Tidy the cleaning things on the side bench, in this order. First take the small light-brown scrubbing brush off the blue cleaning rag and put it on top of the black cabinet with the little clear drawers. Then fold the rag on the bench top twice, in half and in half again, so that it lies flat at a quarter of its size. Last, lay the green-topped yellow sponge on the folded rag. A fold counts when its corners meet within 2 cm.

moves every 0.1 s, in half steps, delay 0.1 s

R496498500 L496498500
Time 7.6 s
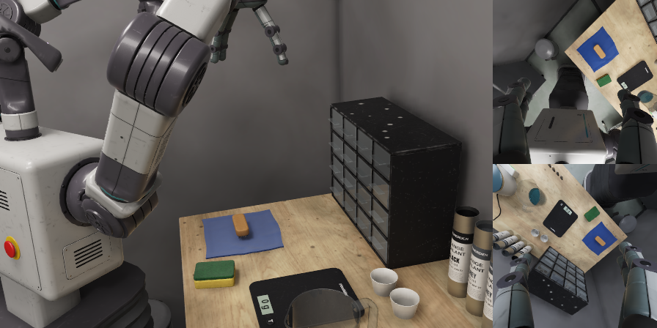C522 R497535475500600500419500558126t500425646i512574647m488574647e470521397 L442547545500600500581500442126t500575645i512426647m488426647e351516554

R496504502e496502505 L497506499e513524525
R499520503e486510508 L499520503e531566561
R500534504e482526510 L499538507498500501500e541596575
R500540504e484536509 L499544507e544602567
R496538500e485540506 L497538499e542596552
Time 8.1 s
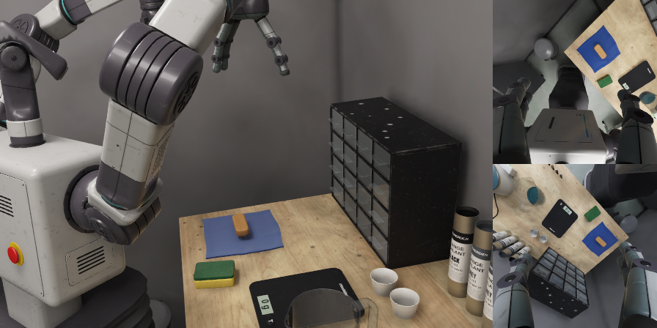C522 R498541476500600500419500558126t500425646i512574647m488574647e467524397 L442554546499600499581500442126t500575645i512426647m488426647e356528564

R492526493e487534505 L493524492502500499500e535576535
R489506488e486516503 L490504490e518534513
L490492490
R493494495
hold
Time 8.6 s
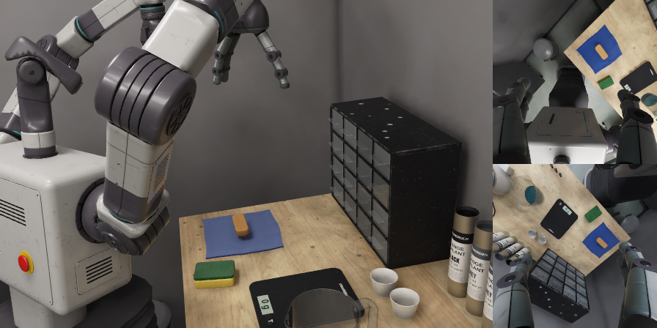C522 R497546475500600500419500558126t500425646i512574647m488574647e463531398 L442557545500600500581500442126t500575645i512426647m488426647e363543572

hold
R494528522502492499500t500502500i500498500m500498500e532516496
R486558537506484499500t500508500i500492500m500492500e567538489
R484580545508480498500t500512500i500488500m500488500e572546490
R482592551510478497500t500511500i500489500m500489500e557538496
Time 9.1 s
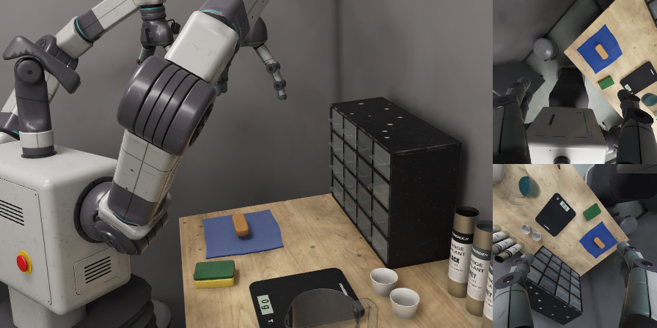C522 R496554480500600503414499552121t500430646i512568647m488568647e470534396 L442558545500600500581500442126t500575645i512426647m488426647e363543572

R478598555511476499500t500508499i500490499m500490499
R475598559511474499500t500506500i500489500m500489500
R477598558511474499500t500505500i500489500m500489500
R479596557512476498500t500506500i500495500m500495500
R481600558512474498500t500507500i500496500m500496500
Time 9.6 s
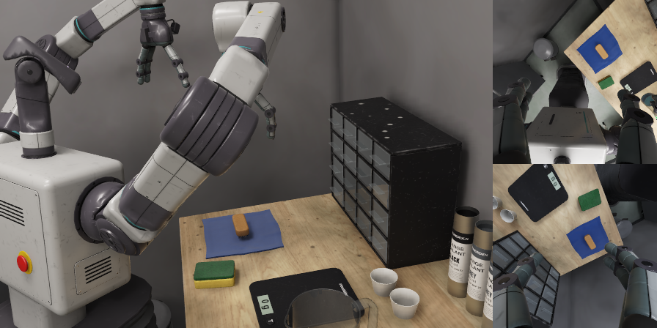C522 R491582496501599512405497531091t500443646i512551647m488551647e482542397 L442558545500600500581500442126t500575645i512426647m488426647e363543572

R481598558511474499500t500502500i500499500m500499500
R481596556510476497500t500505501i500492500m500492500
R480598559511476496500t500499500i500499500m500499500
R480600559512474498500t500503500
R481600558512474498500t500512499i500493500m500493500e540510556
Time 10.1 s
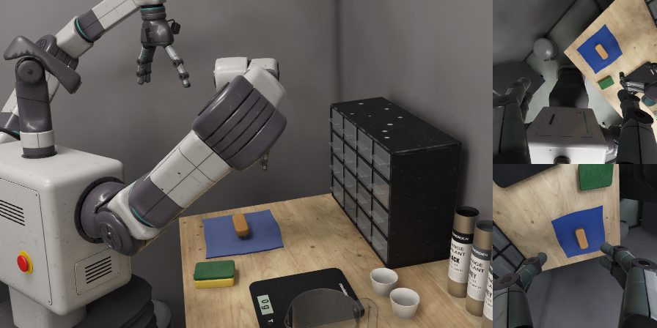C522 R486609513499598521400497507081t500448646i512546647m488546647e492545405 L442558545500600500581500442126t500575645i512426647m488426647e363542572

R481600558512476498500t500503500i500501500m500501500e540510565
R483596557511476499500
R484584550510478497500t500496500
R487564539508484498500
R491534521506490499500
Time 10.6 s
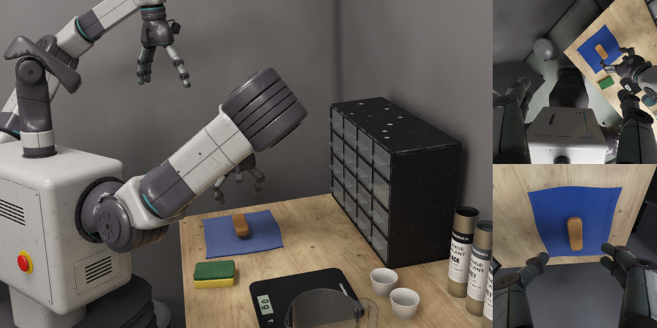C522 R482635528495596529401499485079t500451646i512547647m488547647e501546422 L442558545500600500581500442126t500575645i512426647m488426647e363542572

hold
hold
hold
hold
hold
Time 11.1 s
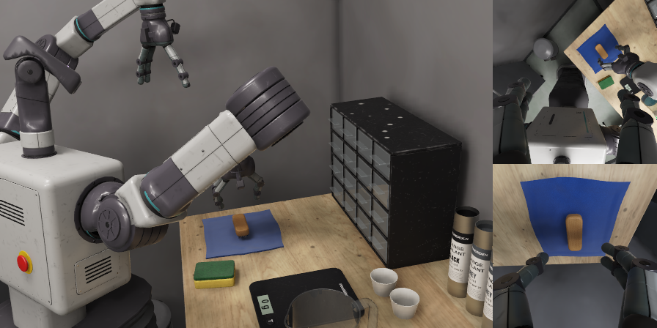C522 R482638529494595531402500482079t500451646i512548647m488548647e502547426 L442558545500600500581500442126t500575645i512426647m488426647e363542572

hold
R497496499
hold
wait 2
R496496500
R496510505t500506500i500495500m500495500
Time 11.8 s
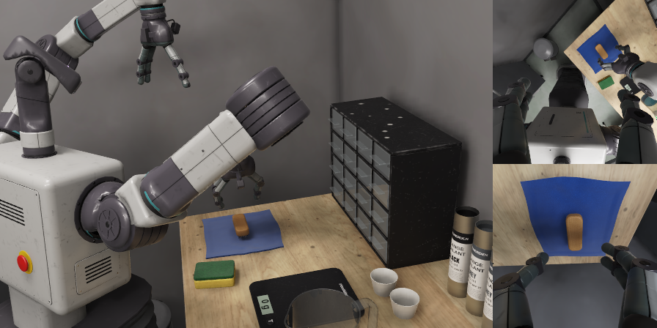C522 R482638529494595531402500482079t500451646i512548647m488548647e502547426 L442558545500600500581500442126t500575645i512426647m488426647e363542572

R495536512t500512500i500489500m500489500
R493560517498502501500t500504500i500498500m500498500e513504557
R494578519t500514498i500490499m500490499e524524564
R496576514t500502500i500497500m500497500e529534553
R496562505t500502500i500495500m500495500e526538536
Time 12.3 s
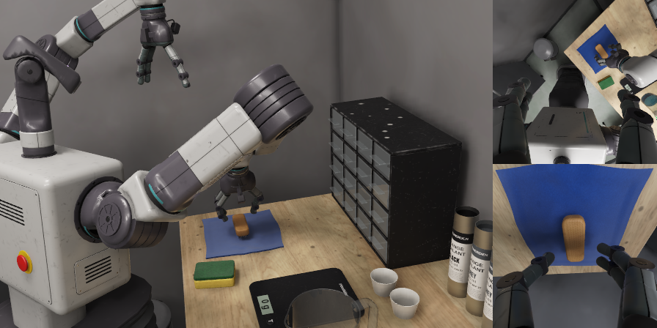C522 R481653533494595529401499483058t500463645i512539647m488539647e505548436 L442558545500600500581500442126t500575645i512426647m488426647e363542572

R497536499e518528520
R496514497e509516509
Re503506505
hold
hold
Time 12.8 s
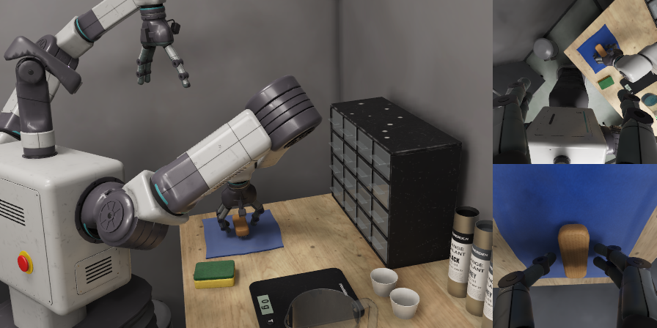C522 R481660534494595530401499483056t500463646i512536647m488536647e509554440 L442558545500600500581500442126t500575645i512426647m488426647e363542572

Rt500505500i500495500m500495500
hold
Rt500505500i500495500m500495500
Rt500505500i500495500m500495500
Rt500505500i500495500m500495500
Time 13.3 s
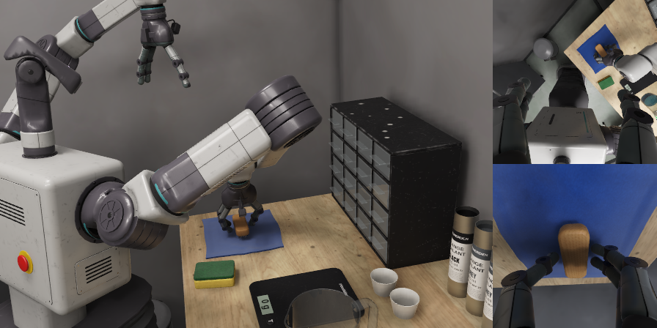C522 R481660534494595530401499483047t500468646i512531647m488531647e509554440 L442558545500600500581500442126t500575645i512426647m488426647e363542572

Rt500505500i500495500m500495500
R497498499t500506500i500495500m500495500
Rt500506500i500495500m500495500
Rt500506500i500495500m500495500
Rt500503499i500497499m500497499
Rt500509497i500493498m500493498
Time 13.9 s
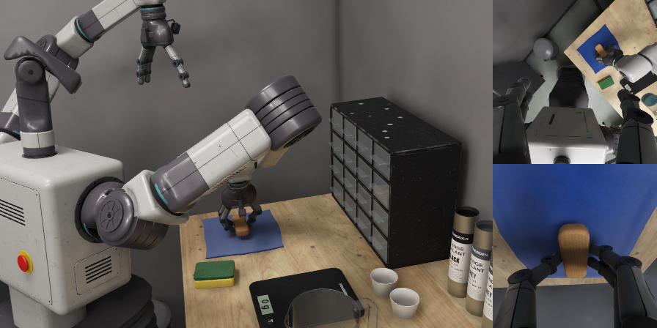C522 R481660534494595530401499483033t500475646i512525647m488525647e509554440 L442558545500600500581500442126t500575645i512426647m488426647e363542572

Rt500515494i500489496m500489496
R497486499t500517494i500487496m500487496
R498466501501500497500t500517494i500487496m500487496
R503446501
R507432501
R510434501
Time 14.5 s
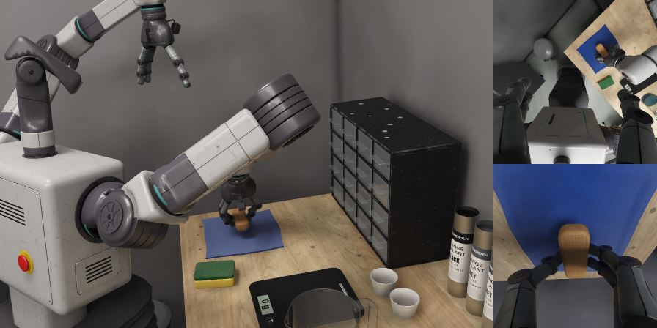C522 R481654534495595530401500483031t500476645i512524646m488524646e508552437 L442558545500600500581500442126t500575645i512426647m488426647e363542572

R510444501
R505466502
R501484502
hold
hold
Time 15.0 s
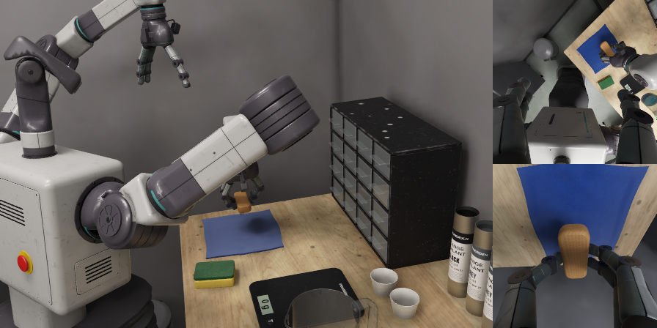C522 R484642534495595530401500483031t500476645i512524646m488524646e507551431 L442558545500600500581500442126t500575645i512426647m488426647e363543572

hold
hold
hold
R496498497
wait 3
R515470499500506500500e504508486
R535440497500510500500
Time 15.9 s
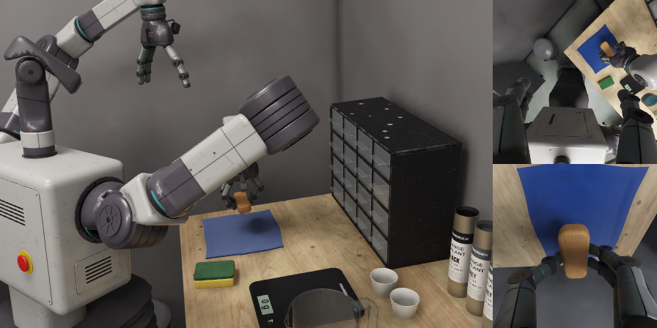C522 R484642534495595530401500483031t500476645i512524646m488524646e507551431 L442558545500600500581500442126t500575645i512426647m488426647e363542572

R553416496500512500500
R562402496500516500500
R565396499500516500500
R567394498500516500500
R567396498499516498500
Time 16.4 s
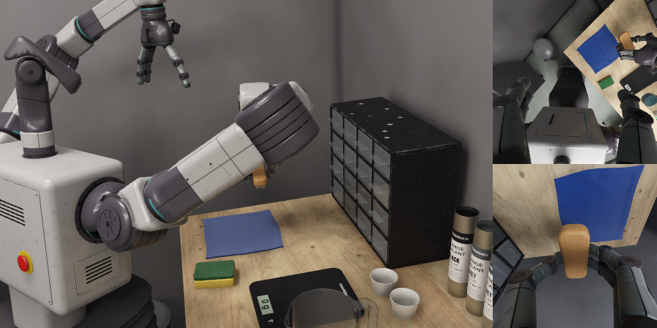C522 R499620533499595531400500495031t500476645i512524646m488524646e505552422 L442558545500600500581500442126t500575645i512426647m488426647e363542572

R567394498499518498500e490484503
R567396498500518500500
R570396498500518500500
R576402497499522498500
R585414497499524498500
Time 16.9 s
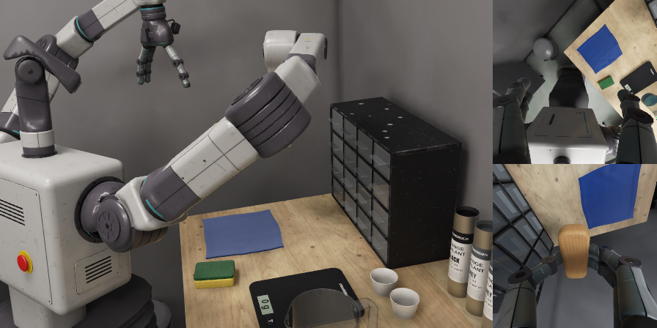C522 R519593533503595531401499512031t500476645i512524646m488524646e501547422 L442558545500600500581500442126t500575645i512426647m488426647e363542572

R598430496500522500500
R607450496500520500500
R616472496501518497500
R619488497501518497500
R621498496501520497500
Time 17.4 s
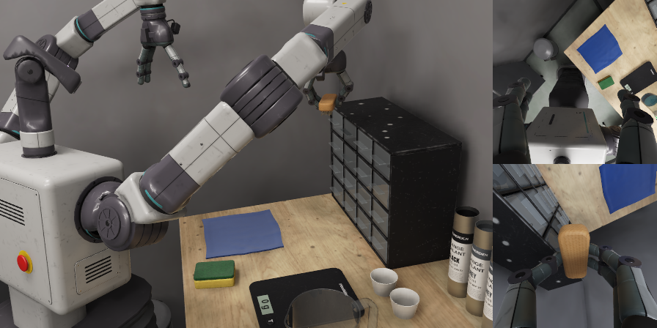C522 R547577532509595529405499531031t500476645i512524646m488524646e501543432 L442558545500600500581500442126t500575645i512426647m488426647e363542572

R613508498501520497500
R592522498499516498500
R558532498499512498500
R527536499e517528511
R505532497e514520497
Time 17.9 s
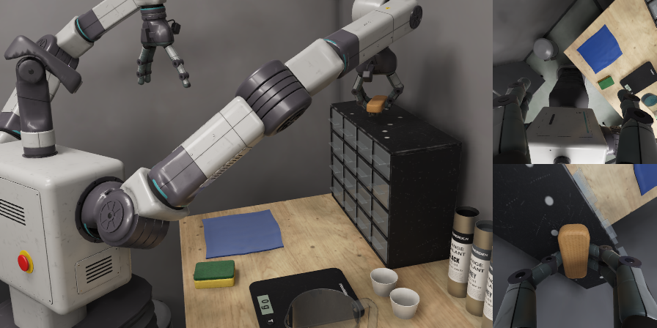C522 R575582531513595527411499545031t500476645i512524646m488524646e505549446 L442558545500600500581500442126t500575645i512426647m488426647e362542572

R496518497
hold
hold
hold
Rt500513496i500490497m500490497 L501514502500486500500t500497500i500503500m500503500e498502501
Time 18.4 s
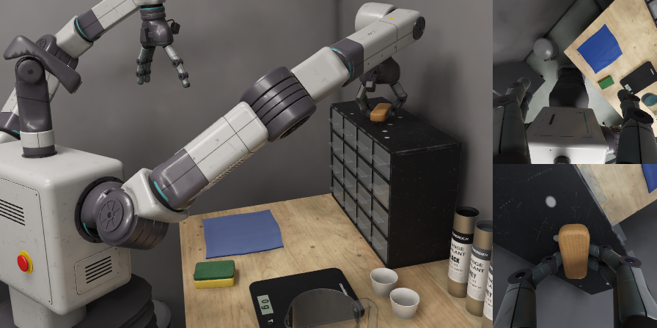C522 R576586531514595527411500546031t500476645i512524646m488524646e507551444 L442558545500600500581500442126t500575645i512426647m488426647e362542572

Rt500504499i500497499m500497499 L504532503500472500500t500492500i500509500m500509500e493502504
Rt500499500i500501500m500501500 L505544504500464500500t500488500i500512500m500512500
Rt500499500i500501500m500501500 L505548504500458500500t500489500i500511500m500511500
Rt500498500i500502500m500502500 L506550506500456500500t500492500i500511500m500511500
R497494499t500498500i500502500m500502500 L507552505499456498500t500494500i500511500m500511500
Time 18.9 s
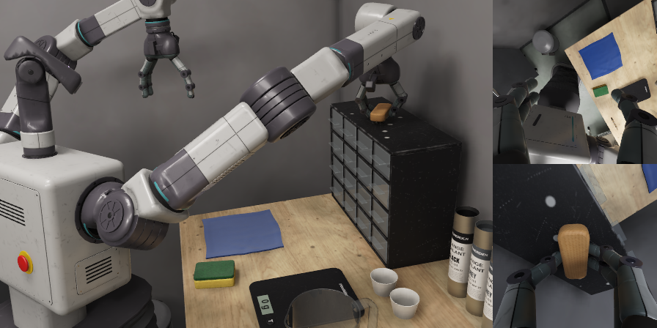C522 R576586531514595527411500546034t500474645i512525646m488525646e507551444 L443567546499600500593501464108t500563646i512438647m488438647e361543574

R496476497t500494500i500506500m500506500 L507554505501456497500t500495500i500511500m500511500
R493454499t500491500i500509500m500509500 L505552504502456499500t500494500i500511500m500511500
R484440500m500507500 L505550504500456500500t500493500i500511500m500511500
R470438500499494498500 L505552504500454500500t500492500i500511500m500511500
R436460500498476496500m500502500 L506552506500456500500t500491500i500512500m500512500e503508505
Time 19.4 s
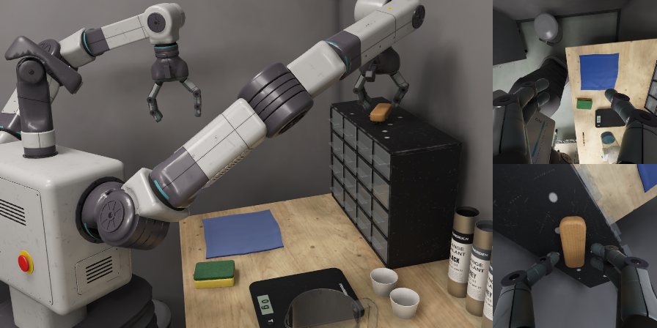C522 R575579531514595527411500546050t500466646i512533647m488533646e505549447 L446582547500600500600500506082t500554646i512455647m488455647e359546577

R402484501495458496500 L507552505499456498500t500491500i500512500m500512500e504504503
R384496500493452495500 L506550503499456498500t500491500i500512500m500512500
R374500503493450495500 L506552503500456500500t500492500i500505500m500505500
R375514509491452496500 L506554506500456500500t500490500i500506500m500506500
R382530514491452496500 L508554507500454500500t500488500
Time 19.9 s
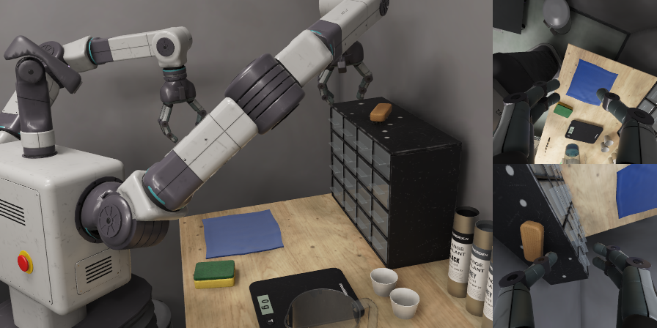C522 R550575532509596527401506512053t500464645i512535646m488535646e501543436 L449597549500600500588500547053t500541646i512470647m488470647e360548578

R400544521491450496500 L508554507500454500500t500495499i500502499m500502499
R419550523491446496500e513514511 L507552505500456500500t500492498i500507498m500507498
R439554522491442496500 L507550505501456497500t500497500i500501500m500501500
R449556523491438496500 L507552505501454497500t500496500i500503500m500503500
R454566528491438496500 L506552503500454500500t500489498i500507499m500507499
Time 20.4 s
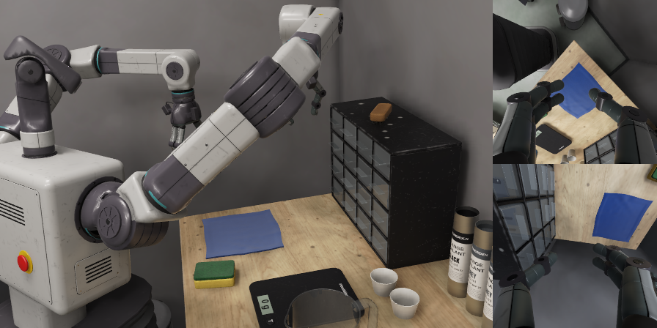C522 R526587537502598521408510463053t500464645i512535646m488535646e502545434 L452612551500600500561500579035t500529645i512477646m488477646e362550579

R454578532493438495500 L506552506500456500500t500499500i500498500m500498500
R451584536492438493500 L506552506500456500500
R449586537492440493500 L506546506499456498500e516506496
R449588537493440495500e515528560 L504532503499456498500
R449590537492438493500e521542564 L500518500500456500500
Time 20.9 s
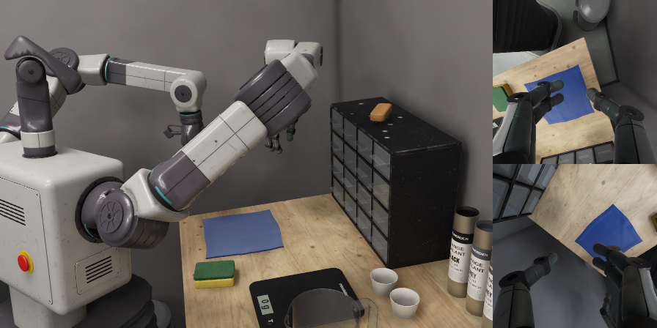C522 R513609546497599512445508417053t500464645i512535646m488535646e505548445 L455627552500600500522500598034t500527645i512475646m488475646e365553579

R450586534492438493500e523552567 L500516500500458500500
R455578531492438493500e518550566 L501524502502462499500
R466562525493442495500e507536558 L504546503502478499500
R474550519494452497500e498520547 L504564503
R476564515496472497500e500524541 L502570504
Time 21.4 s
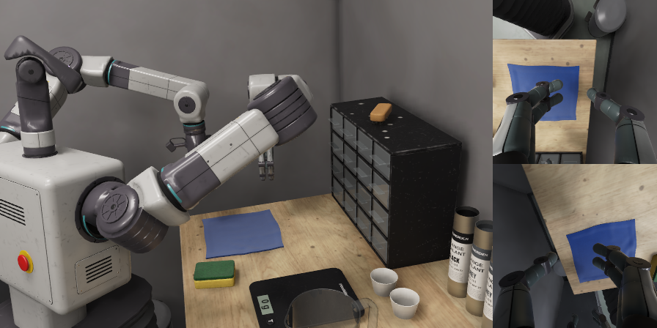C522 R502631555499600502500502400053t500464645i512535646m488535646e509559461 L456636553500600500488500599036t500527645i512474646m488474646e368552578

R476582515e503532539 L501562502499500498500
R482580510 L500552500
R490556503502500499500 L500534500
R493528499 L497516499
R496506497
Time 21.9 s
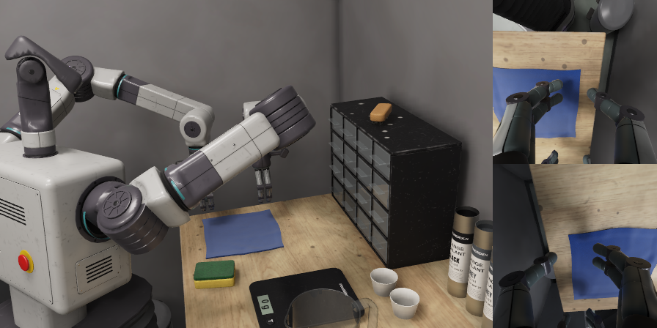C522 R498651559500600500512500401053t500464645i512535646m488535646e510565468 L457652554500600500488500599036t500527645i512474646m488474646e372559580

hold
hold
hold
hold
hold
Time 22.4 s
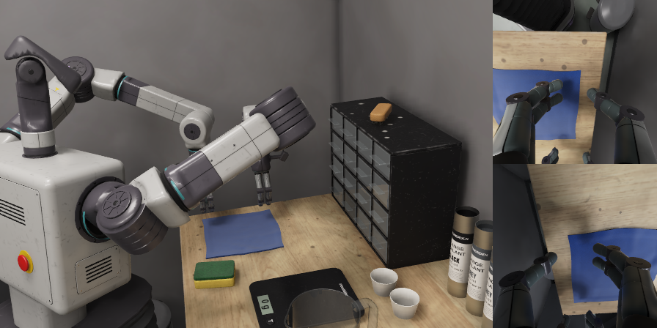C522 R498652558500600500512500401053t500464645i512535646m488535646e510565469 L457652554500600500488500599036t500527645i512474646m488474646e372559580

R498496501 L495496498
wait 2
L497496499
hold
R496508497t500505500i500495500m500495500 L497506499
R496526497 L497524499500498500500
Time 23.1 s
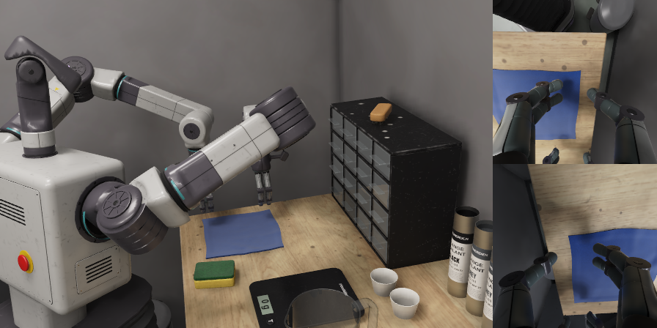C522 R498652559500600500512500401053t500464645i512535646m488535646e510565469 L457652553500600500488500599036t500527645i512474646m488474646e372559580

R497538499t500505500i500495500m500495500 L495538498
R496540502500498500500t500505500i500495500m500495500 L495540498
R496536500t500501500i500499500m500499500 L496536497
R496528497t500505499i500496500m500496500 L497530499
R496518497t500502500i500498500m500498500 L497518499
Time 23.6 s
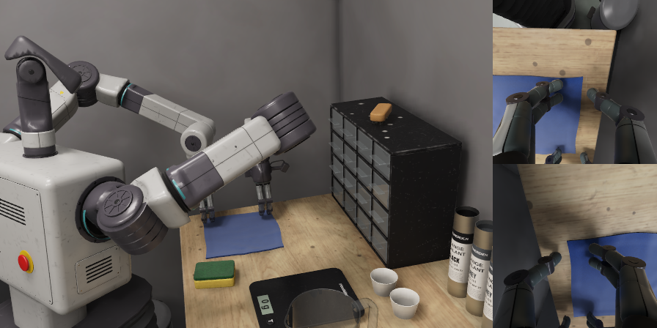C522 R498662559500600500513500401041t500471646i512529647m488528646e510569471 L456662553500600500487500599036t500527645i512474646m488474646e375563580

Rt500505499i500497499m500497499
R497506499t500509498i500493499m500493499 Li500499501m500499501
Rt500501500i500499500m500499500 L496504502
Rt500496501i500500501m500500501
Ri500502502m500502502
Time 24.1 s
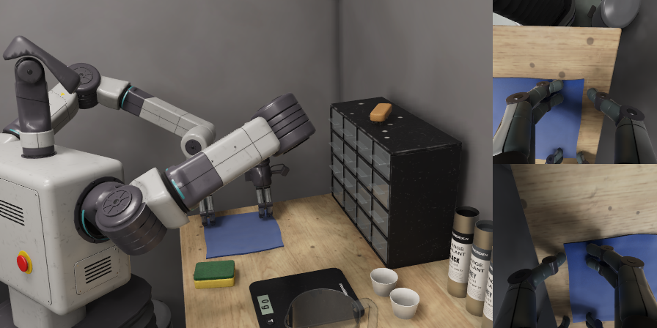C522 R498664558500600500513500401029t500478644i512524645m488524645e510570472 L456664553500600500487500599035t500527645i512475646m488475646e375565581

Rt500497501 Li500498501m500498501
Rt500504500i500497501m500497501 Lt500495500i500504501m500504501
R497506499i500496500m500496500
Rt500505500i500495500m500495500 Lm500504500
Rt500505500m500495500 Lt500495500i500505500m500505500
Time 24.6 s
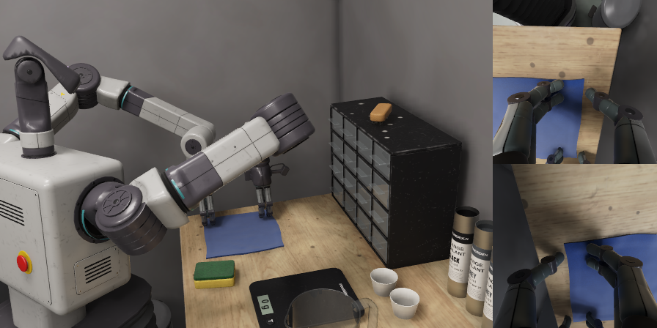C522 R498663558500600500513500401031t500476645i512525646m488525646e510570472 L456663553501600499487501599031t500524645i512476647m488476647e375565581

Rt500505500i500496500 Li500505500m500505500
Rt500505500i500496500m500496500 Lt500496500i500505500m500505500
Rt500505500m500496500 Lt500496500i500505500m500505500
Rt500505500i500496501 Lt500496500i500505500m500505500
Rt500505500m500496501 Lt500496500
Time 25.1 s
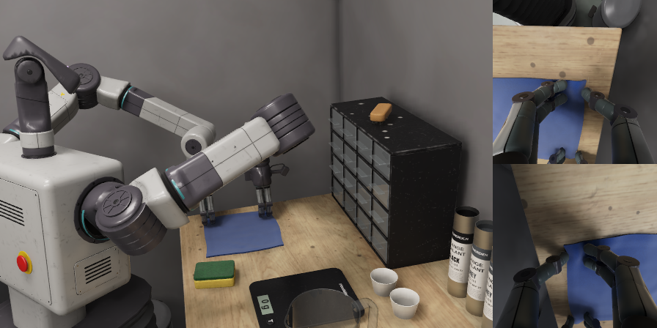C522 R498664558500600500513500401020t500483645i512520646m488520646e510570472 L456663553500600499487501599019t500518645i512481646m488482646e375565581

Rt500505500i500496501 Lt500496500i500504500m500504500
Rt500505500i500496500m500496500 Lt500496500i500504500m500504500
Rt500505500i500495500m500495500 Lt500496500
Rt500505500i500495500m500495500 Lt500495500i500503501m500504501
Rt500505500 Lt500495500i500503501
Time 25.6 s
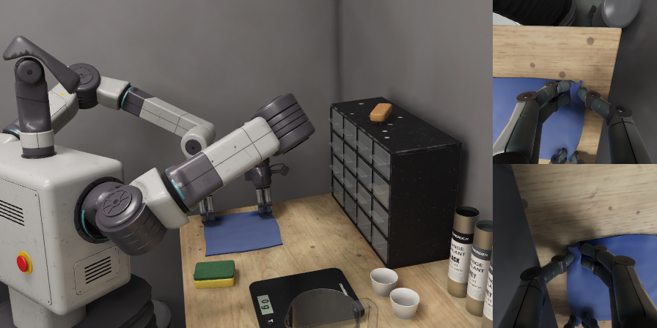C522 R498663558500600500513500401009t500490646i512516646m488516646e510570472 L456664553501600500487501599009t500513646i512486646m488487646e375565581

Rt500506500i500496501m500496501 Lt500494500i500504501m500504501
Rt500506499i500496500m500501500 Lt500493499i500502500m500505500
Rt500506499i500495500 Lt500498499i500501500m500506500
Rt500503499i500499500m500499500 Lm500506499
Rt500507497i500496499m500495499 Lt500494498i500503499m500502499
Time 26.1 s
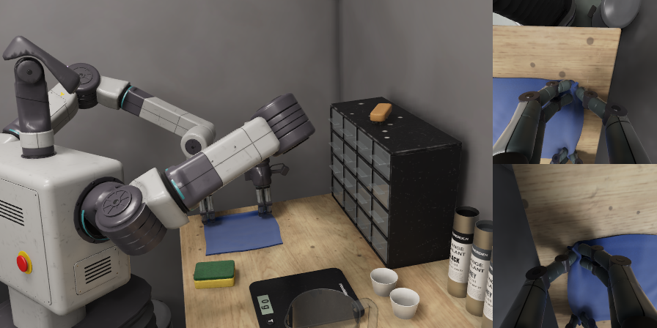C522 R498663559500600500513500401003t500494647i512513647m488515646e510570472 L456663553501600500487500599005t500510647i512487647m488490647e375565581

Rt500511495i500493498m500492498 Lt500489496i500506498m500505498
Rt500513493i500491497m500490497 Lt500486494i500509497m500507497
Lt500485493i500510496m500508496
R498500496 L496500497i500510497
R500488488e505500488 L499486489t500487494m500507497
R502474478e506494478 L500472479
R501460472e507490471 L499462473i500511496
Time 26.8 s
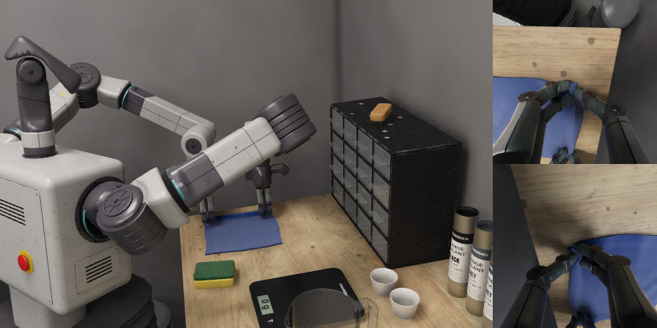C522 R498662557500600500513500401000t500496646i512512646m488514647e511569471 L457662552500600500487500599000t500506645i512489647m488492646e375564580

R499458473 L498460471
R499464478 L498466476
R500476487 L500476487
hold
hold
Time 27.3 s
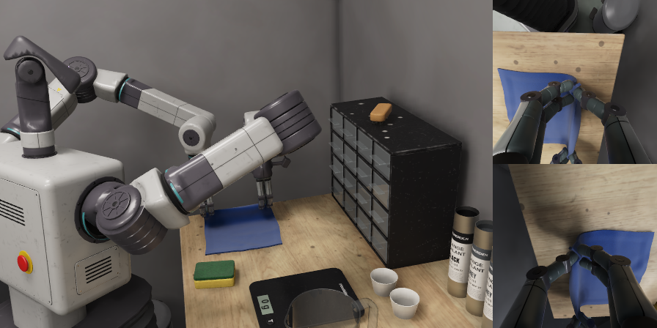C522 R498654552500600500513500401000t500496646i512512646m488514647e512566463 L457654546500600500487500599000t500506645i512490646m488492646e375559578

R497498499 L496498500
hold
R499488489 L497488490503500501500
R500474475504502500500 L498474476505500502500
R499462457507502501500 L499464457507502501500
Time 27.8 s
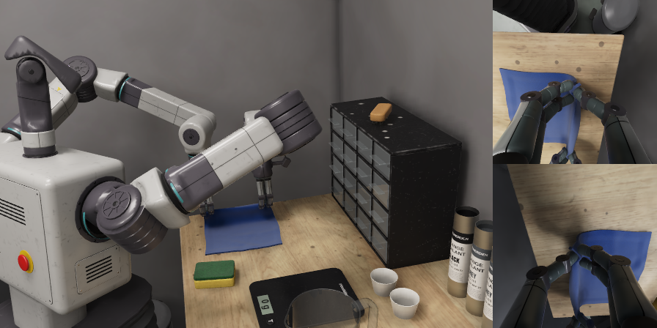C522 R499653551500600500513500401000t500496646i512512646m488514647e512565462 L457653545500600501487499599000t500506645i512490646m488492646e376559577

R501460440510502501500 L500464441510502501500
R504476432510502501500 L500478434510502501500
R504500432510502501500 L504502432510500501500
R503522439507500501500e515536428 L502522437510500501500
R503534443507500501500e512540434 L502534444507500501500
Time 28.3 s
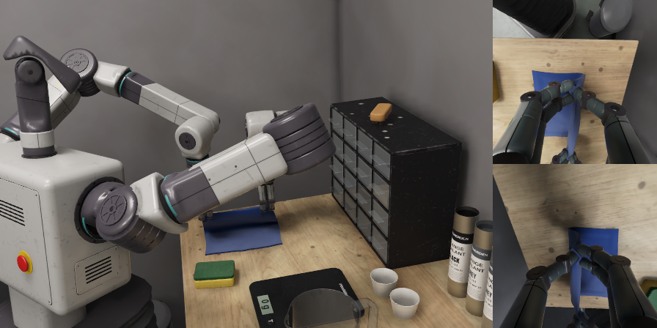C522 R500648534499599510511510401000t500496646i512511646m488514647e515566440 L458649529498599510488490599000t500506645i512490646m488492646e382553567

R503538451505500502500e507534446 L502538453504500500500
R500536462e505528463 L500538463
R498534471e505522479 L498534471
R498530480 L497530479500500500500
R500522487 L498520488
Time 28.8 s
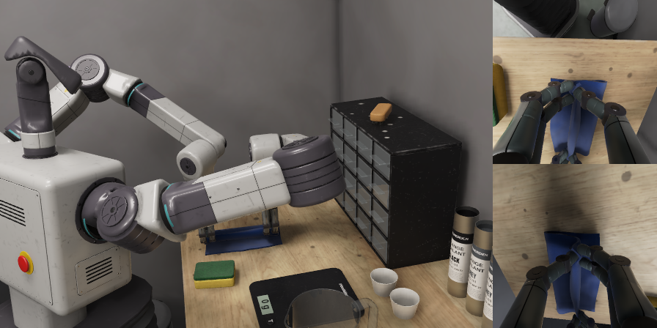C522 R500659523498599514511514402000t500496646i512511646m488514647e517574427 L459659519498599514488486598000t500506645i512490646m488492646e391555558

L497510495
hold
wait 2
Rt500509495i500495498m500493497 L497496499t500492496i500505498m500505498
R497496499t500496498i500503499m500501499 Lt500503499i500496500m500496500
R497494499t500482500i500511501m500509500 L496494500t500516500i500487500m500485501
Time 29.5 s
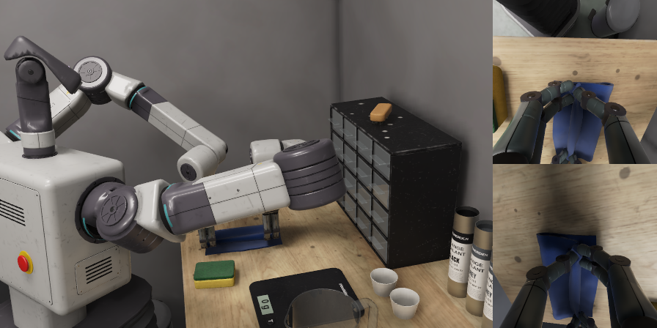C522 R501661522498599513511513402000t500496646i512511646m488514647e517576426 L459661517498599514488486598000t500507645i512490646m488492646e393557557

Rt500478500i500514501m500512500 Lt500520500i500485500m500482501
R497494499t500481501i500512501m500511501 L497494499t500517501i500487501m500485501
R498494496t500491500 L498494496i500493500m500492500
R499494478m500502500 L501494477t500503500m500497500
R502494458i500501500 L503494455i500499500
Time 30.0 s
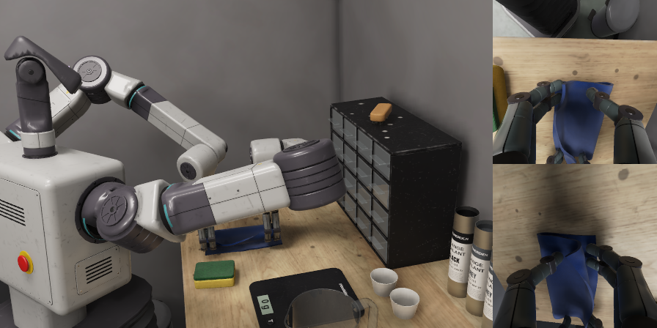C522 R501660522498599513511513402036t500473646i512525647m488525647e517576425 L459660517498599514488486598035t500527646i512475647m488474647e393556557

R503486446502500499500 L503486443e523514479
R504476448 L503470446e515522499
R501456468498506501500 L486444471e495512521
R499440489496514500500 L465424499497500499500
R497446506496532500500 L435424526495500498500
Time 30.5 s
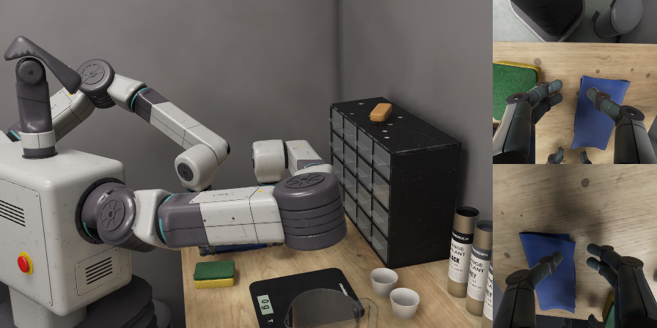C522 R502655510498599514509514401036t500473646i512526647m488526647e515584410 L459654505498599514488486598037t500527646i512474647m488474647e396558555

R496466514495550503500 L408432544493500499500
R496478518495560503500e504472532 L398436551493500499500
R496484523495562503500 L398438551493500499500
R496488523496560505500 L399440548494500501500
R498490522496560505500 L399438548492500502500
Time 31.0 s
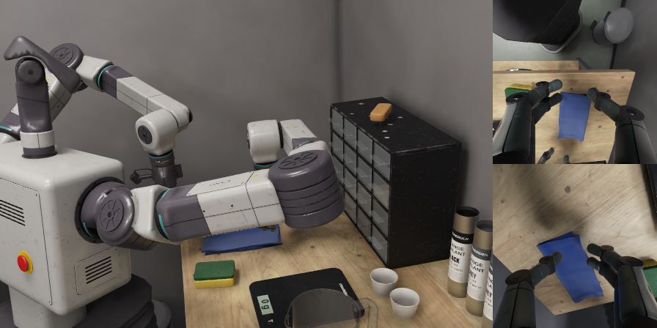C522 R502647514502600510465510407036t500473646i512526647m488526646e515576417 L437636517500600508488492599037t500527646i512474647m488474647e371549573

R496496523495560503500 L399438548492500502500
R496500525496558502500 L403442548494500501500
R497506524496560502500e500478546 L416450542494500501500
R498510522495560503500e502486545 L435462531
R498516522496560505500 L464476517
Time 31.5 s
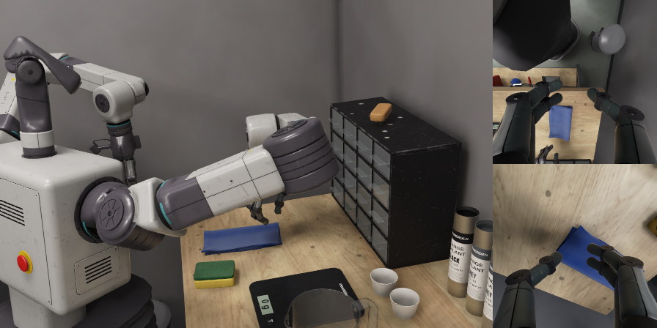C522 R502647521502600504420505440036t500473646i512526647m488526646e515567427 L411620529501600501488499599037t500527646i512474647m488474647e337550585

R498516522497558504500 L489490504499500503500
R501512518496550502500 L499498498
R498508513496536502500
R497504506498520501500
hold
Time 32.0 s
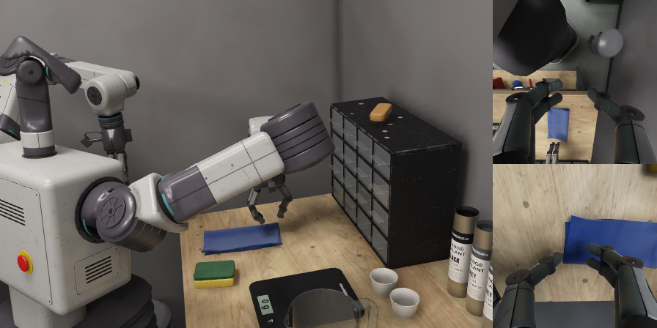C522 R502651526500600499401500485036t500473646i512526647m488526646e514564438 L407618532500600500488500599037t500527646i512474647m488474647e331551586

R497496499
hold
R497500499502500499500
R499514498502506499500
R500530496500512500500
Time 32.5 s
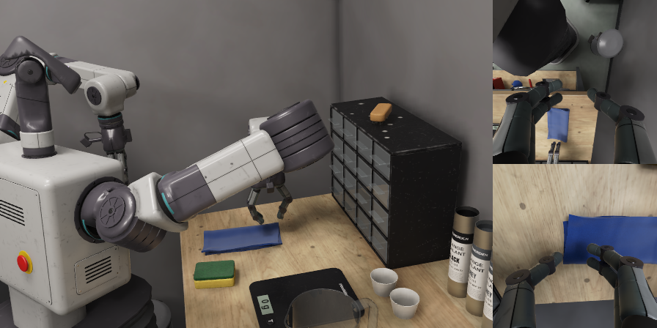C522 R502651527500600500401500487036t500473646i512526647m488526646e514564438 L407618532500600500488500599037t500527646i512474647m488474647e332551586

R501540493500512500500
R500542496502510499500
R498536496e508518510
R498526496500502500500
R499512498
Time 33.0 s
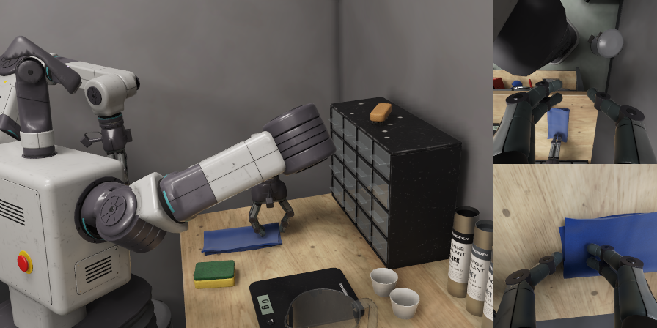C522 R502662526500600500400500496036t500473646i512526647m488526646e515566440 L407618532499600500488500599037t500527646i512474647m488474647e332551586

R499504498
hold
R499504498m500501501
Rt500503500i500498501m500499501
Rt500506500i500496501m500496501
hold
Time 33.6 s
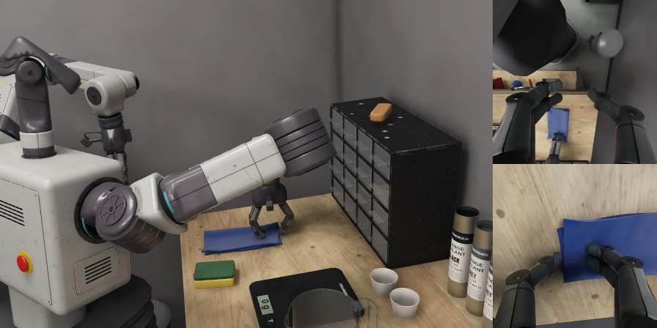C522 R502663526500600500400500497035t500473646i512525646m488525646e516567440 L407618532500600500488500599037t500527646i512474647m488474647e332551586

Rt500506500i500495500m500496500
Rt500506500i500495500m500495500
Rt500506500i500495500m500495500
Rt500506500i500495500m500495500
Rt500506500i500495500m500495500
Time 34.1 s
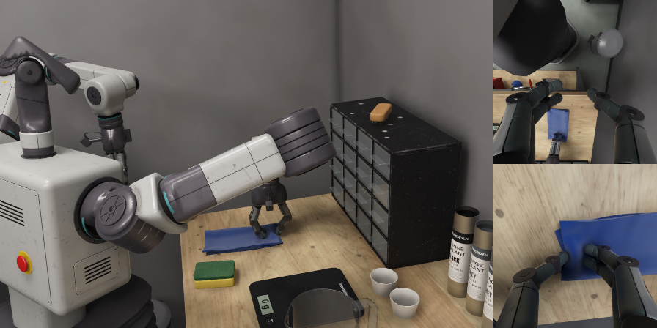C522 R502663526499600500400499497021t500482646i512521646m488520646e516567440 L407618532500600500488500599037t500527646i512474647m488474647e332551586

Rt500506500i500495500
Rt500506499m500496500
Rt500506499i500496500m500496500
Rt500506500i500496501
Ri500496500m500496500
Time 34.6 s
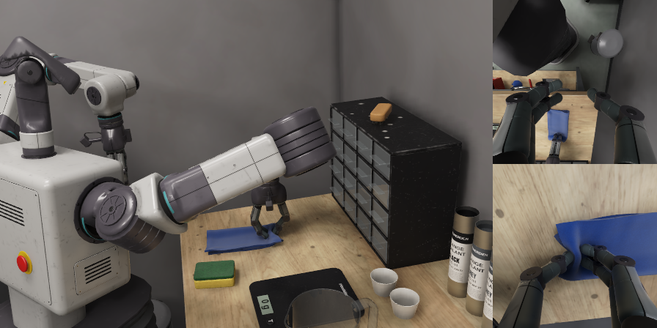C522 R502663526500600500400500497009t500490645i512516646m488516646e516567440 L407618532500600500488500599037t500527646i512474647m488474647e332551586

Rt500506500i500499500m500496500
Rt500502499m500495500
Rt500505498i500497499m500498499
Rt500509496i500494498m500494498
Rt500512494i500491497m500491497
R499502498t500513494i500490497
R489488497
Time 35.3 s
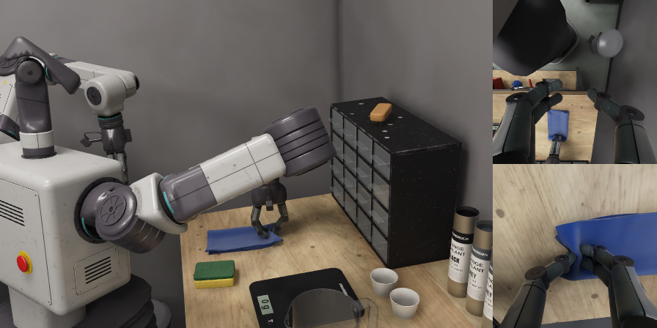C522 R502663526500600500400500497004t500495646i512515646m488516647e516567440 L407618532500600500488500599037t500527646i512474647m488474647e332551586

R475472496t500509495m500491497
R463456495
R460448494
R462450493
R470462496
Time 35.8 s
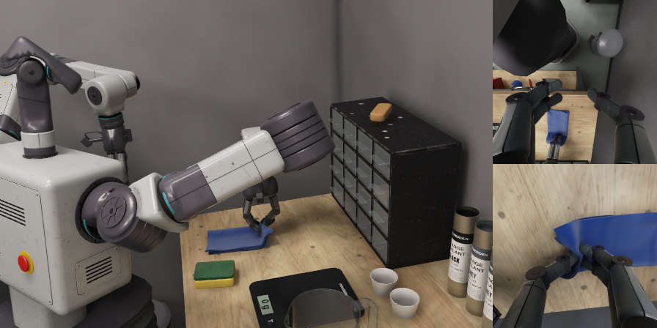C522 R496655525500600500400500496000t500497644i512514646m488514646e514563438 L407618532499600500488500599037t500527646i512474647m488474647e332551586

R483478498
R493492499
hold
hold
hold
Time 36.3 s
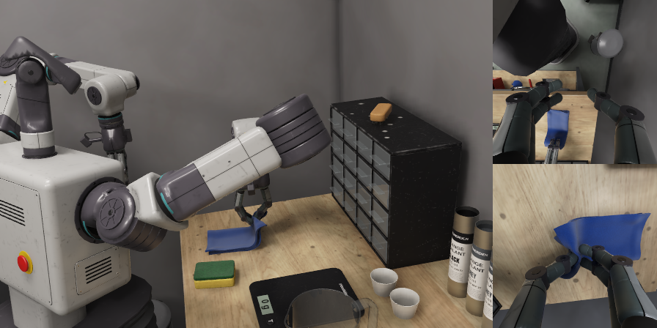C522 R492650524500600500400500497000t500497644i512514646m488514646e513561438 L407618532499600500488500599037t500527646i512474647m488474647e332551586

R478482498501510497500
R455472497502520492500
R436478496502522487500e481464528
R425496496501518486500e479464545
R424514494502510487500e481474553
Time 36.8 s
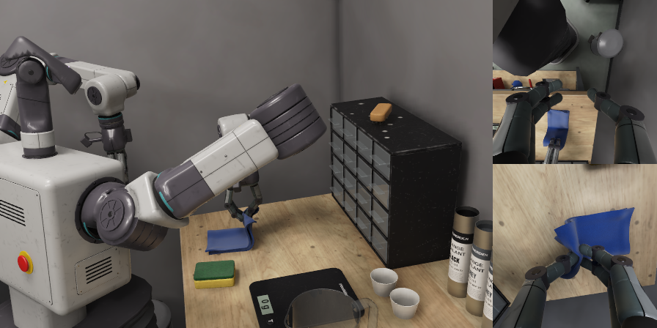C522 R484647524506600501400505508000t500497644i512513646m488514646e510556440 L407618531499600500488500599037t500527646i512474647m488474647e332551586

R433530493501504490500e494498556
R447536495e505522552
R459538495499500498500e512530543
R470534496e515536535
R480528497e515534524
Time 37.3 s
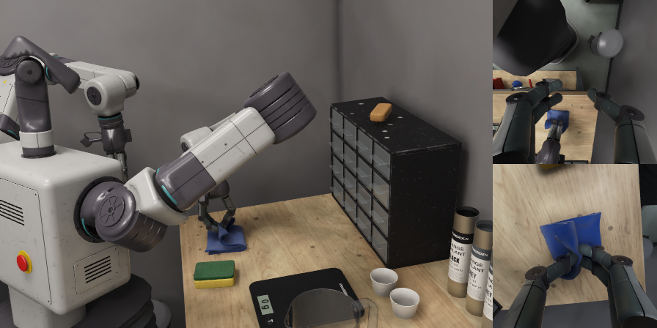C522 R468655523514599501402513513000t500496644i512513646m488514646e509556454 L407618532499600500488500599037t500527646i512474647m488474647e332551586

R487516498e510524515
hold
R499498498502500499500
R499498498
hold
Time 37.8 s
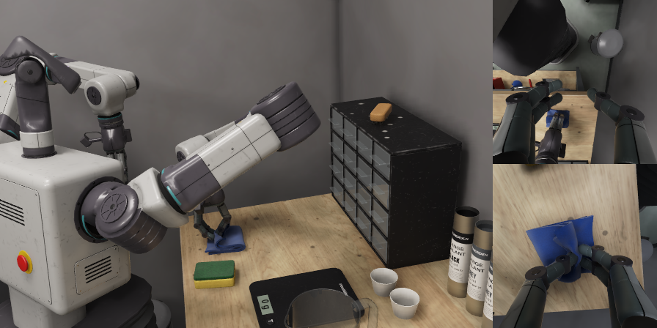C522 R466659523514599501402513513000t500496644i512513646m488514646e511561457 L407618532500600500488500599037t500527646i512474647m488474647e332551586

Rt500509496i500493498m500493497
Rt500496500i500503500m500503500
R499496498t500471503i500523502m500522502
R499494498t500455501i500536501m500533501
Rt500458500i500533500m500532500
R497494499t500472497
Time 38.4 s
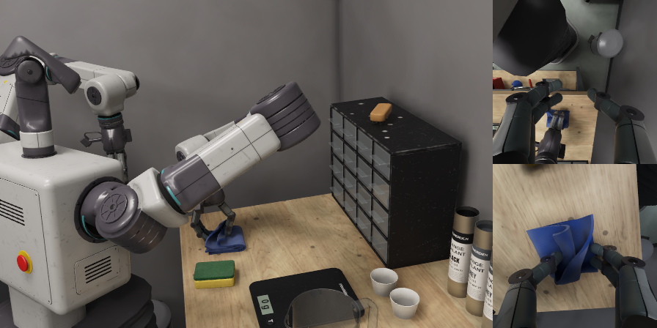C522 R466659523514599501402514513056t500464647i512538648m488537648e511560456 L407618532500600500488500599037t500527646i512474647m488474647e332551586

R495494498t500489499
R477494496m500503499
R459494495t500501500e496506527
R447490495t500501500e499514532
R448482492e495504528
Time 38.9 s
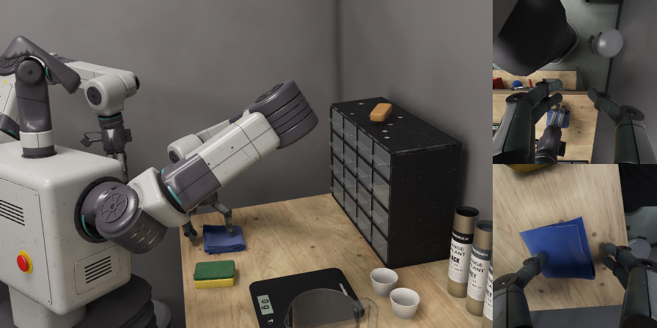C522 R460658522514599501402514513086t500448646i512551647m488551647e510560459 L407618532500600500488500599037t500527646i512474647m488474647e332551586

R462456484e492486502
R480436477500496500500e498482471
R495450473500476504500
R504480475503454510500
R511492466504444511500
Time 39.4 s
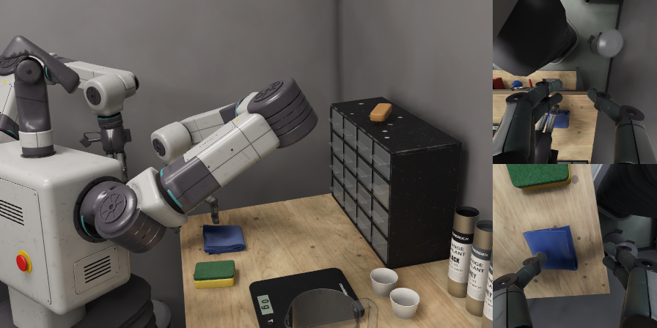C522 R453647518512599504401512500086t500448646i512551647m488551647e510559456 L407618532500600500488500599037t500527646i512474647m488474647e332550586

R517492456503442510500
R517492452503444510500
R515492453503444510500
R515492453503442510500
R516492455503442510500
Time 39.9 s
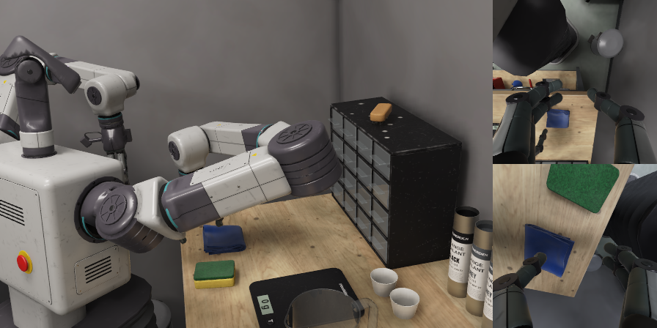C522 R457646506497599510414503449086t500448646i512551647m488551647e516571431 L407618531500600500488500599037t500527646i512474647m488474647e332551586

R516490455503442510500
R516490455505442509500
R515492453505440509500
R515492453503440510500
R516490455503440510500
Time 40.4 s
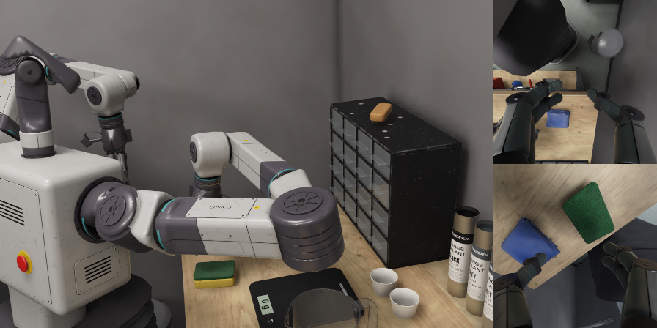C522 R462644493482598509454500411086t500448646i512551647m488551647e514589406 L407618531500600500488500599037t500527646i512474647m488474647e332551586

R515492457502444508500
R513492461502450508500
R509492470501460506500
R504496482502476504500
R499498494500492500500
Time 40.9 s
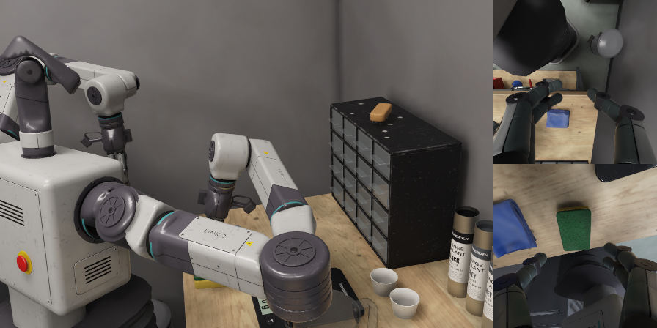C522 R466642483472596501497500400086t500448646i512551647m488551647e508602394 L407618531499600500488500599037t500527646i512474647m488474647e332551586

hold
hold
R497520499
R498546501t500504500i500497500m500497500
R496566502t500501500i500499500m500499500
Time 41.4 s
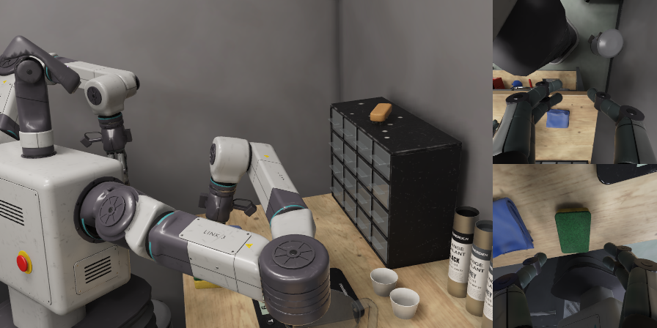C522 R466646483472596500499500400086t500448646i512551647m488551647e507603394 L407618532500600500488500599037t500527646i512474647m488474647e332551586

R496570502t500503500i500498500m500497500
R497562499t500499500i500501500m500501500
R497544499i500501500m500501500
R497522499i500501500
hold
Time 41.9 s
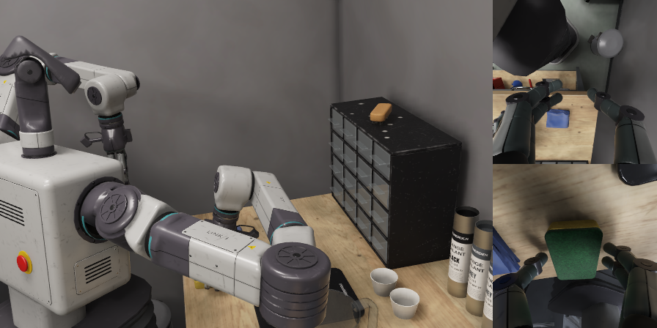C522 R466662483472596500499500400084t500449646i512550647m488550647e507605393 L407618532499600500488500599037t500527646i512474647m488474647e332551586

hold
hold
Rt500506500i500495500m500494500
Rt500511500i500489500m500489500
Rt500511500i500488500m500488500
Rt500508500i500489500m500490500
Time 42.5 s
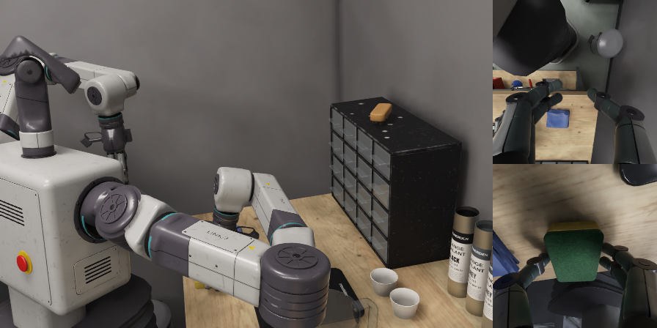C522 R466662483473596501499500400070t500456646i512544647m488543647e507605393 L407618532499600500488500599037t500527646i512474647m488474647e332551586

Ri500495500m500495500
Rt500504500i500495500m500496500
Rt500500499i500499500m500499500
Rt500505499i500496499m500496499
Rt500510499i500493499m500492499
Rt500513499i500491499m500490499
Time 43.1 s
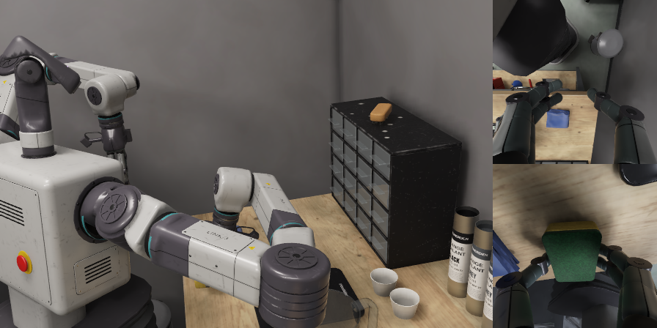C522 R466662483473596501499500400060t500460645i512537647m488537647e506605393 L407618532499600500488500599037t500527646i512474647m488474647e332551586

R497488499t500512498i500491499m500491499
R497470499i500491499m500491499
R498452505t500506499i500493499m500493499
R499440514t500504500i500495500m500495500
R498442522t500503500i500497500
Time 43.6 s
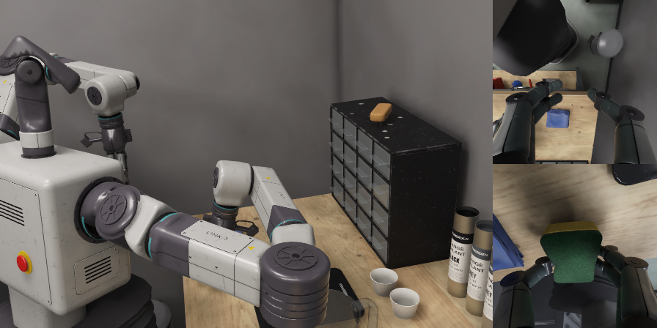C522 R466657484473596501499500400046t500468645i512531646m488531646e507604393 L407618531499600500488500599037t500527646i512474647m488474647e332551586

R498458522498502501500t500502500m500497500
R498474517i500498500m500498500
R498486508500500500500t500502500
Rt500502500
hold
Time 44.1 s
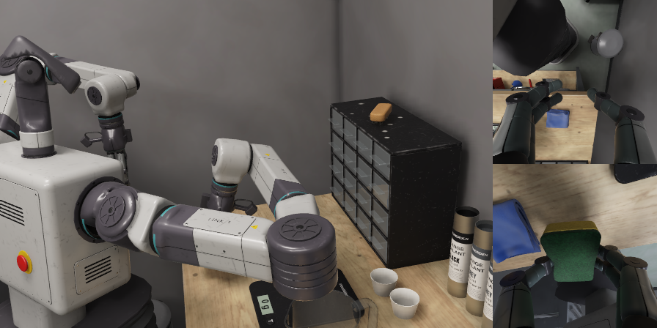C522 R466647489472596500498499400049t500466645i512532647m488532647e511597399 L407618532499600500488500599037t500527646i512474647m488474647e332551586

Ri500498499m500498499
R499496514
R500496541500498500500t500503500e525460550
R501494572500494500500e534438587 Le499498498
R504492598500492500500m500497500e532424613
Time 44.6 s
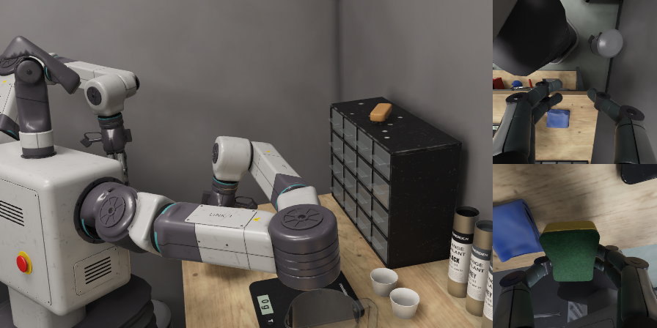C522 R467647493472596500499500400051t500464646i512532647m488533647e513593404 L407618531500600500488500599037t500527646i512474647m488474647e332551586

R504490612502492499500e522426627
R503494614502492499500e511442628
R502510595503494501500e503464606
R500540559e498480572
R502554524502500499500e498492542
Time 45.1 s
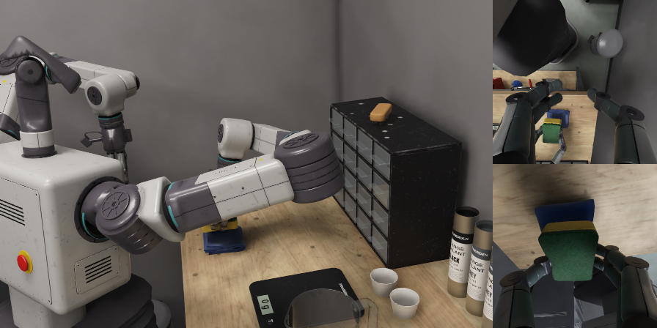C522 R468647521472596497506499400052t500464646i512533647m488533647e518576436 L407618532499600500488500599037t500527646i512474647m488474647e331550586

R501548506
R500530500t500503499
R499514498
hold
R499498498
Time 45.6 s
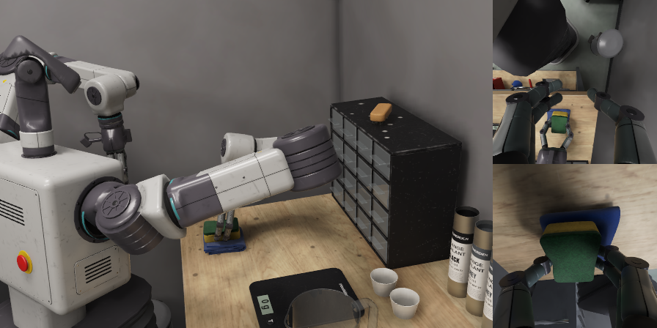C522 R468658524473596498507500400052t500464646i512532647m488533647e519575442 L407618531499600500488500599037t500527646i512474647m488474647e331550586

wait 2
Ri500498500m500497500
R497496499t500498500i500503500m500503500
R497494499t500489500i500513500m500512500
Rt500484500i500519500m500518500
Rt500485500i500517500m500516500
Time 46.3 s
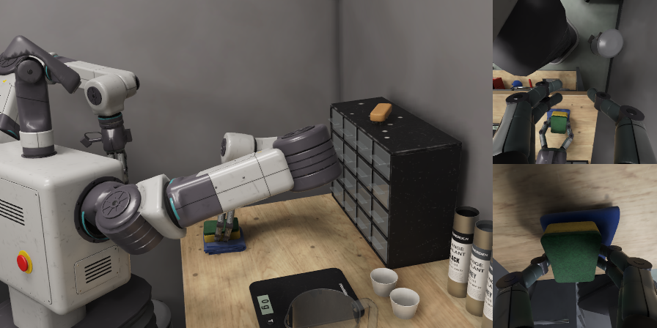C522 R469657524473596498506500400066t500457646i512540647m488540647e518575442 L407618532499600500488500599037t500527646i512474647m488474647e331550586

R497494499t500491499m500510499
Ri500504499
R499490498t500499500i500501500
R499470498
R496446497t500501500
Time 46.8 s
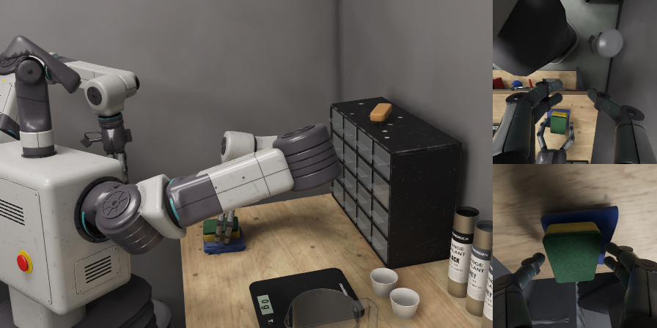C522 R469656524473596498506500400091t500445645i512553647m488553646e518575441 L407618532499600500488500599037t500527646i512474647m488474647e331550586

R492424490t500501500
R489412479e495488473
R481406456e495492453
R474412436
R470414423
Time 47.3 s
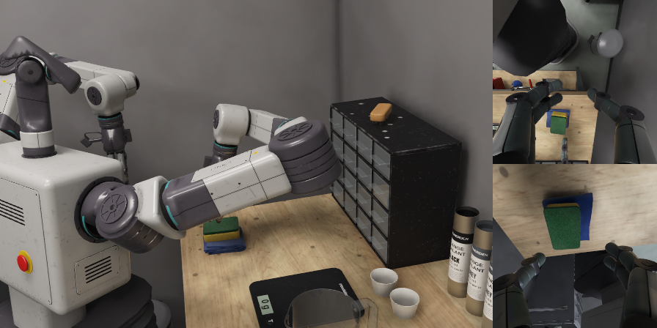C522 R466634518473596499506500400090t500446645i512553647m488553646e517571433 L407618532499600500488500599037t500527646i512474647m488474647e331550586

R469422421
R474436435
R480454454
R488476477
hold
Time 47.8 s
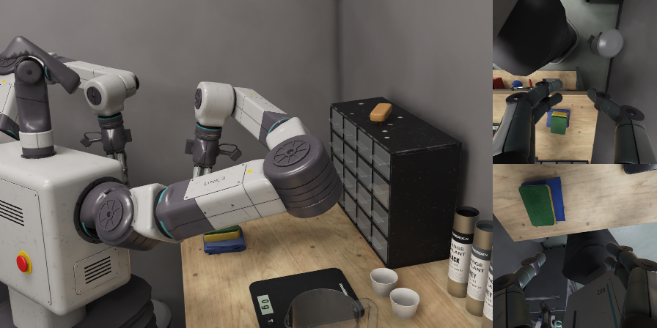C522 R460618501473596499506501400090t500446645i512553647m488553646e514573418 L407618531500600500488500599037t500527646i512474647m488474647e331550586

R497498499
hold
hold
hold
hold
hold
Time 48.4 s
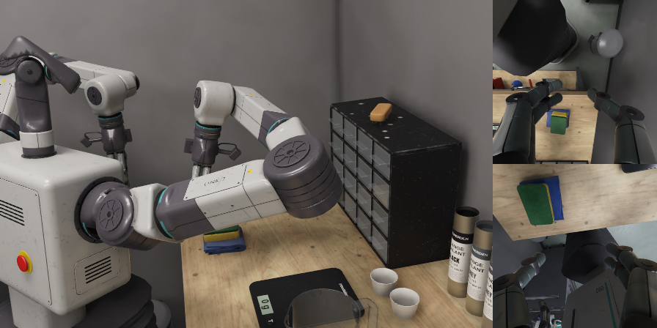C522 R459618501473596498506500400090t500446645i512553647m488553646e514573417 L407618532499600500488500599037t500527646i512474647m488474647e331550586

hold
R496498497
hold
hold
hold
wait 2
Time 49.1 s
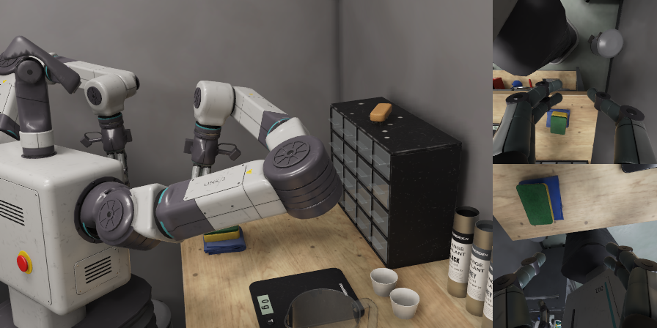C522 R459618501473596498506500400090t500446645i512553647m488553646e514573417 L407618532499600500488500599037t500527646i512474647m488474647e331550586

hold
hold
hold
hold
hold
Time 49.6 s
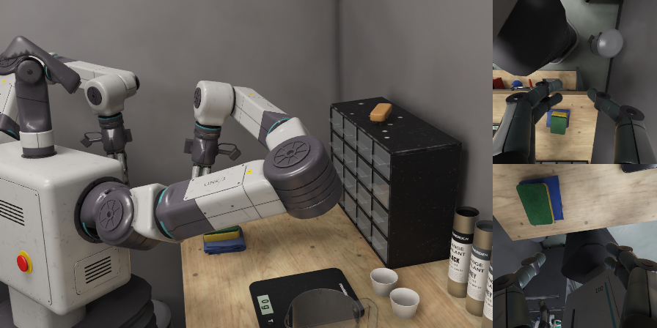C522 R459618501473596498506500400090t500446645i512553647m488553646e514573417 L407618532499600500488500599037t500527646i512474647m488474647e331550586

done
